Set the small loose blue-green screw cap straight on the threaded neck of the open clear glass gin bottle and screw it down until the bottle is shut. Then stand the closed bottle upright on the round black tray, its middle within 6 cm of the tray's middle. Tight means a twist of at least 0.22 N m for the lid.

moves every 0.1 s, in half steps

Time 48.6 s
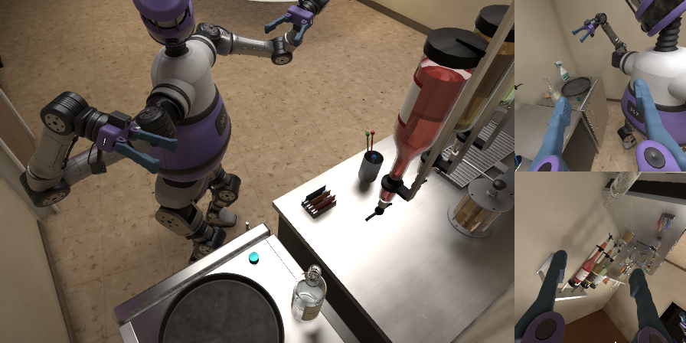C549 R454628371591533476508542590100e358676390 L518638512439518422421492560100e525696589

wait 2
R502500499498500501500
R507502496495500504500
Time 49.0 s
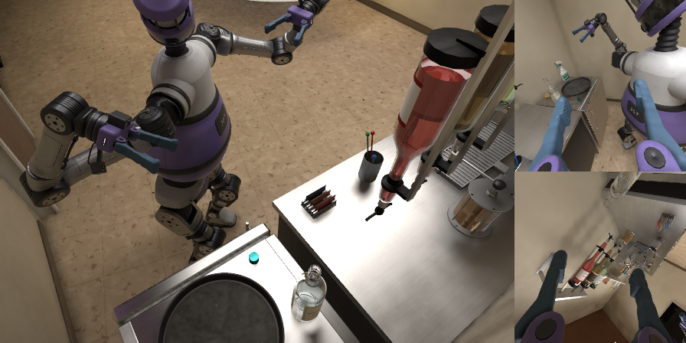C549 R454628371591534476508542590100e358676390 L518638512439518422421492560100e525696589

R512504495494500505500e498484501
R516506494492498509500e497480500
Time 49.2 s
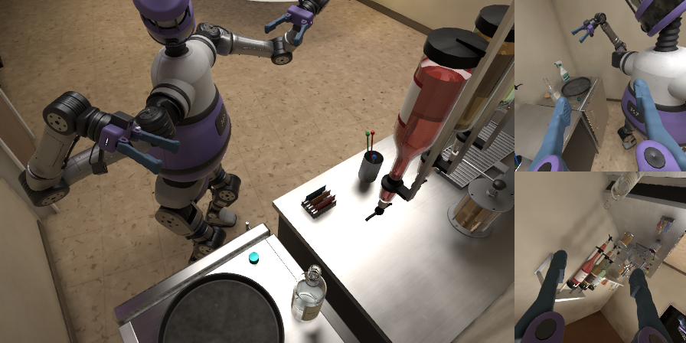C549 R456629371590535475507545589100e358674390 L518638512439518422421492560100e525696589

R520508493489498512500e502472496
R526510491486498514500e502468496
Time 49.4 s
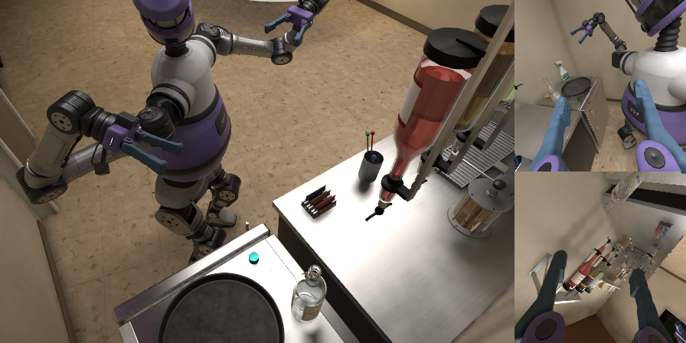C549 R458630370589538474504549587100e358671390 L518638512440518422420492560100e525696589

R531512490484498516500e502464496
R534516490481496518500e505458496
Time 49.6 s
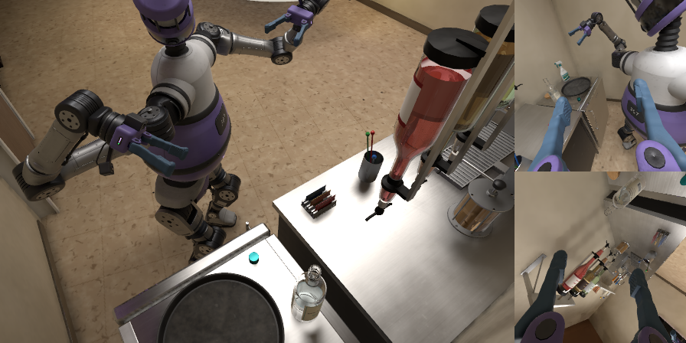C549 R461631369587542473500554584100e359667389 L518638512439518422421492560100e524695589

R535520489480494520500e506454498
R539524488478494521500e512450495
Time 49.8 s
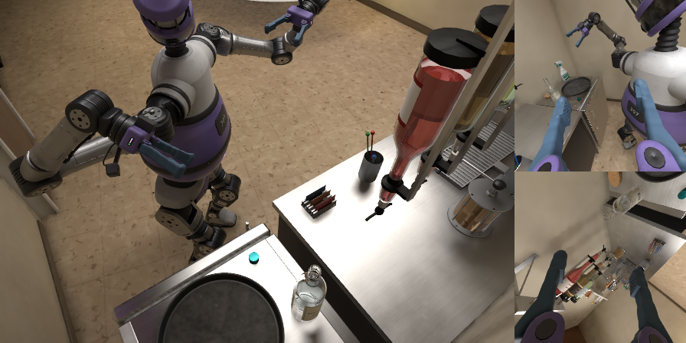C549 R465633368584546471494560580100e360661389 L518638512439518422421492560100e525696589

R544528487475492523500e516448492
R547532487475490526500e521444490
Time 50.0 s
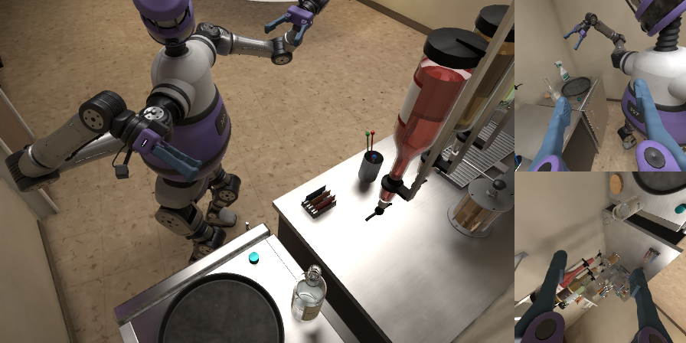C549 R470637366580551469486567573100e361656388 L518638512440518422421492560100e524696589

R548538486476488528500e524446488
R549544487475484529500e529444488
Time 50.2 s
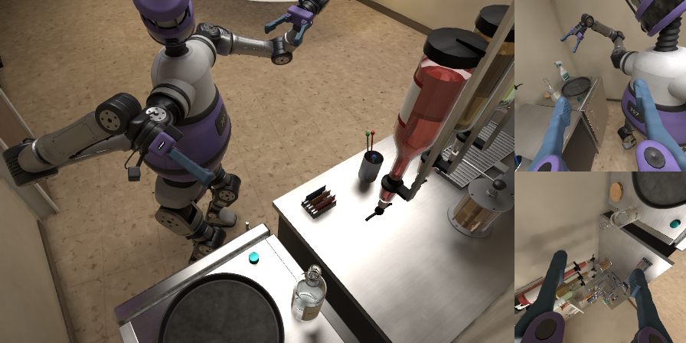C549 R476641365576557468475571566100e364649386 L518638512440518422420492560100e525696589

R551550489473482530500e534444487
R549556490473480530500e538448486
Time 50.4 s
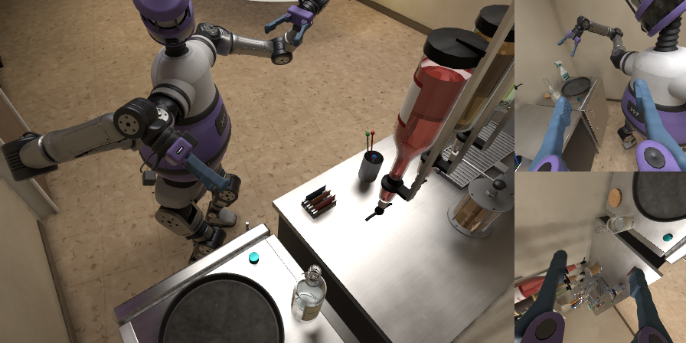C549 R481646363571562467462574556100e368643385 L518638512440518422420492560100e525696589

R549562493473478530500e542450485
R547566494474476532500e548452483
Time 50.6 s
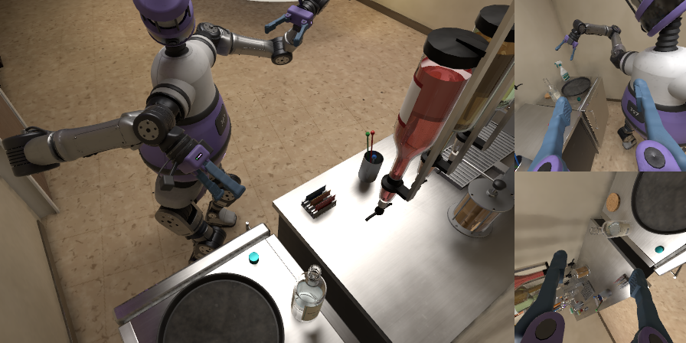C549 R486651363567566466452574548100e373637383 L518638512440518422420492560100e524696589

R543572495476474533500e553456482
R540578498476472533500e554462483
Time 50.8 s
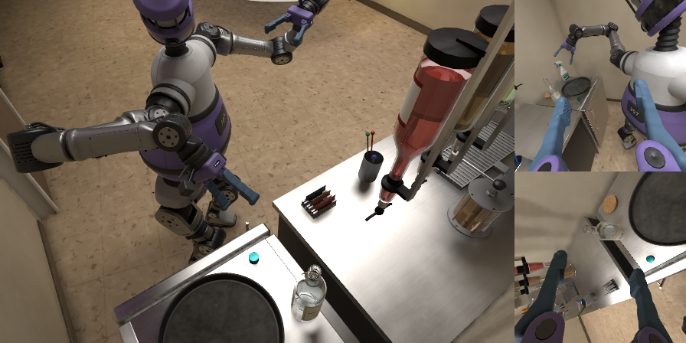C549 R492661362560572466435569532100e379632381 L518638512440518422420492560100e524696589

R537584500477468532500e558466482
R533588501480468532500e560472481
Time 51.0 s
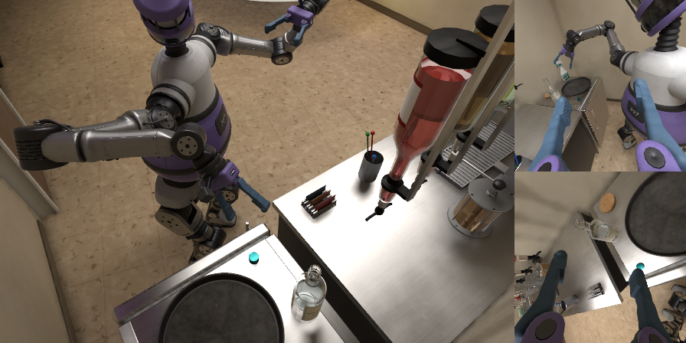C549 R495668362556575466427565521100e386628379 L518639512440518422420492560100e525696589

R527590504482468531500e560478481
R521592509484466531500e560484481
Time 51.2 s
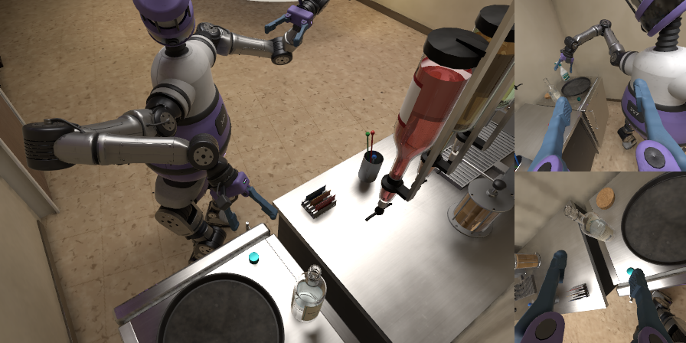C549 R499678362551579466417556507100e393626377 L518638512440518422420492560100e525696589

R515592511488466529500e558488482
R509592511489466527500e557494484
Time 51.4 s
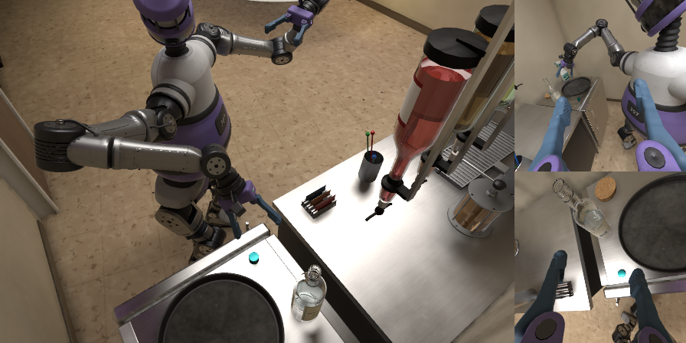C549 R501691363544584469410543489100e400624375 L518638512440518422420492560100e525696589

R503590513491466526500e554498483
R497588515492468525500e554502483
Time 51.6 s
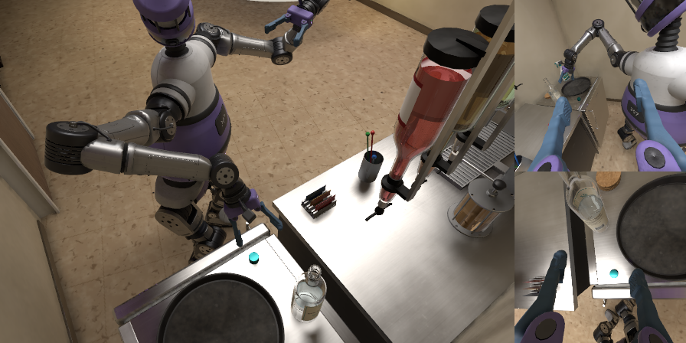C549 R502702365539587471409533475100e406624373 L518638512440518422420492560100e525696589

R493584516495468525500e551506483
R490580516496470524500e545510486
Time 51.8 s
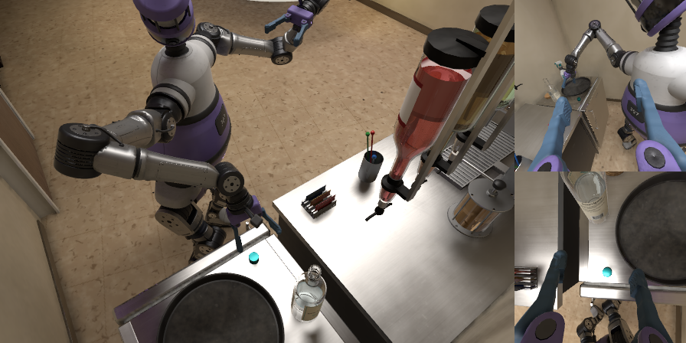C549 R501711367534590473410523463100e412624371 L518638512440518422421492560100e524696589

R487574516498472520500e542512488
R484568518499474517500e537512488
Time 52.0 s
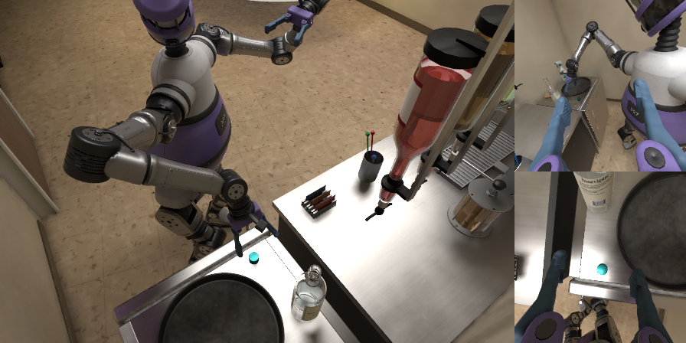C549 R499720368529592476413515453100e417626370 L518639512440518422420492560100e525696589

R483562517500476516500e532512489
R482556515500478516500e529512491
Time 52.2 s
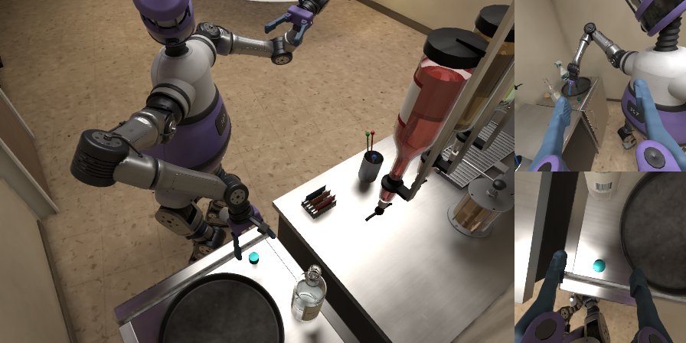C549 R498727370526594478417510445100e421627369 L518638512439518422421492560100e524696589

R483548514500480513500e525512492
R485540513501484510500e518510493
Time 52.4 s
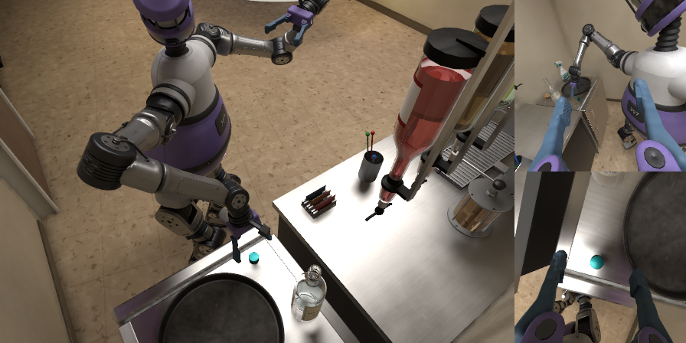C549 R496733372522595480421505438100e424629368 L518638512440518422420492560100e524696589

R485532510501488507500e515510496
R489524509502490506500e510506497
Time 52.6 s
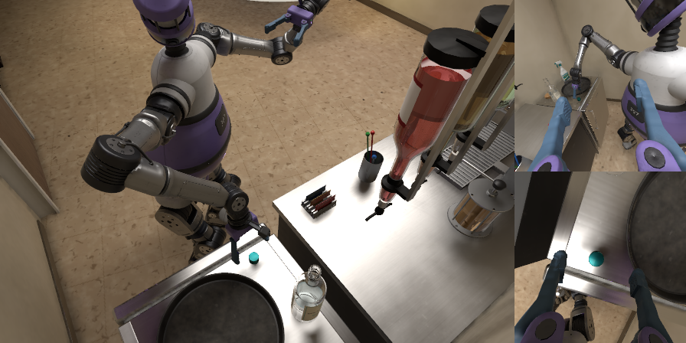C549 R494736373520596481424503435100e425630367 L518638512440518422420492560100e525696589

R492518506501492504500
R495510504
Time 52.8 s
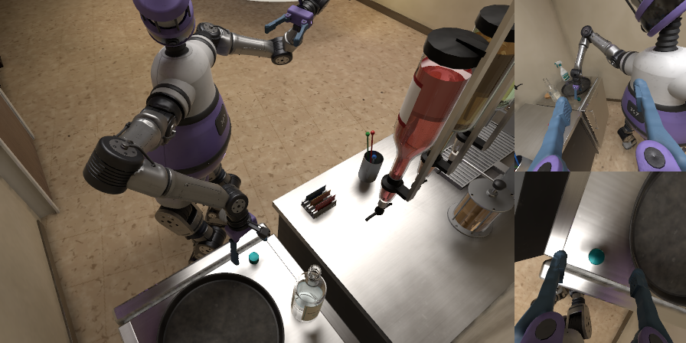C549 R493738374519596482427502432100e426630367 L518638512440518422420492560100e525696589

hold
hold
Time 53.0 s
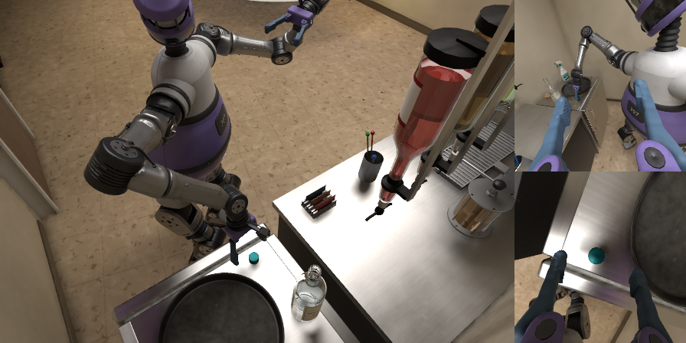C549 R493739374519596482427502432100e426631367 L518638512440518422421492560100e525696589

R500500500
hold
R500500500501500502460
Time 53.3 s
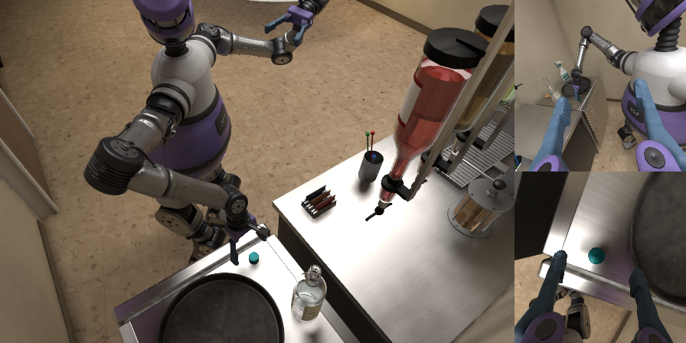C549 R493739374519597482427502432100e426631367 L518638512439518422421492560100e525696589

R502506499504500505460
R506514498506500508460
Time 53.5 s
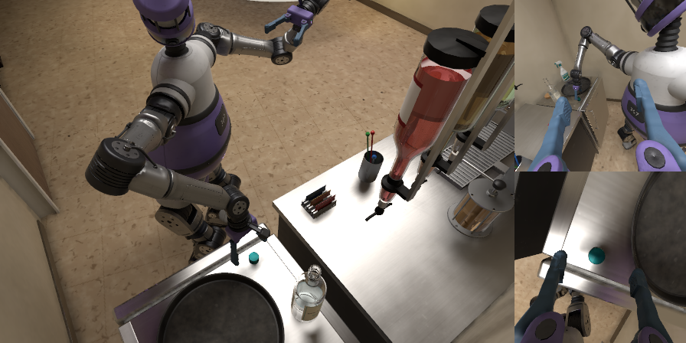C549 R493739374518597483427502432100e427631367 L518638512440518422421492560100e525696589

R509522498512500514500
R510528499517500517470
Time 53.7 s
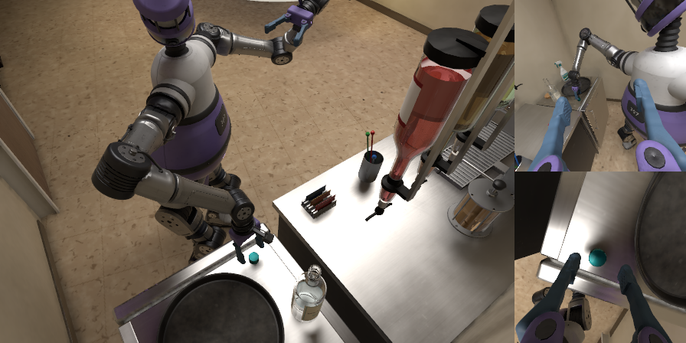C549 R494742374513598487427501432062e430633366 L518638512440518422420492560100e525696589

R510536499518500516500
R507540499514500514500
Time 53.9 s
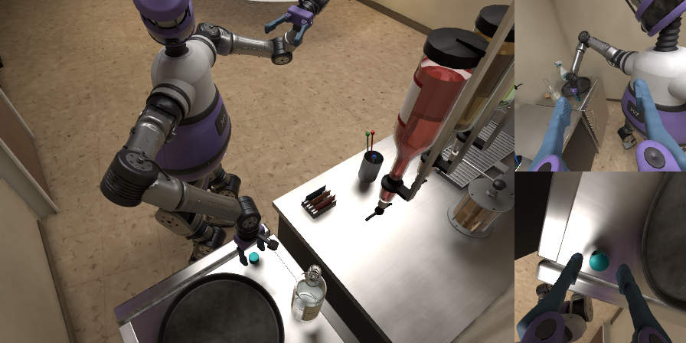C549 R495747374505600495426500432056e433637364 L518638512440518422420492560100e525696589

R504536499512498511500
R503530500508498506460
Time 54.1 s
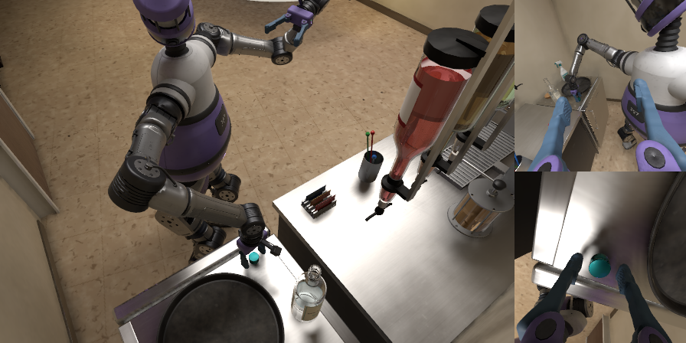C549 R496751374501600500427500432051e436641363 L518638512440518422420492560100e525696589

R500518500503500503460
R500504500500502500460
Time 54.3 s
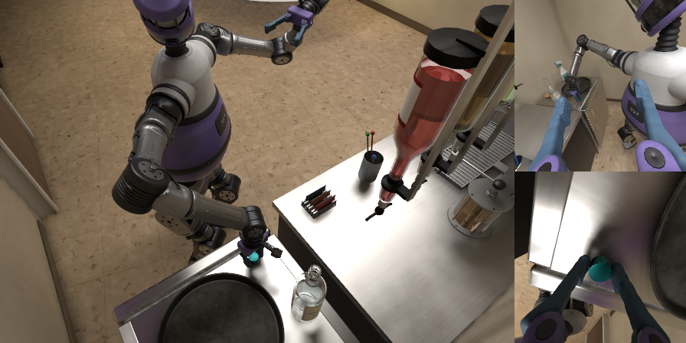C549 R496752374500600500427500432033e438642363 L518638512440518422420492560100e525696589

R500500500
hold
hold
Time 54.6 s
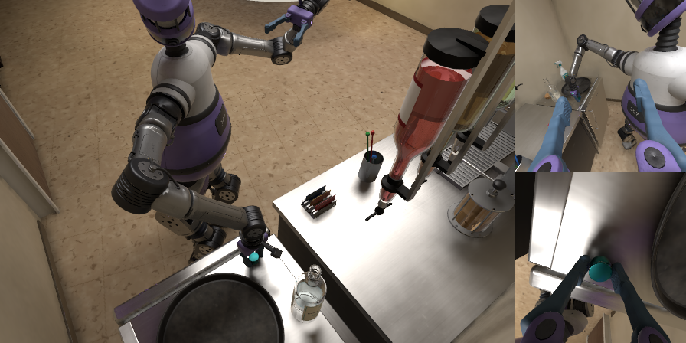C549 R496752374500600500426500432033e438642363 L518638512440518422420492560100e525696589

R500480500
R502456499
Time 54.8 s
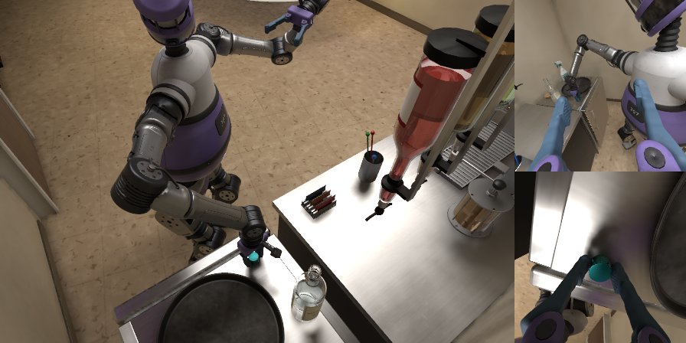C549 R496752374500600500426500432033e436642363 L518638512440518422421492560100e525696589

R506430495500502500500
R511414488
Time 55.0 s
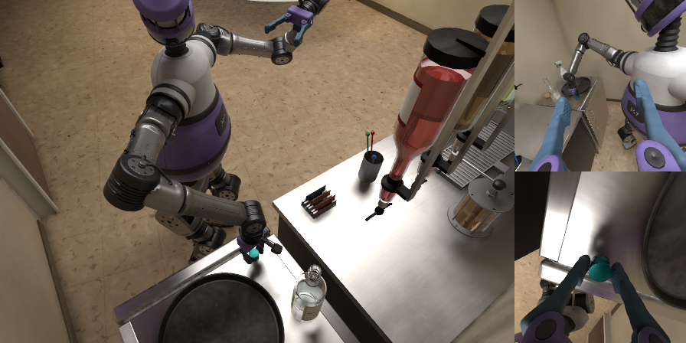C549 R496743373501600500426500433033e433639363 L518638512439518422421492560100e525696589

R520406480
R525404471500502503500e489466515
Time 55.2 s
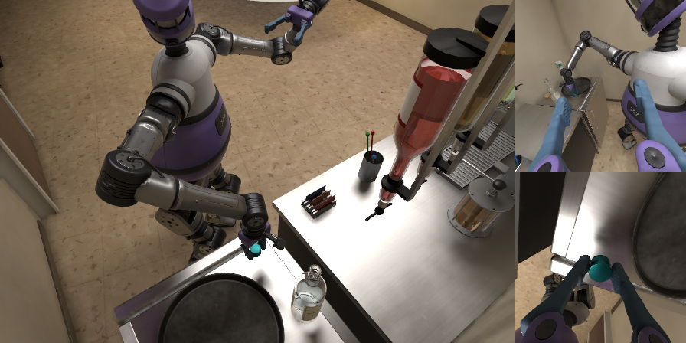C549 R498735372501600500426501433033e429636364 L518638512439518422421492560100e525696589

R531404466
R537404464500502500500
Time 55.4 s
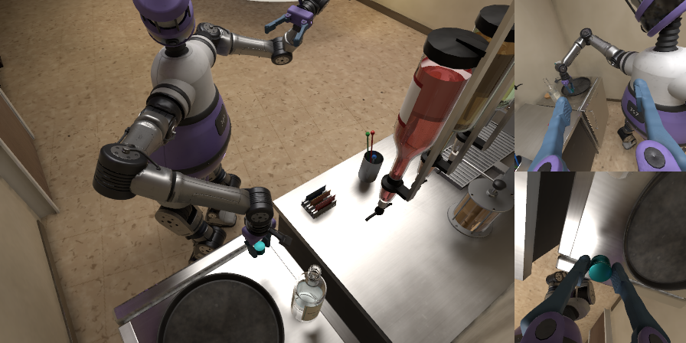C549 R502722367500600500425500433033e429633366 L518638512439518422421492560100e525696589

R538408461500502500500
R539410459500502500500
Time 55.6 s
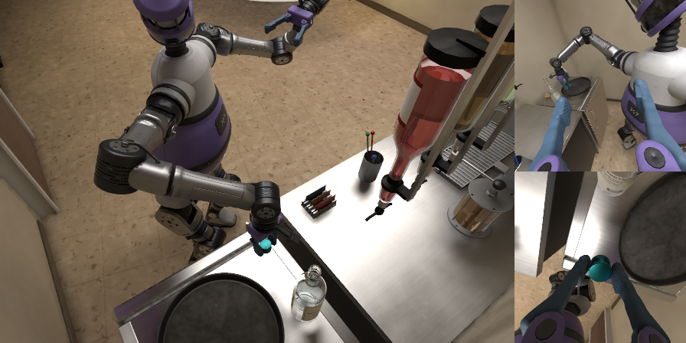C549 R506711363500600500425500434033e430630367 L518638512439518422421492560100e525696589

R541410458500502500500
R541412458498502501500
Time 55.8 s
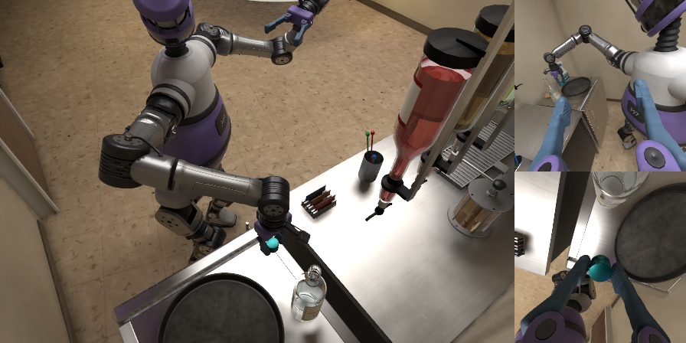C549 R510701358500600501424500435033e433628369 L518638512440518422421492560100e525696589

R542412457498504501500
R542414454
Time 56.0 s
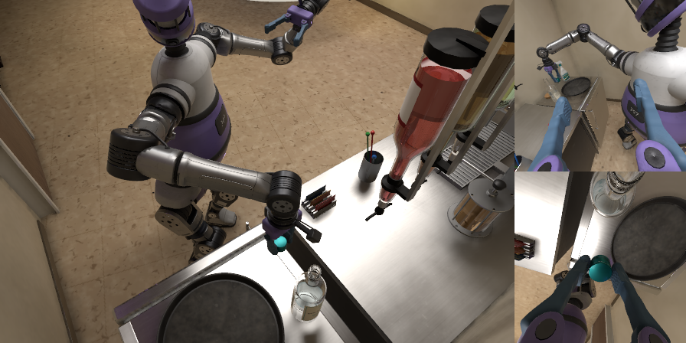C549 R515691354499600500423500436033e438625371 L518638512440518422420492560100e525696589

R547420450499502498500
R552430446499502498500
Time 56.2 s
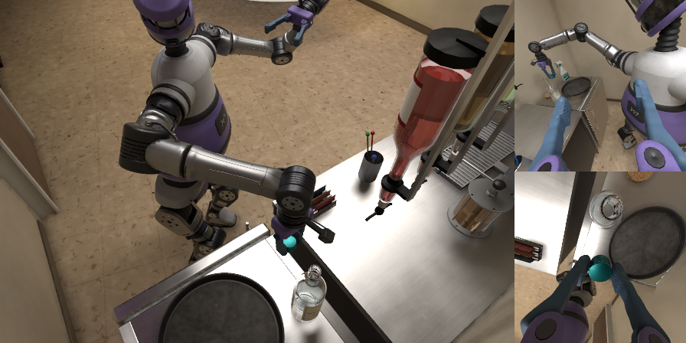C549 R520682348500600500423500436033e445624374 L518638512440518422420492560100e525696589

R555454444
R553478445
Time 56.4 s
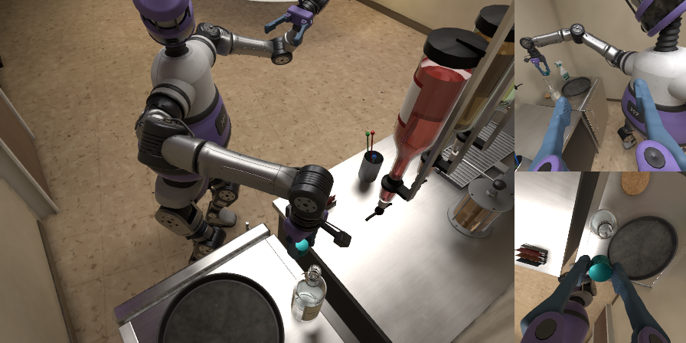C549 R526676342500600501423500437033e454625377 L518638512440518422420492560100e525696589

R542502454
R527522470499502498500
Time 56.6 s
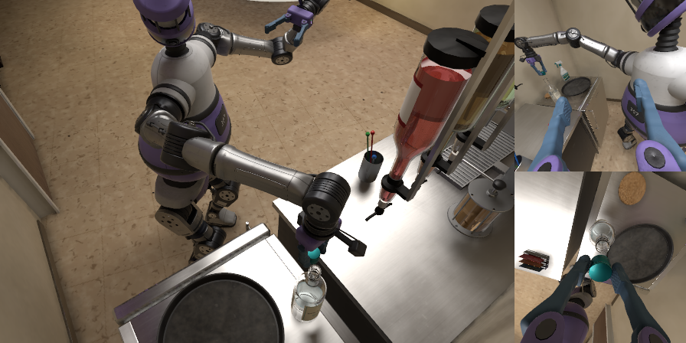C549 R531676337500600501423500437033e464630379 L518639512440518422420492560100e525696589

R514520483
R505508493
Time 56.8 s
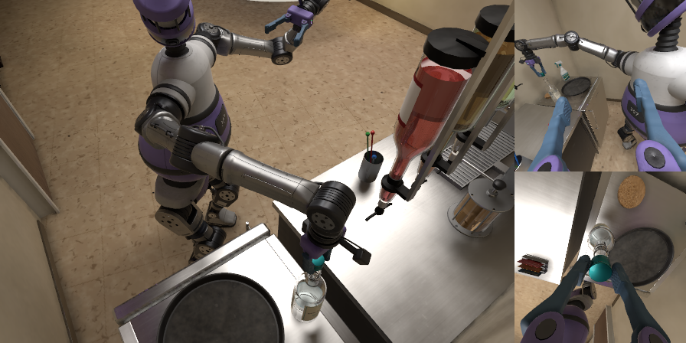C549 R533678335500600501422501437033e467633380 L518638512440518422420492560100e525696589

hold
hold
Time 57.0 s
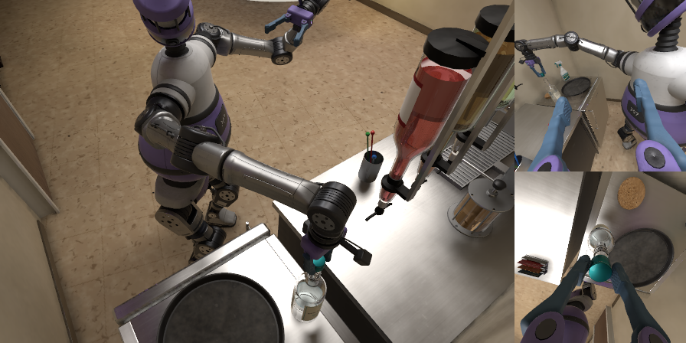C549 R533678335500600500422500437033e467633380 L518638512440518422420492560100e525696589

hold
R499512498
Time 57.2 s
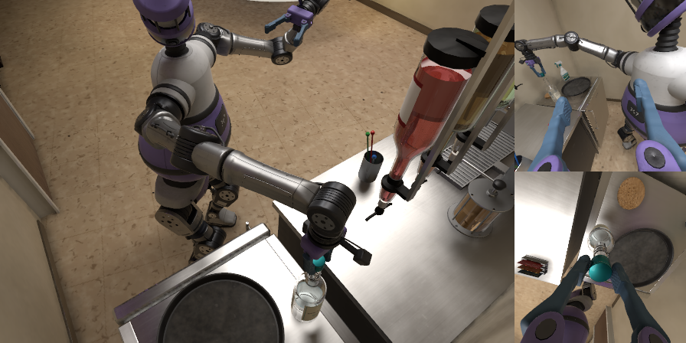C549 R533678335500600500422500437033e467633380 L518638512440518422420492560100e525696589

R499522498
R499524498
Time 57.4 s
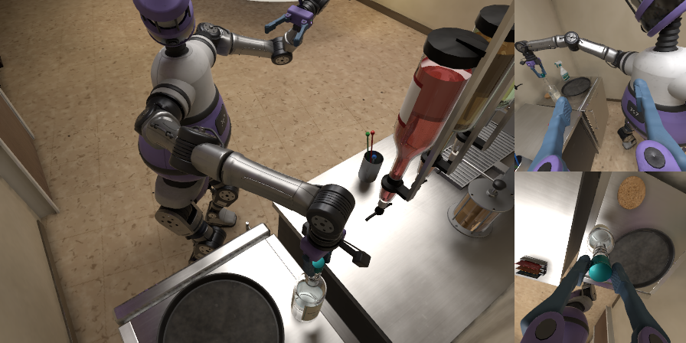C549 R533681335500600500422500437033e466633379 L518638512439518422421492560100e525696589

R499522498
R500518500
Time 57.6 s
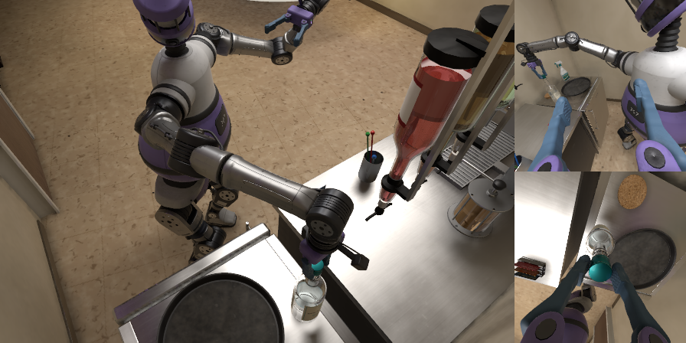C549 R533683335500600500422500437033e466634378 L518638512439518422421492560100e525696589

R500516500
R500512500
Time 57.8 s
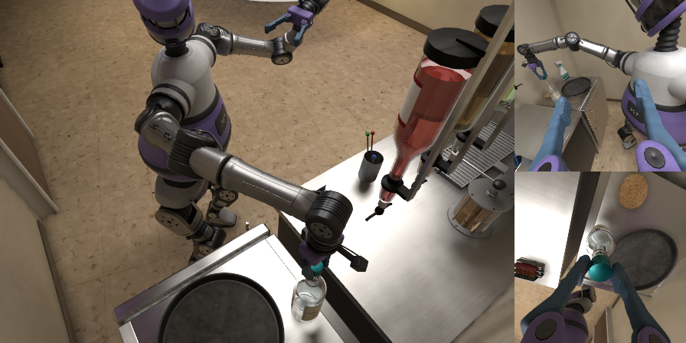C549 R533685335500600500422500437033e465634378 L518638512439518422421492560100e525696589

R500510500
hold
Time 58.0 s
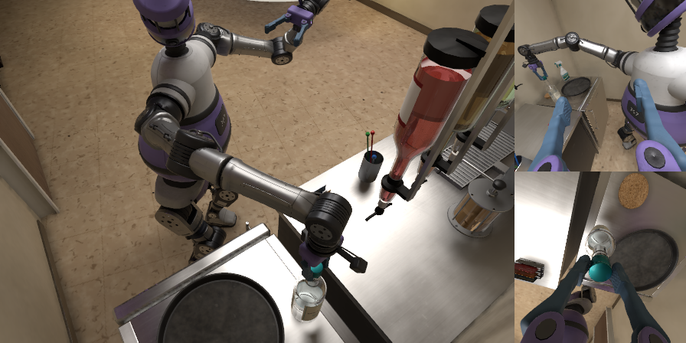C549 R533686335500600500422500437033e465634377 L518638512439518422421492560100e525696589

hold
R500500500
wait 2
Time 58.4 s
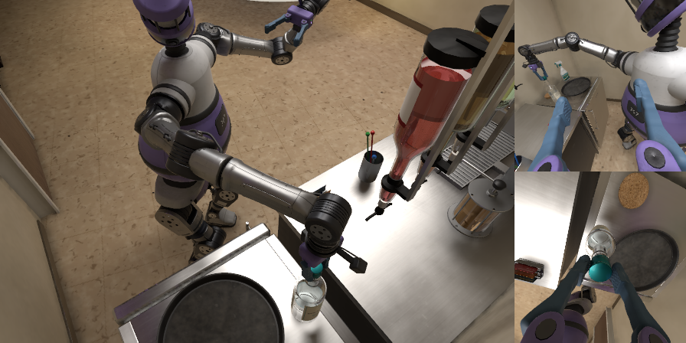C549 R533686335500600500422500437033e465634377 L518638512439518422421492560100e525696589

R500510500
R500520500 L500502497
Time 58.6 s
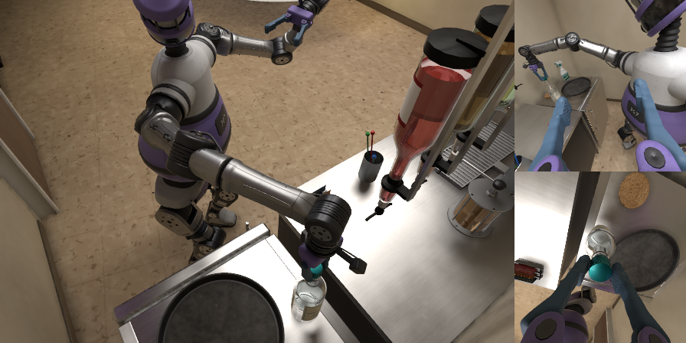C549 R533688335500600500422500437033e465634377 L518638512440518422420492560100e525696589

R500520500 L499512483500498500500
R500514500500508500500 L496526464500496500500
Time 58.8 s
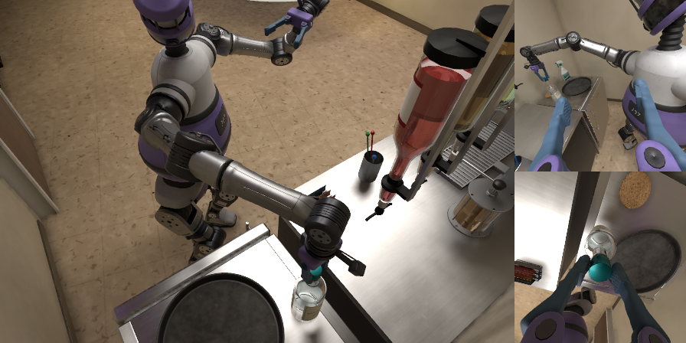C549 R533690335500600500422500438033e464635377 L518640509440518422420492559100e524696589

R500508500500544500500 L493542445499492498500
R499508498500584500500 L493552430500490497500
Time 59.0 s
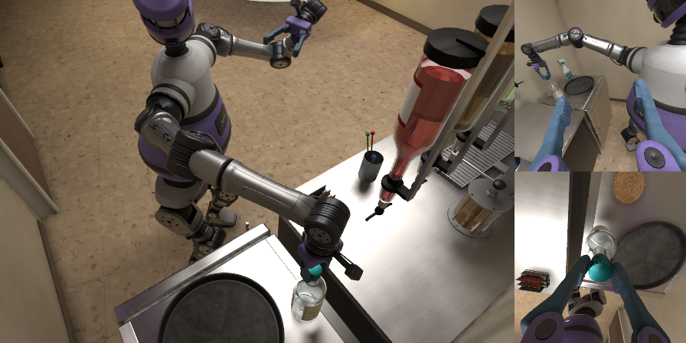C549 R533690335501600500414500449033e465634377 L517644504442518420418493557100e524699587

R499508498501602502500 L492560418502490499500
R499508498501606502500 L491564414499488498500
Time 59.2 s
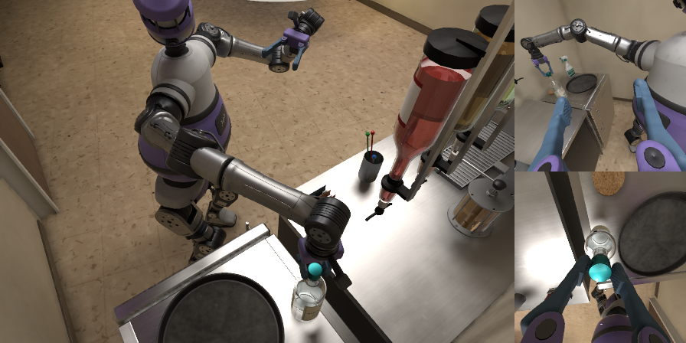C549 R533690335500600500400500495033e465634378 L516652493446519418416493554100e523703584

R499508498500608500500 L491564414499488498500
R499508498500608500500 L492564416500488497500
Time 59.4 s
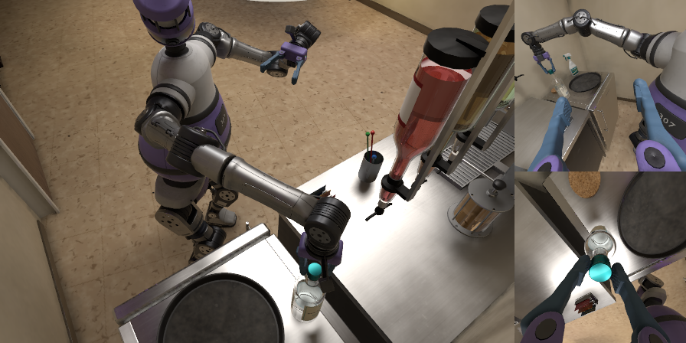C549 R533690335500600500406501535033e466633379 L515659484450519416414494550100e521707581

R499508498500606500500 L491564414500488497500
R499508498500606500500 L492564413499488498500
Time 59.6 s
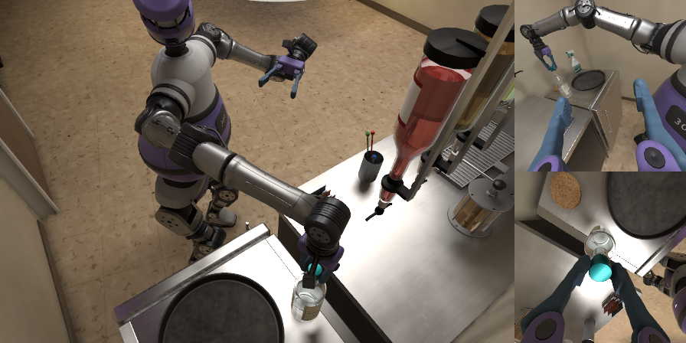C549 R533690335500600499428501569033e466632379 L514667474454519413412495546100e520710578

R499508498500608500500e500500500 L492564413499488498500
R499508498502608499500e498502494 L492564413500486497500
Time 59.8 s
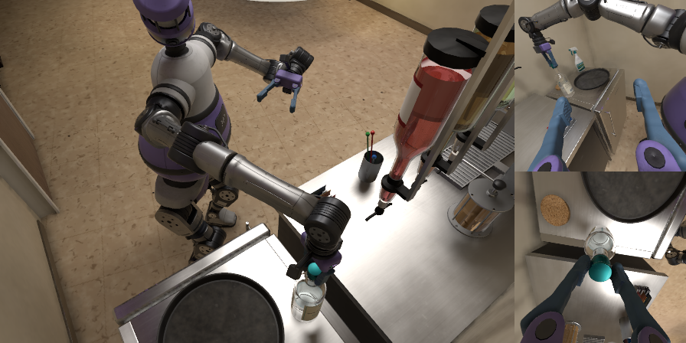C549 R533690335500600500461501592033e466632380 L513674465458519411410496543100e519714573

R499508498502606499500e495502494 L492564413500486497500
R499508498501606502500 L493564414502488499500
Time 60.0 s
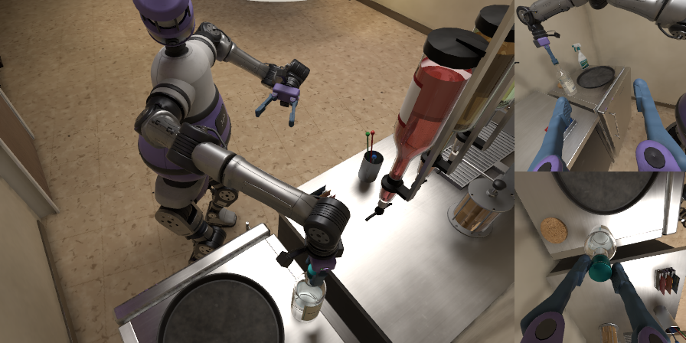C549 R533690335501600500500500600033e466632379 L512681455462519410408497538100e517717569

R499508498501606502500e503502500 L493564414500488500500
R499508498500606500500e497500497 L492562413499486498500
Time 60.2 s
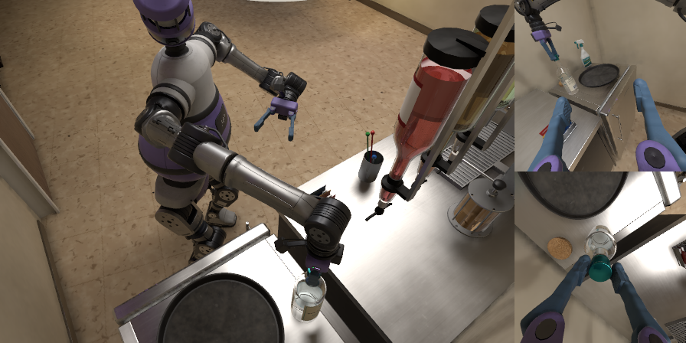C549 R533690335500600500539500592033e467632380 L511688445466519408406497534100e515719564

R497506500500606500500e497498500 L491562411500486497500
R497506500501608502500e499504498 L492560410500488497500
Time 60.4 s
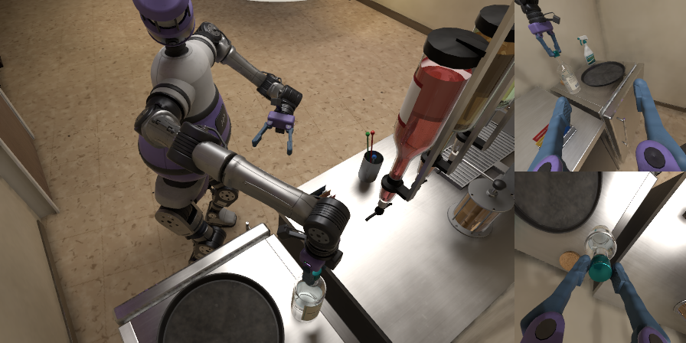C549 R533690335500600500573500569033e466632380 L510694435470520407405498530100e513721558

R500506500501606502500 L492558410500488497500
R500506500500606500500e499502498 L490556410502488499500e467514436
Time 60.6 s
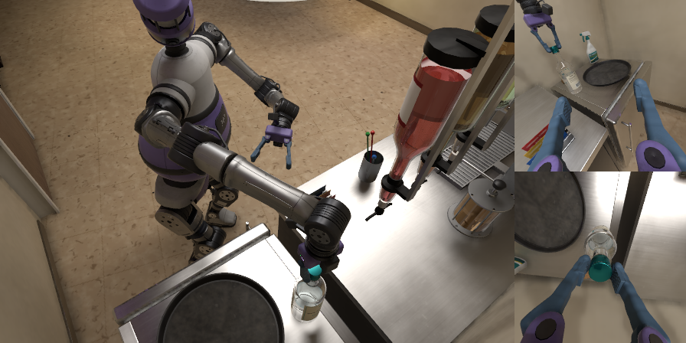C549 R533690335500600500594500535033e467632380 L509701425474520405404499526100e510723551

R498506501500608500500 L489552412500488500500
R497506500502608499500 L489546415499488498500
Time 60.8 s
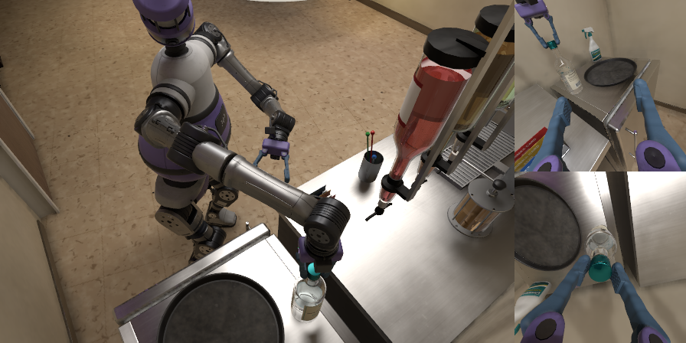C549 R533690335500600500600499494033e466632380 L507706416478519404403499522100e506724544

R500506500500606500500e499502498 L493532430500490497500
R500506500501598502500 L494520450502492499500e493488464
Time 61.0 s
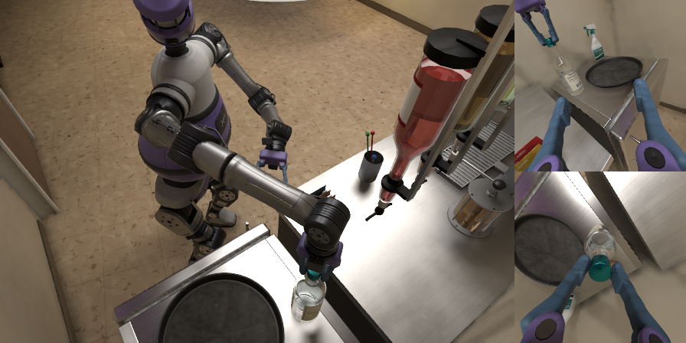C549 R533690335500600500590500457033e466632380 L506709409481520404402500519100e504724538

R500506500501562502500 L499510474e503488485
R500506500500522500500 L502504493
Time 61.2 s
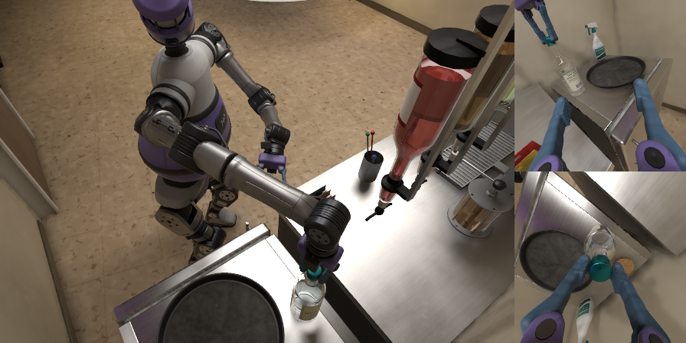C549 R533690335500600500581500442033e467632380 L506710407482520404402500518100e504722536

hold
L502502499
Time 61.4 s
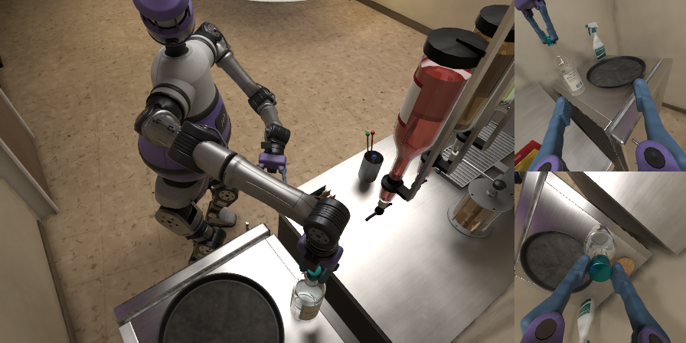C549 R533690335500600500581500441033e466632380 L506710407482520404402500518100e504722536

hold
hold
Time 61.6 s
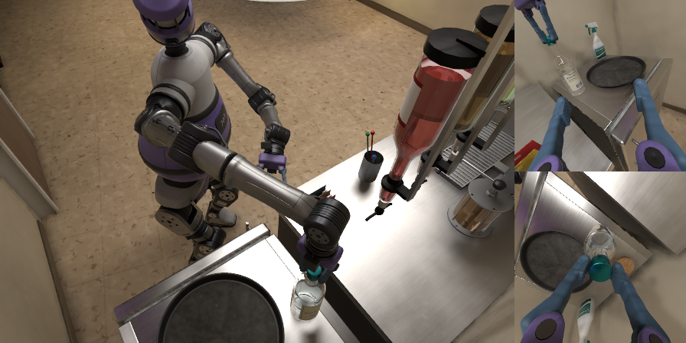C549 R533690335500600500581500441033e466632380 L506710407482520404402500518100e504722536

hold
L503502497
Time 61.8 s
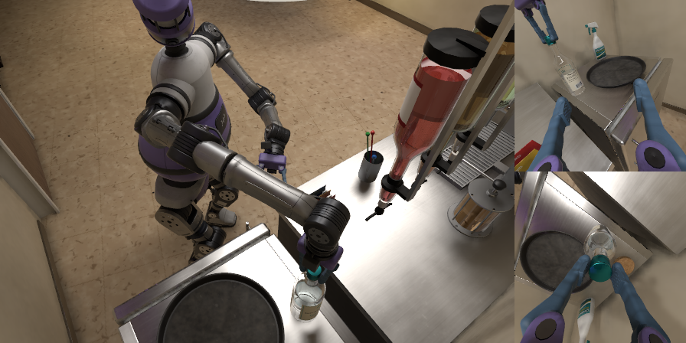C549 R533690335500600500581500441033e466632380 L506710407482520404402500518100e504722536

hold
hold
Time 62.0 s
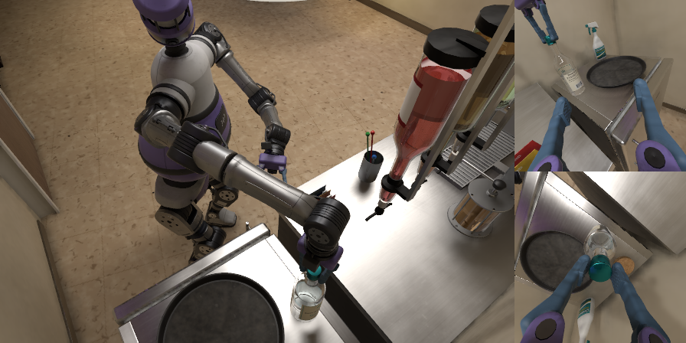C549 R533690335500600500581500441033e466632380 L506710407482520404402500518100e504722535

hold
R502494499
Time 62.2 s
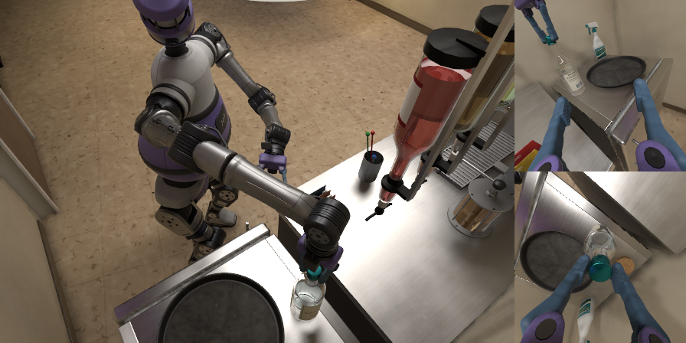C549 R533690335500600500581500441033e466632380 L506710407482520404402500518100e504722535

R501484502
R498468507500498500500
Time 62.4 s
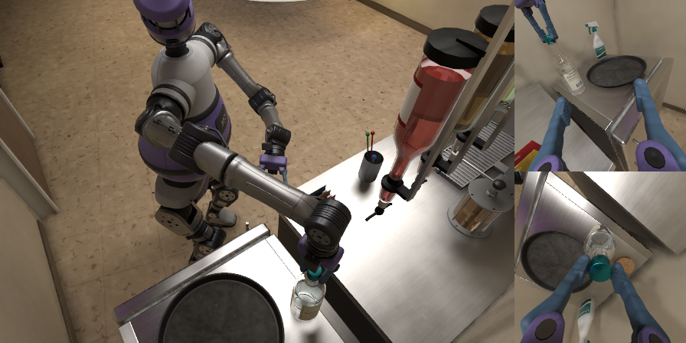C549 R533690335499600500581501441033e466631380 L507710406482520404402500518100e504722535

R493452516500496500500e482486497
R486450530499496498500e465476490
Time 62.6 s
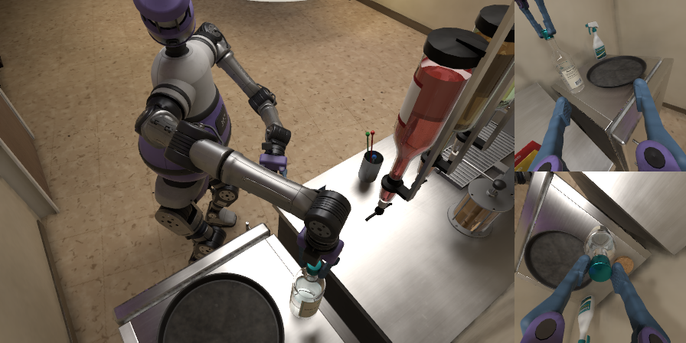C549 R532685337500600500582500443033e465630380 L507710406482520404402500518100e504722535

R480456538500496500500e451472491
R473468552500494500500e444466492
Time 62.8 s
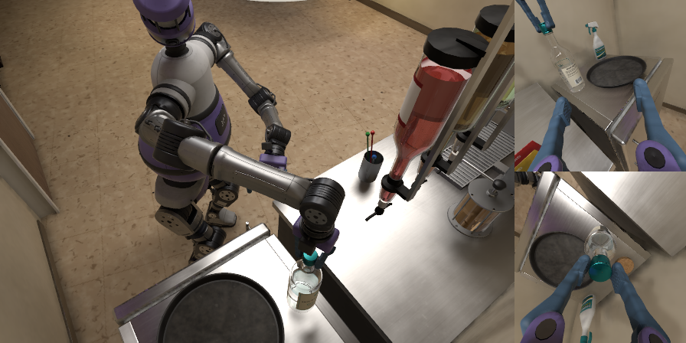C549 R529681341500600500583500444033e459627378 L507710406482520404402500518100e504722535

R467478567502494499500e438460497
R459486582503496500500
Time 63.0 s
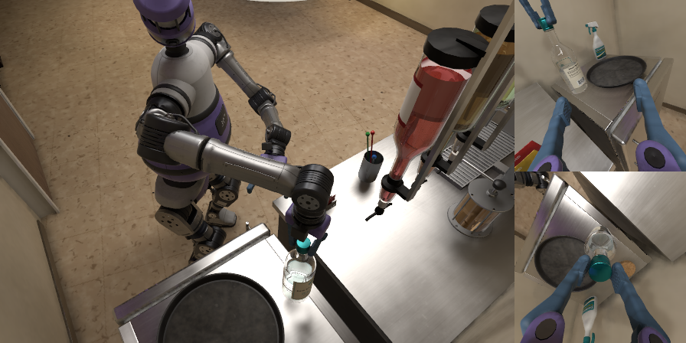C549 R525680349501600500584499446033e452622378 L507710406482520404402500518100e504722535

R455490590501496502500
R455492593501494502500
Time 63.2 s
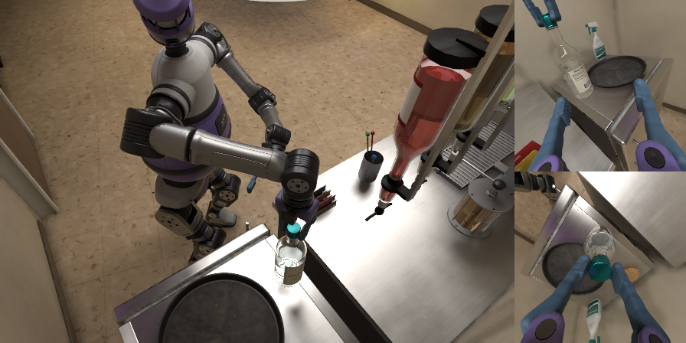C549 R520680359500600500585500448033e444618378 L507710406482520404402500518100e504722535

R453492594501494502500
R453492594500494500500e444484502
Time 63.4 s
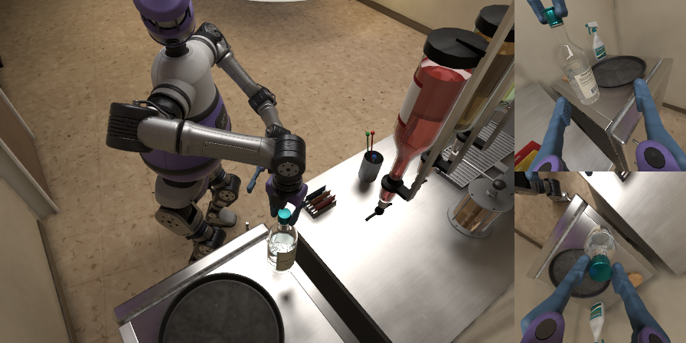C549 R516680367500600500586500449033e437615379 L507710406482520404402500518100e504722535

R457492586e451504489
R473492552503498500500 Le523480509
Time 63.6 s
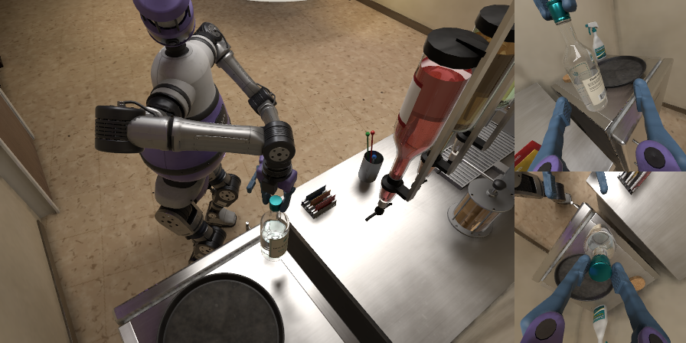C549 R511680377500600499587499451033e432615378 L507710406482520404402500518100e504722535

Le545458517
Le550448516
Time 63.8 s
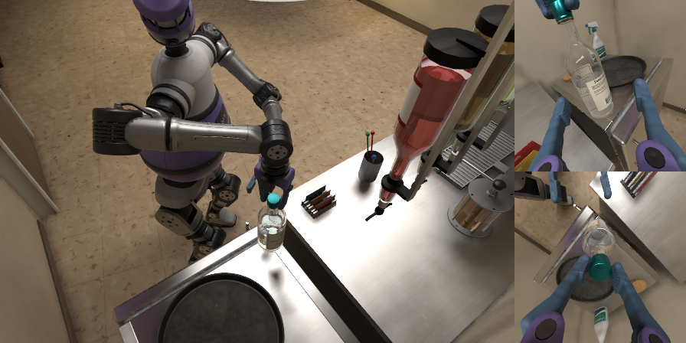C549 R510680379500600500587500451033e430616377 L507710406483520404402500518100e509718537

R503492500 Le547446513
L498498501e543442511
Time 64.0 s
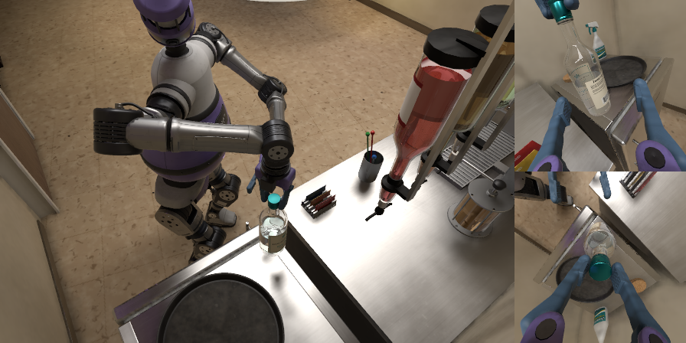C549 R510680379500600500587500451033e431616377 L507710406483520404402500518100e514712539

R498492501 L498498501e539438506
R495494509 L497500497e528444500
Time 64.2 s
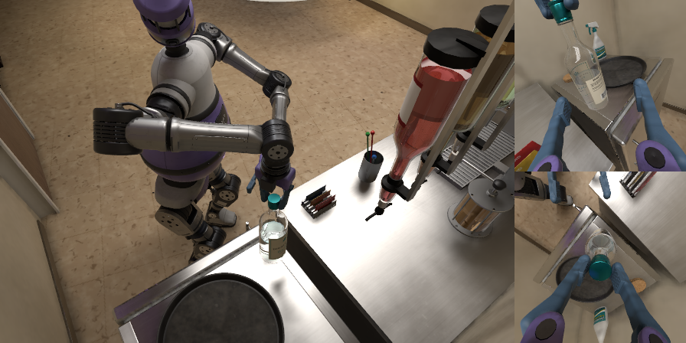C549 R510680379500600500587500451033e431616377 L507710406483520404402500518100e518705540

R481494537500498500500 L496504485e508468485
R471492558500494500500 L493504470e490490469
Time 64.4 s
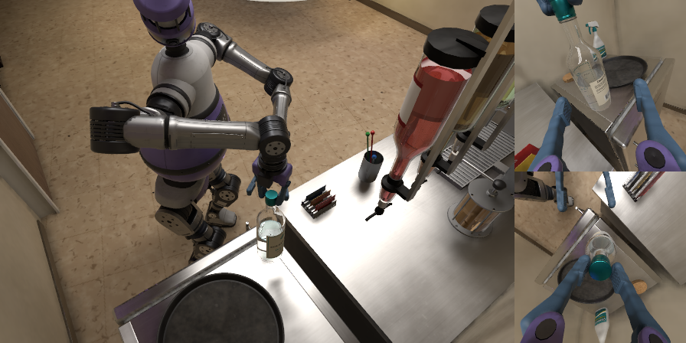C549 R508680384500600500588500452033e429615378 L506711404482520404402500518100e520701538

R471492556500494500500 L487508453e477500451
R478492542501496502500 L487512443
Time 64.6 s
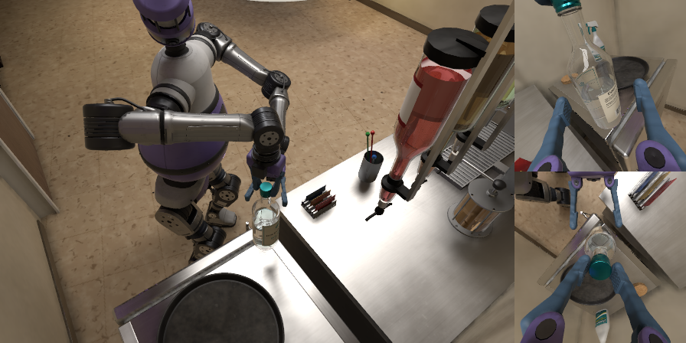C549 R505680390500600500589500454033e426614378 L505712398482520404402500518100e517701533

R486494527501496502500 L489512444
R493494516500494500500 L493508454
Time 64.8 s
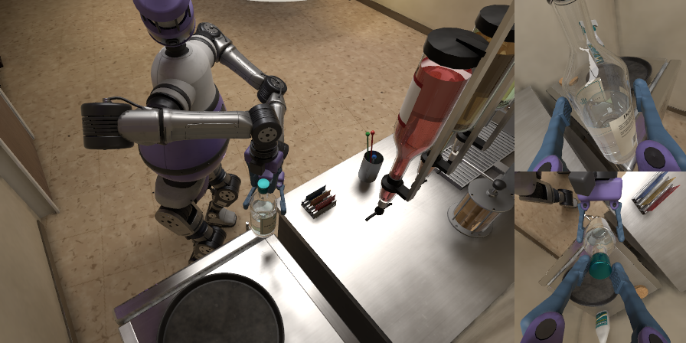C549 R504680392499600500590501456033e426614379 L504713392482520404402500518100e513702527

L496506470
L496504483
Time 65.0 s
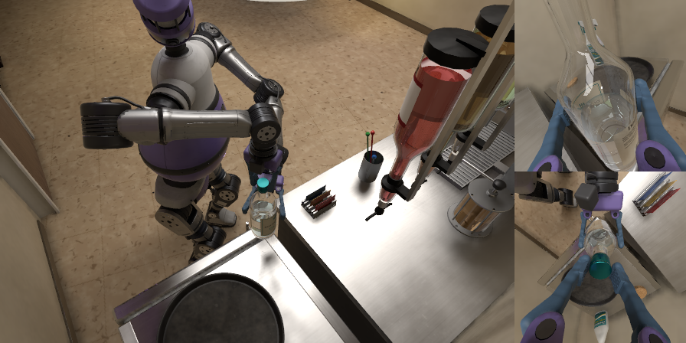C549 R503680392500600500590500457033e425613379 L503714389482520404402500518100e510703523

hold
hold
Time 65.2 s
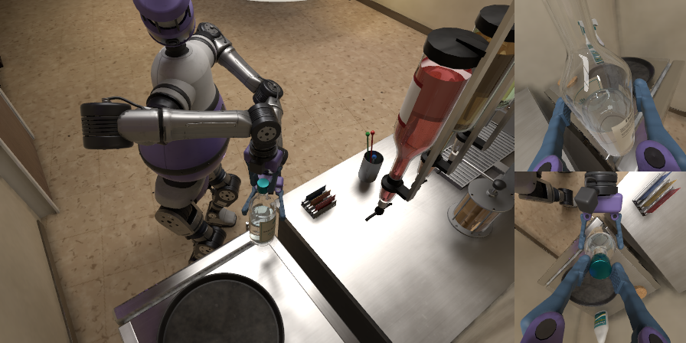C549 R503680392500600500590500457033e425613379 L503714388482520404402500518100e509703522

hold
hold
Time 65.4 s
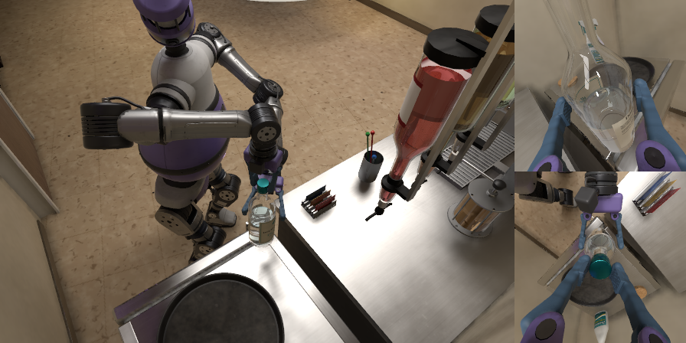C549 R503680392500600500590500457033e425614379 L503714388482520404402500518100e509703522

hold
R500492503 L500498503
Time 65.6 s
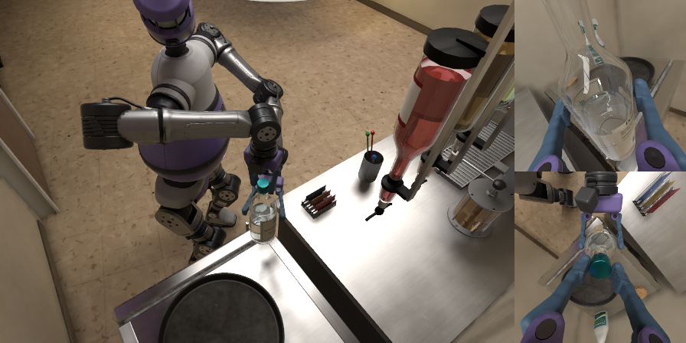C549 R503680392500600500590500457033e425614379 L503714388482520404402500518100e509703522

hold
hold
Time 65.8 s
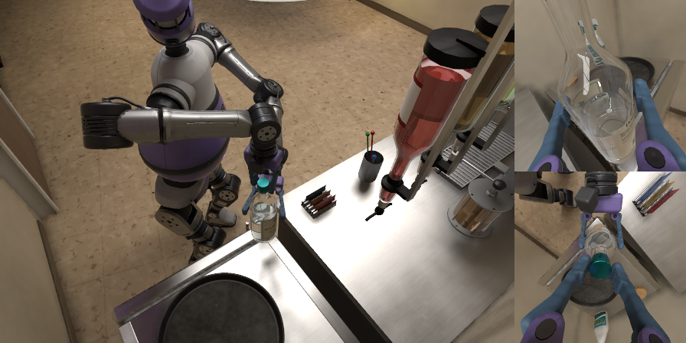C549 R504680393500600500590500457033e425613379 L503714389482520404402500518100e509703522

L498498501
hold
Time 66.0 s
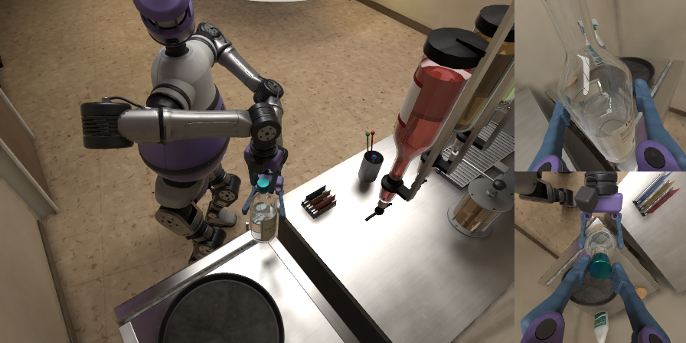C549 R503680392500600500590500457033e425613379 L503713389482520404402500518100e509703522

L498498501500500500470
R498492501500502500500
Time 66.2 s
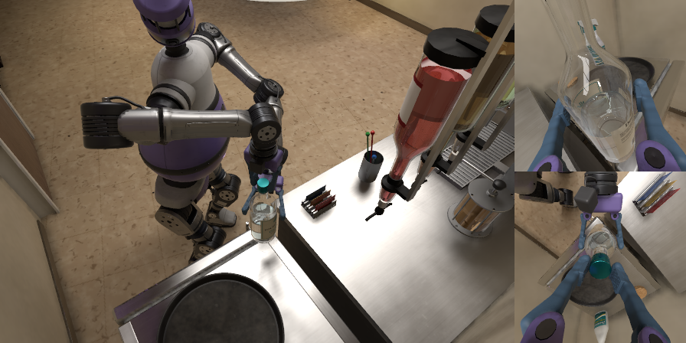C549 R503680393500600500590500456033e425613379 L503713389482520404402500518097e510703522

R498492501500504500500 L497500503
R498492501500506500500 L498500504
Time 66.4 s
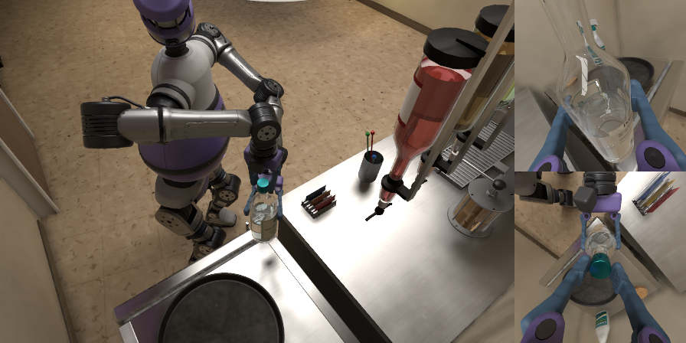C549 R503680393500600500590500455033e425613379 L503713389482520404402500518085e510703522

R498494501500508500500 L498500504
R501494502499526498500
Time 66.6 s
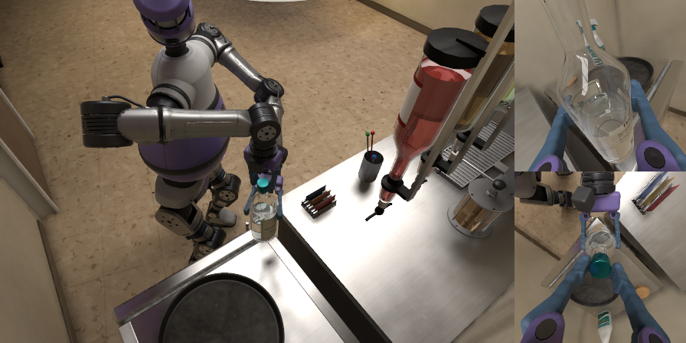C549 R503680393500600500587500451033e425613379 L503714389482520404402500518084e510703523

R500496500499554498500
R498496501500570500500e502478522
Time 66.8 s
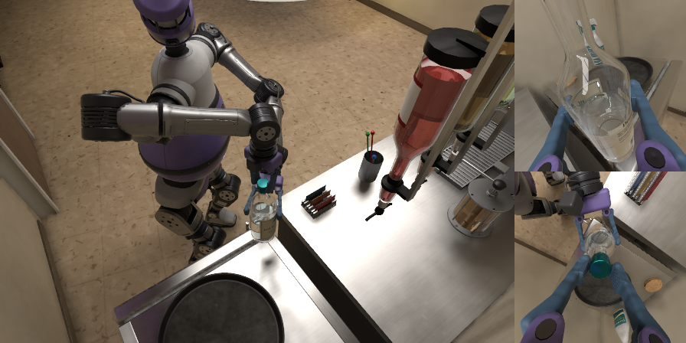C549 R503680393500600500573500432033e425611381 L503714389481520404402500519083e510703523

R500496503500572500500e503484516
R500496500500552500500
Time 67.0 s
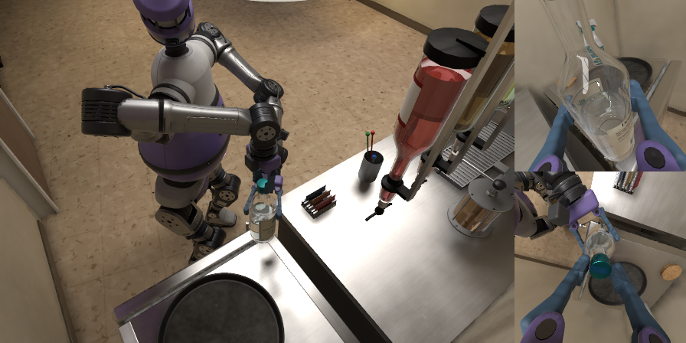C549 R503680393500600500554500416034e426609383 L503714389481520404402500519082e510704523

R500496500500524500500
hold
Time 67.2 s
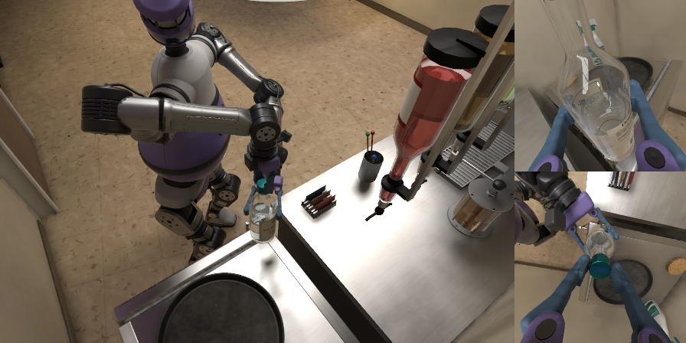C549 R504680393500600500550501413033e426608384 L503714389482520404402500519082e510703523

hold
hold
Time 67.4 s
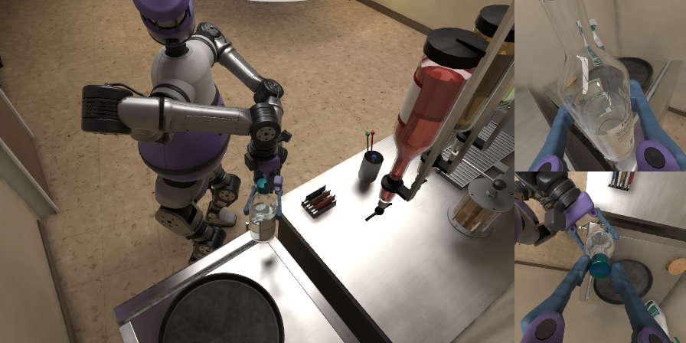C549 R504680393500600500550500413033e426608384 L503714389482520404402500519082e510703523

hold
L502496499
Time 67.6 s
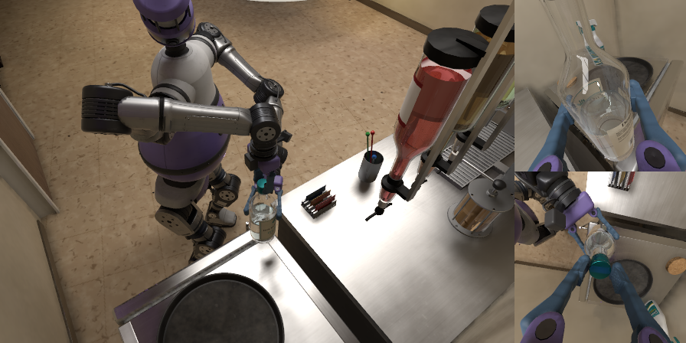C549 R504680393500600500550500413033e426608384 L503714389482520404402500519082e510703523

hold
L502496499
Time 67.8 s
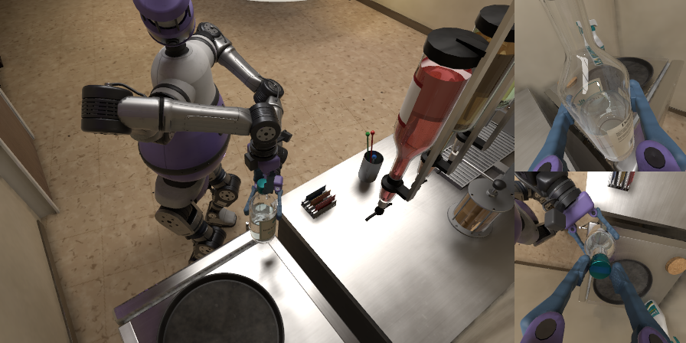C549 R504680393500600500550500413033e426608384 L503714389482520404402500518082e510703523

hold
hold
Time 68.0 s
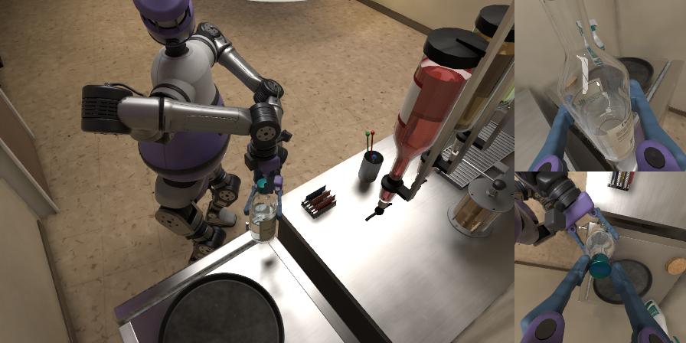C549 R504680393500600500550500413033e426608384 L503714389482520404402500518082e510703523

R498498501500528500500
R498498501500552500500e501486517
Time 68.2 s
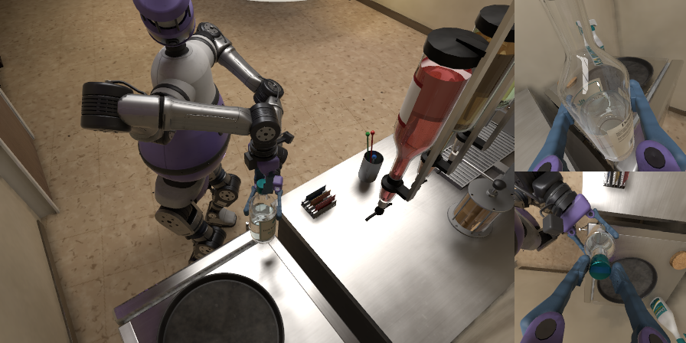C549 R504680393500600500538500407034e426607385 L503714389482520404402501519082e510703523

R498498501500540500500
hold
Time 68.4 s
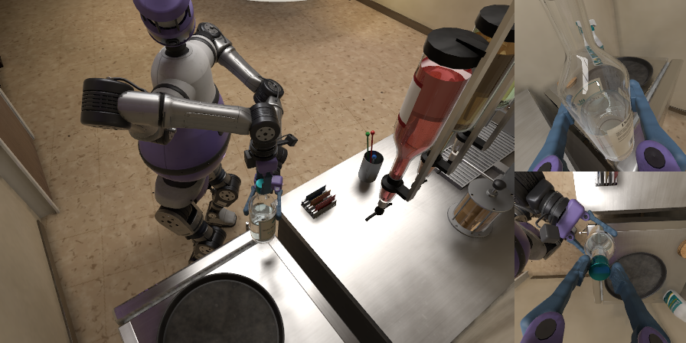C549 R504680393500600500528500404033e426606386 L502714389481520404402501519082e510703522

hold
L504496499500496503518
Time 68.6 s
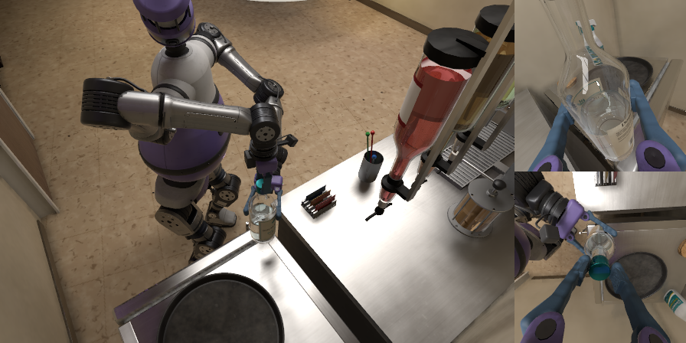C549 R504680393500600500527500404033e426606386 L502714389482520404402501519082e510703522

hold
hold
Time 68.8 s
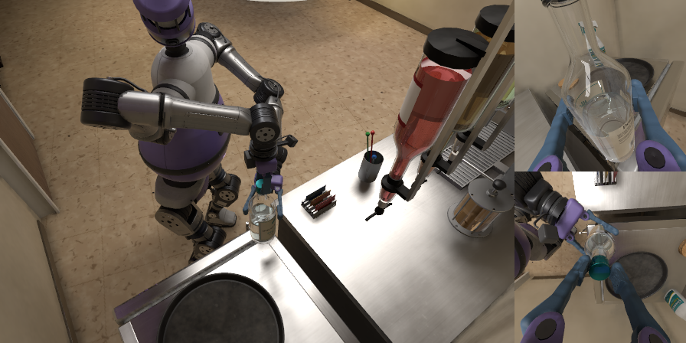C549 R503681393500600500527500404033e426606386 L503713389482519403402501518097e510703522

hold
L501504504
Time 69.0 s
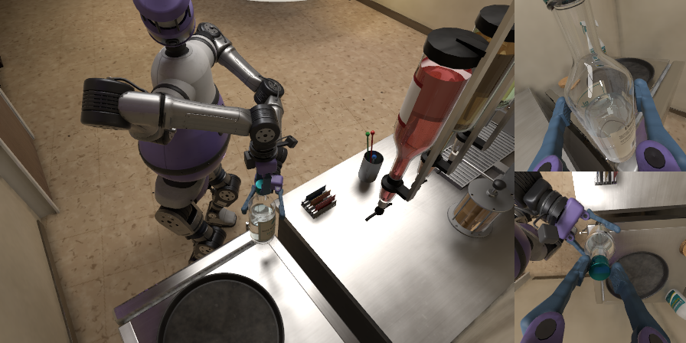C549 R503681393500600500526501404033e426606386 L503713389483520403402500518100e510703522

R499490496 L503498519e520486517
R497490490 L505490537
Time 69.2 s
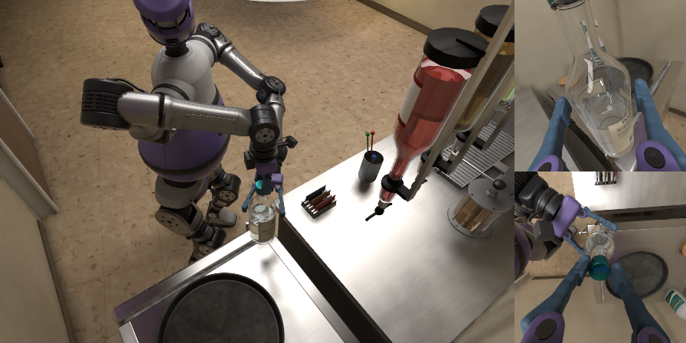C549 R503681392500600501526501404033e426606386 L504712392483520403402500517100e512701524

R495492478 L512482558
R493494467 L512478573
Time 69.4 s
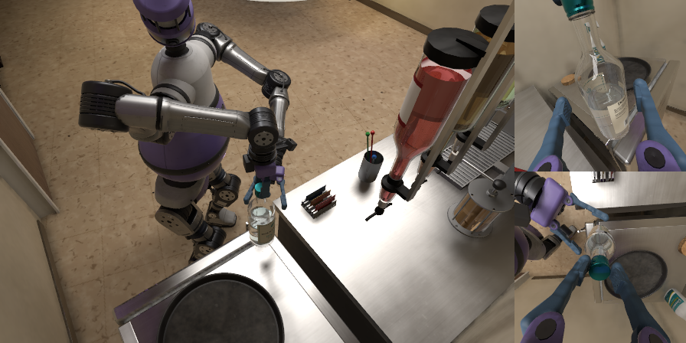C549 R503681389500600501526501404033e425607385 L505710399483520403401500517100e517698530

R490492451 L511476579
R487492441 L512476576
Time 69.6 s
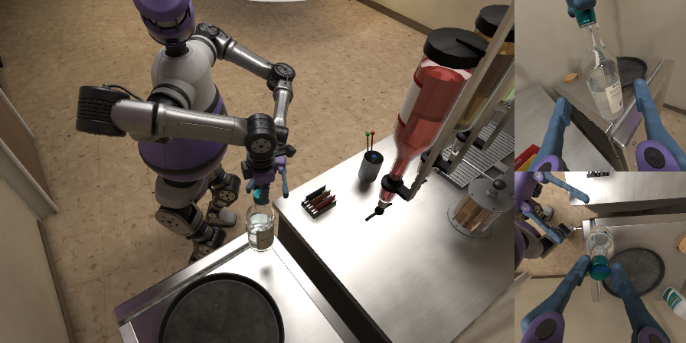C549 R502681383500600501527501404033e423609383 L507708407483520403401500517100e522696538

R479492429497500500500 L509480563
R472494419 L504486546
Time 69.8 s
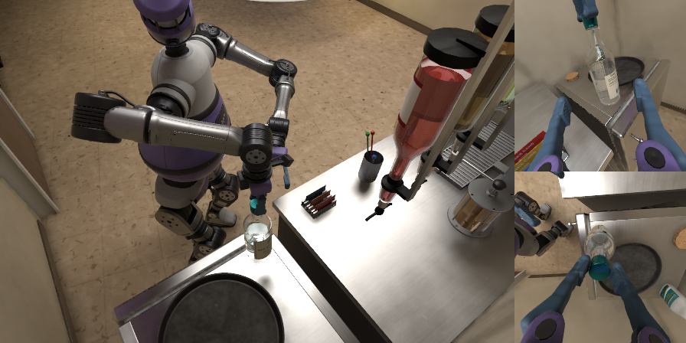C549 R499681374500600500526500404033e421611381 L508706414483520403401500517100e524696546

R465494412 L502492524
R460494408
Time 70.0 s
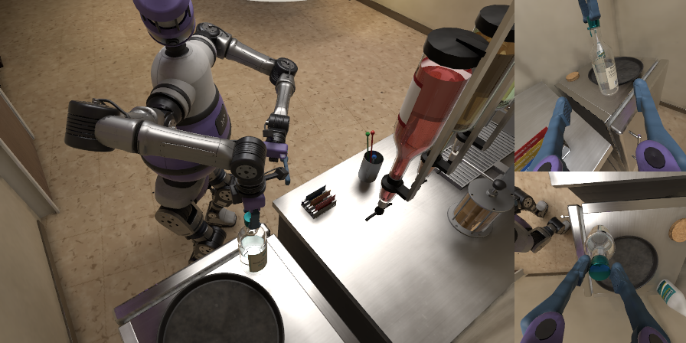C549 R495681364500600500527500404033e418614379 L508705415483520403402500517100e525696549

R455492409e471532478
R454492411e472532479 L498500501
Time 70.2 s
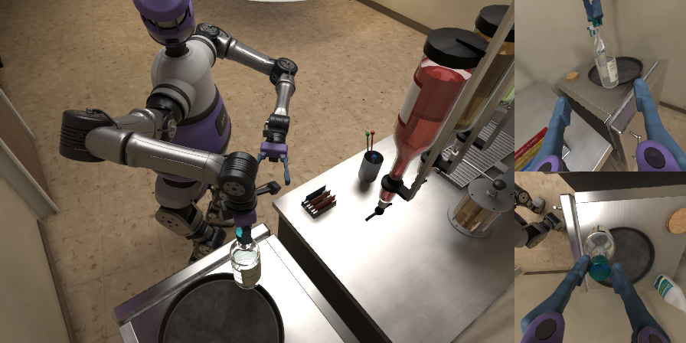C549 R491681354500600500527500404033e414617376 L508705415483520404402500518100e525696549

R454492411e479526484
R454492414e484520487
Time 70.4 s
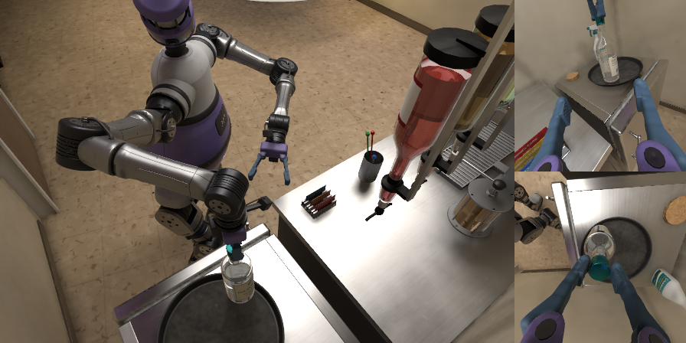C549 R485681343500600500526500404033e411621374 L508705415483520404402500518100e525696549

R455492418e488518489
R456492422e494518490
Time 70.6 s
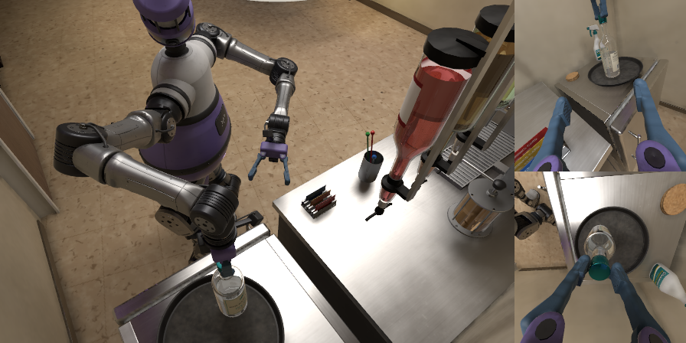C549 R481681334500600501526500404033e410623373 L508705415483520404402500518100e525696549

R461494431e497516490
R468500443e501512492
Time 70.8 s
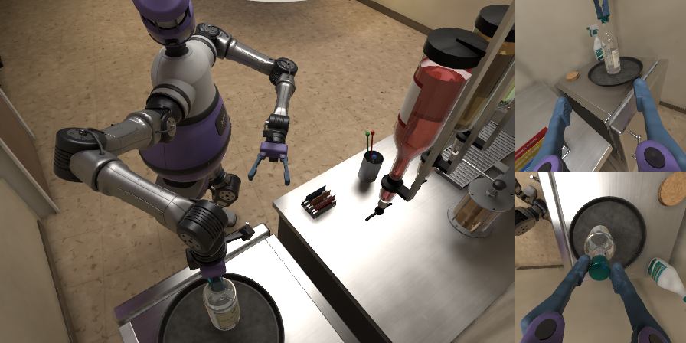C549 R476681327500600500526500404033e409626371 L508705415483520404402500518100e525696549

R474506457
R480510467
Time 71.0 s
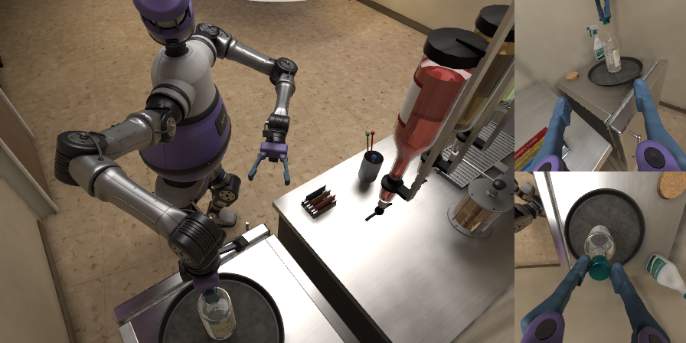C549 R474683322500600500526500404033e409627370 L508705415483520404402500518100e525696549

R486512478
R493514488
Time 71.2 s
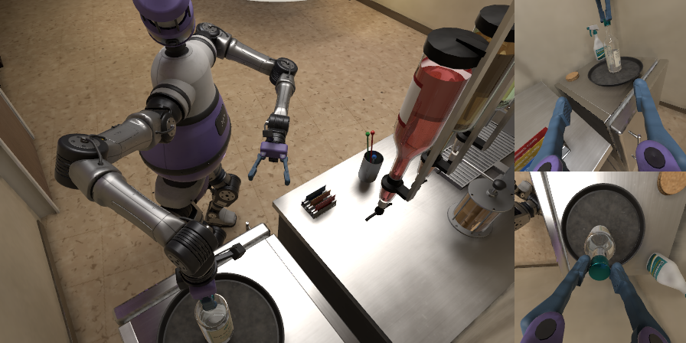C549 R473686320500600500526500404033e409629369 L508705415483520404402500518100e525696549

R496512495
R500506500
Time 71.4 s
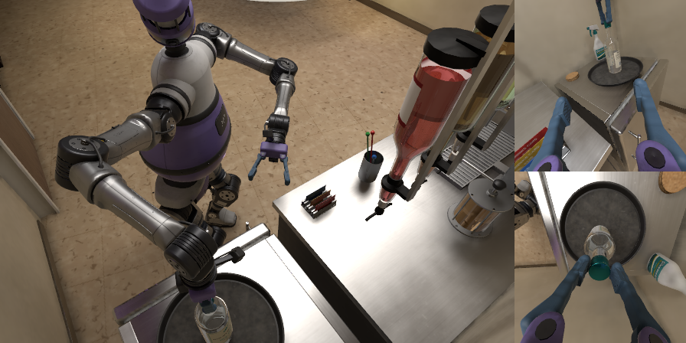C549 R472687319500600500526500404033e409630369 L508705415483520404402500518100e525696549

R500506503
R498510501
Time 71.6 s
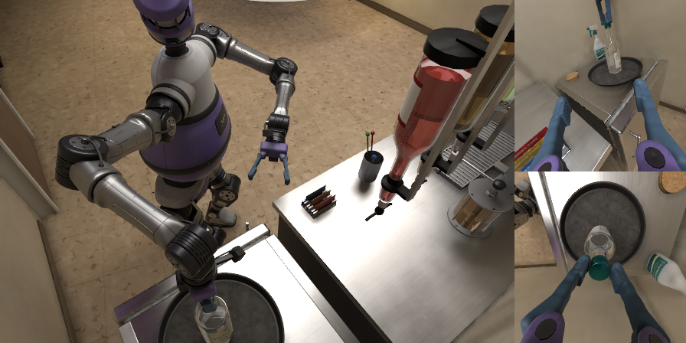C549 R473687319500600499526499404033e409630369 L508705416483520403402500518100e525696549

hold
hold
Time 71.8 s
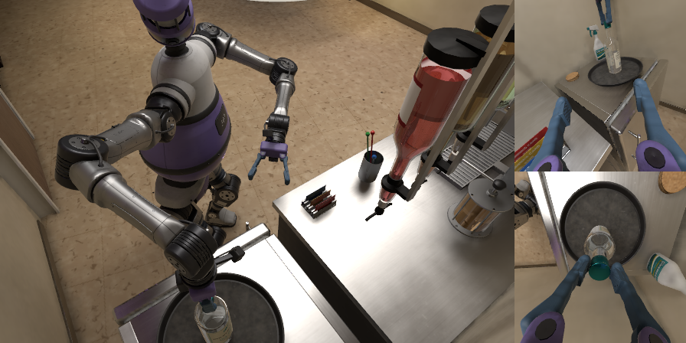C549 R472687319500600500526499404033e409630369 L508705416483520403402500518100e525696549

hold
hold
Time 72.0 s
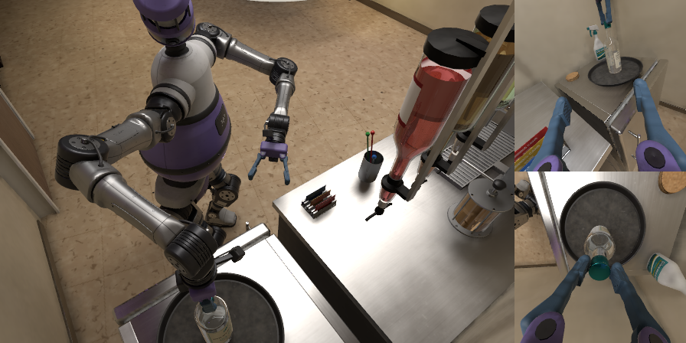C549 R472687319500600499526499404033e409630369 L508705416483520403402500518100e525696549

L500502497
hold
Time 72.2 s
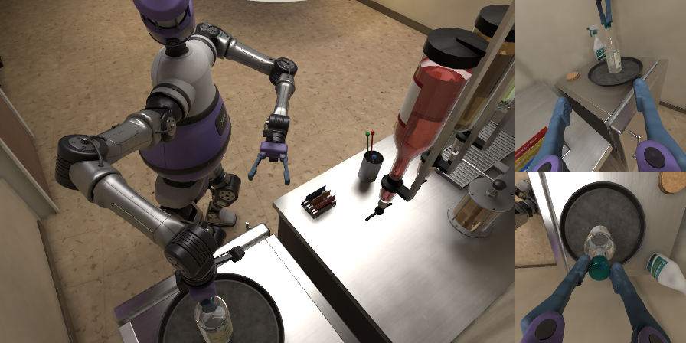C549 R472687319500600499526499404033e409630369 L508705416483520403402500518100e525696549

hold
hold
R500516500501500502517
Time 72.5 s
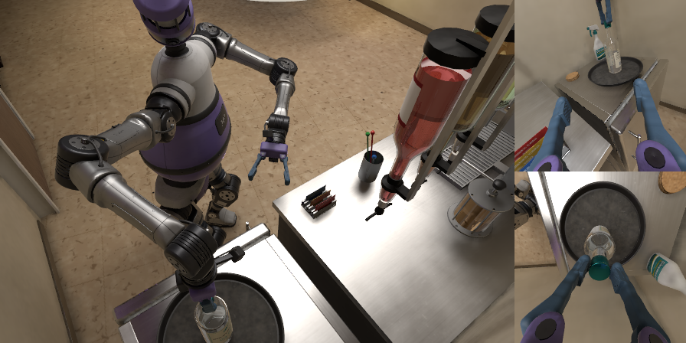C549 R472687319500600499526499404033e409630369 L508705415483520403402500518100e525697548

hold
hold
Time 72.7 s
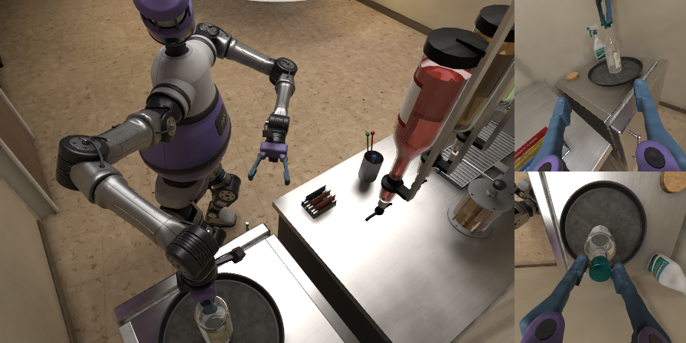C549 R472689319499600500526500404048e409630368 L508706415483520403402500518100e525697548

hold
R498486501496500498540
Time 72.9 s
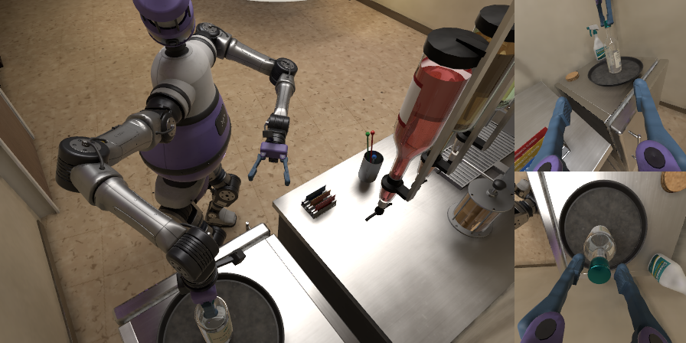C549 R472689319500600500526500404050e409630368 L508706415483520404402500518100e525697548

R500464500491500495540
R495446512484500493536
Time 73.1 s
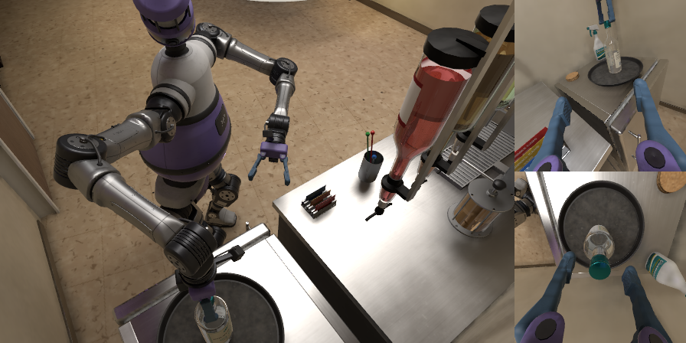C549 R472686319501600497526496404088e408629370 L508705415483520404402500518100e525696548

R485438538477500491500
R474444566473500489500 L498500501
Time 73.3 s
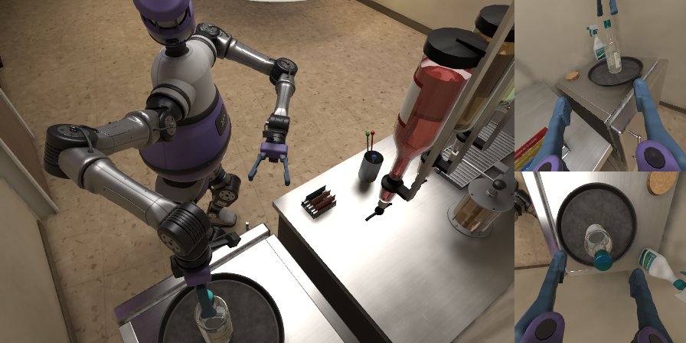C549 R471679323505599488526487404100e402624375 L508706415483520404402500518100e525696548

R467460582473500489500
R468476577478500492500e421484558
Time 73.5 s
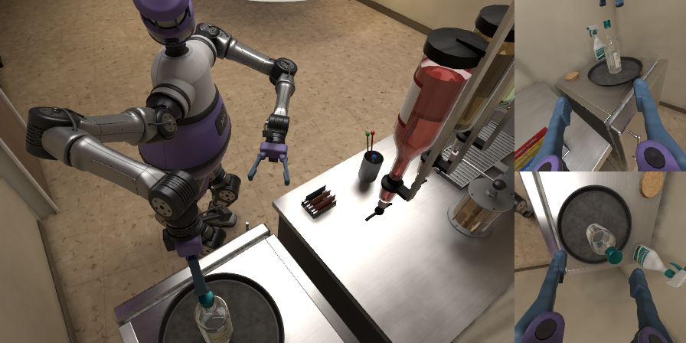C549 R467674332510597476525475407100e391619383 L507706415483520404402500518100e525697548

R476484562485500494500e433516530
R485490538491500495500e456526510
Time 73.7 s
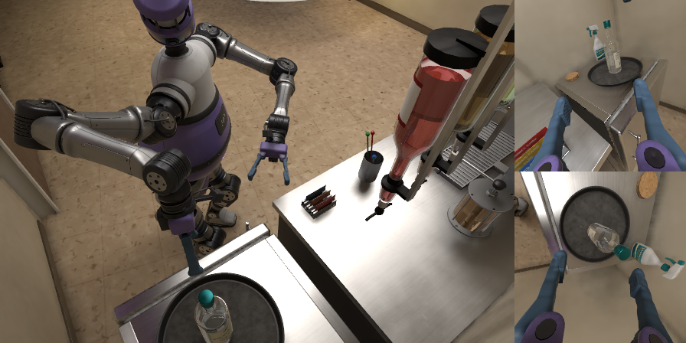C549 R464672339512595470524468409100e384620387 L507705415483520404402500518100e525697548

R494496515e483514501
Re497504497
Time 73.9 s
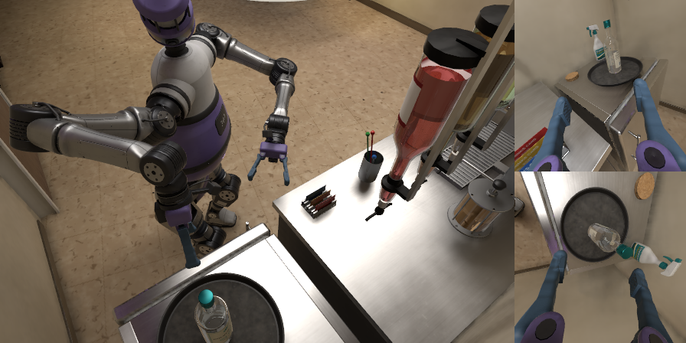C549 R463671341513594468524466409100e381622387 L507706415483520404402500518100e525697548

hold
hold
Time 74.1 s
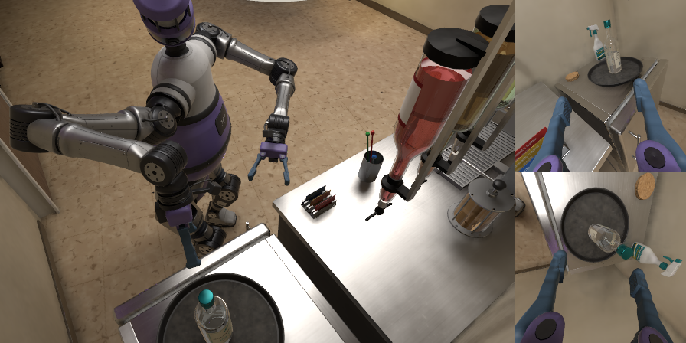C549 R464671341513594468524466409100e381622387 L508706415483520404402500518100e525697548

hold
R500500500
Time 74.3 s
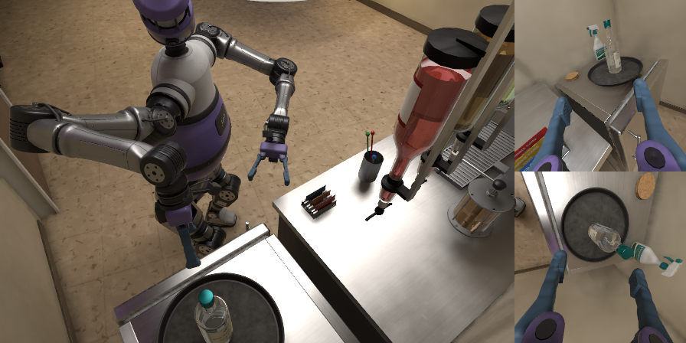C549 R464671341513594468524466409100e381622387 L508706415483520404402500518100e525697548

R502500499
hold
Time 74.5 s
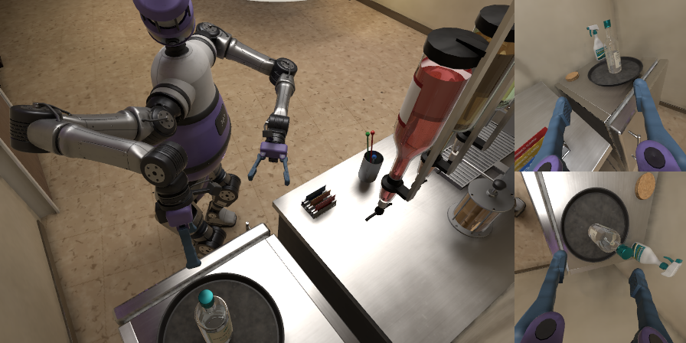C549 R464671341513594469524466409100e381622387 L508706415483520404402500518100e525697548

hold
hold
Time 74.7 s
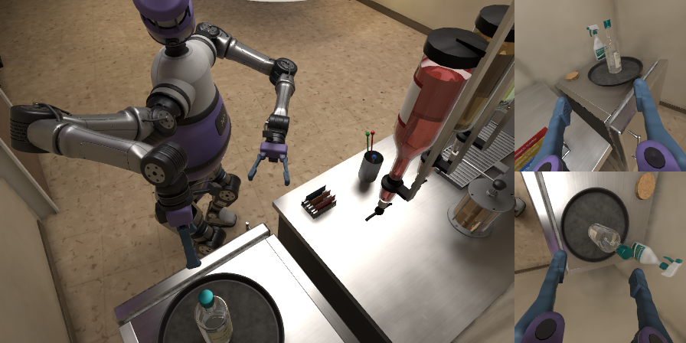C549 R464671341513594469524466409100e382622387 L508706415483520404402500518100e525697548

hold
hold
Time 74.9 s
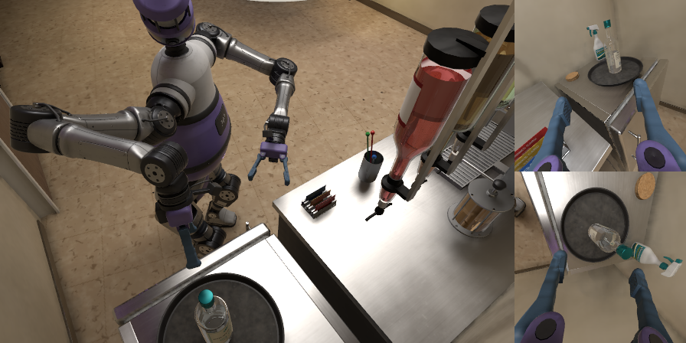C549 R464671341513594469524466409100e382622387 L508706415483520404402500518100e525697548

hold
hold
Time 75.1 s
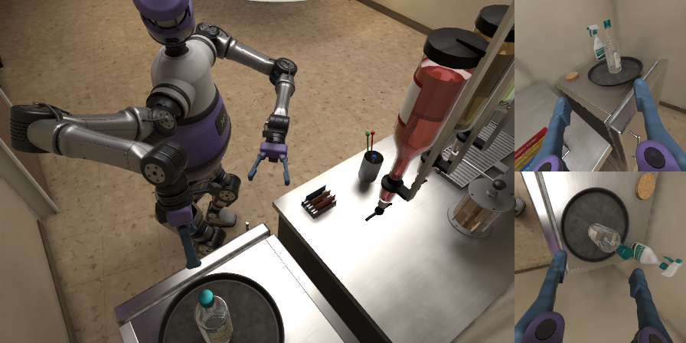C549 R464672341513594469524466409100e382622387 L508706415483520404402500518100e525697548

hold
hold
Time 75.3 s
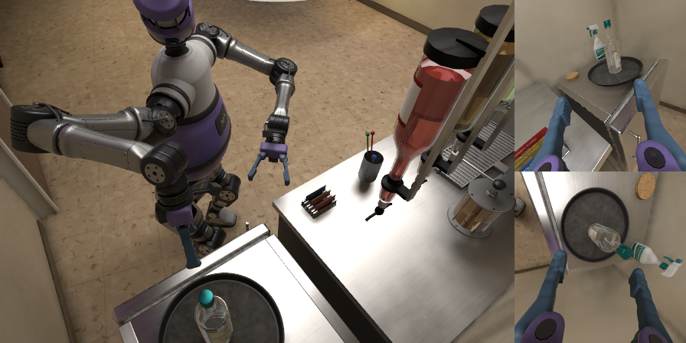C549 R464672341513594469524466409100e382622387 L508706415483520404402500518100e525697548

done
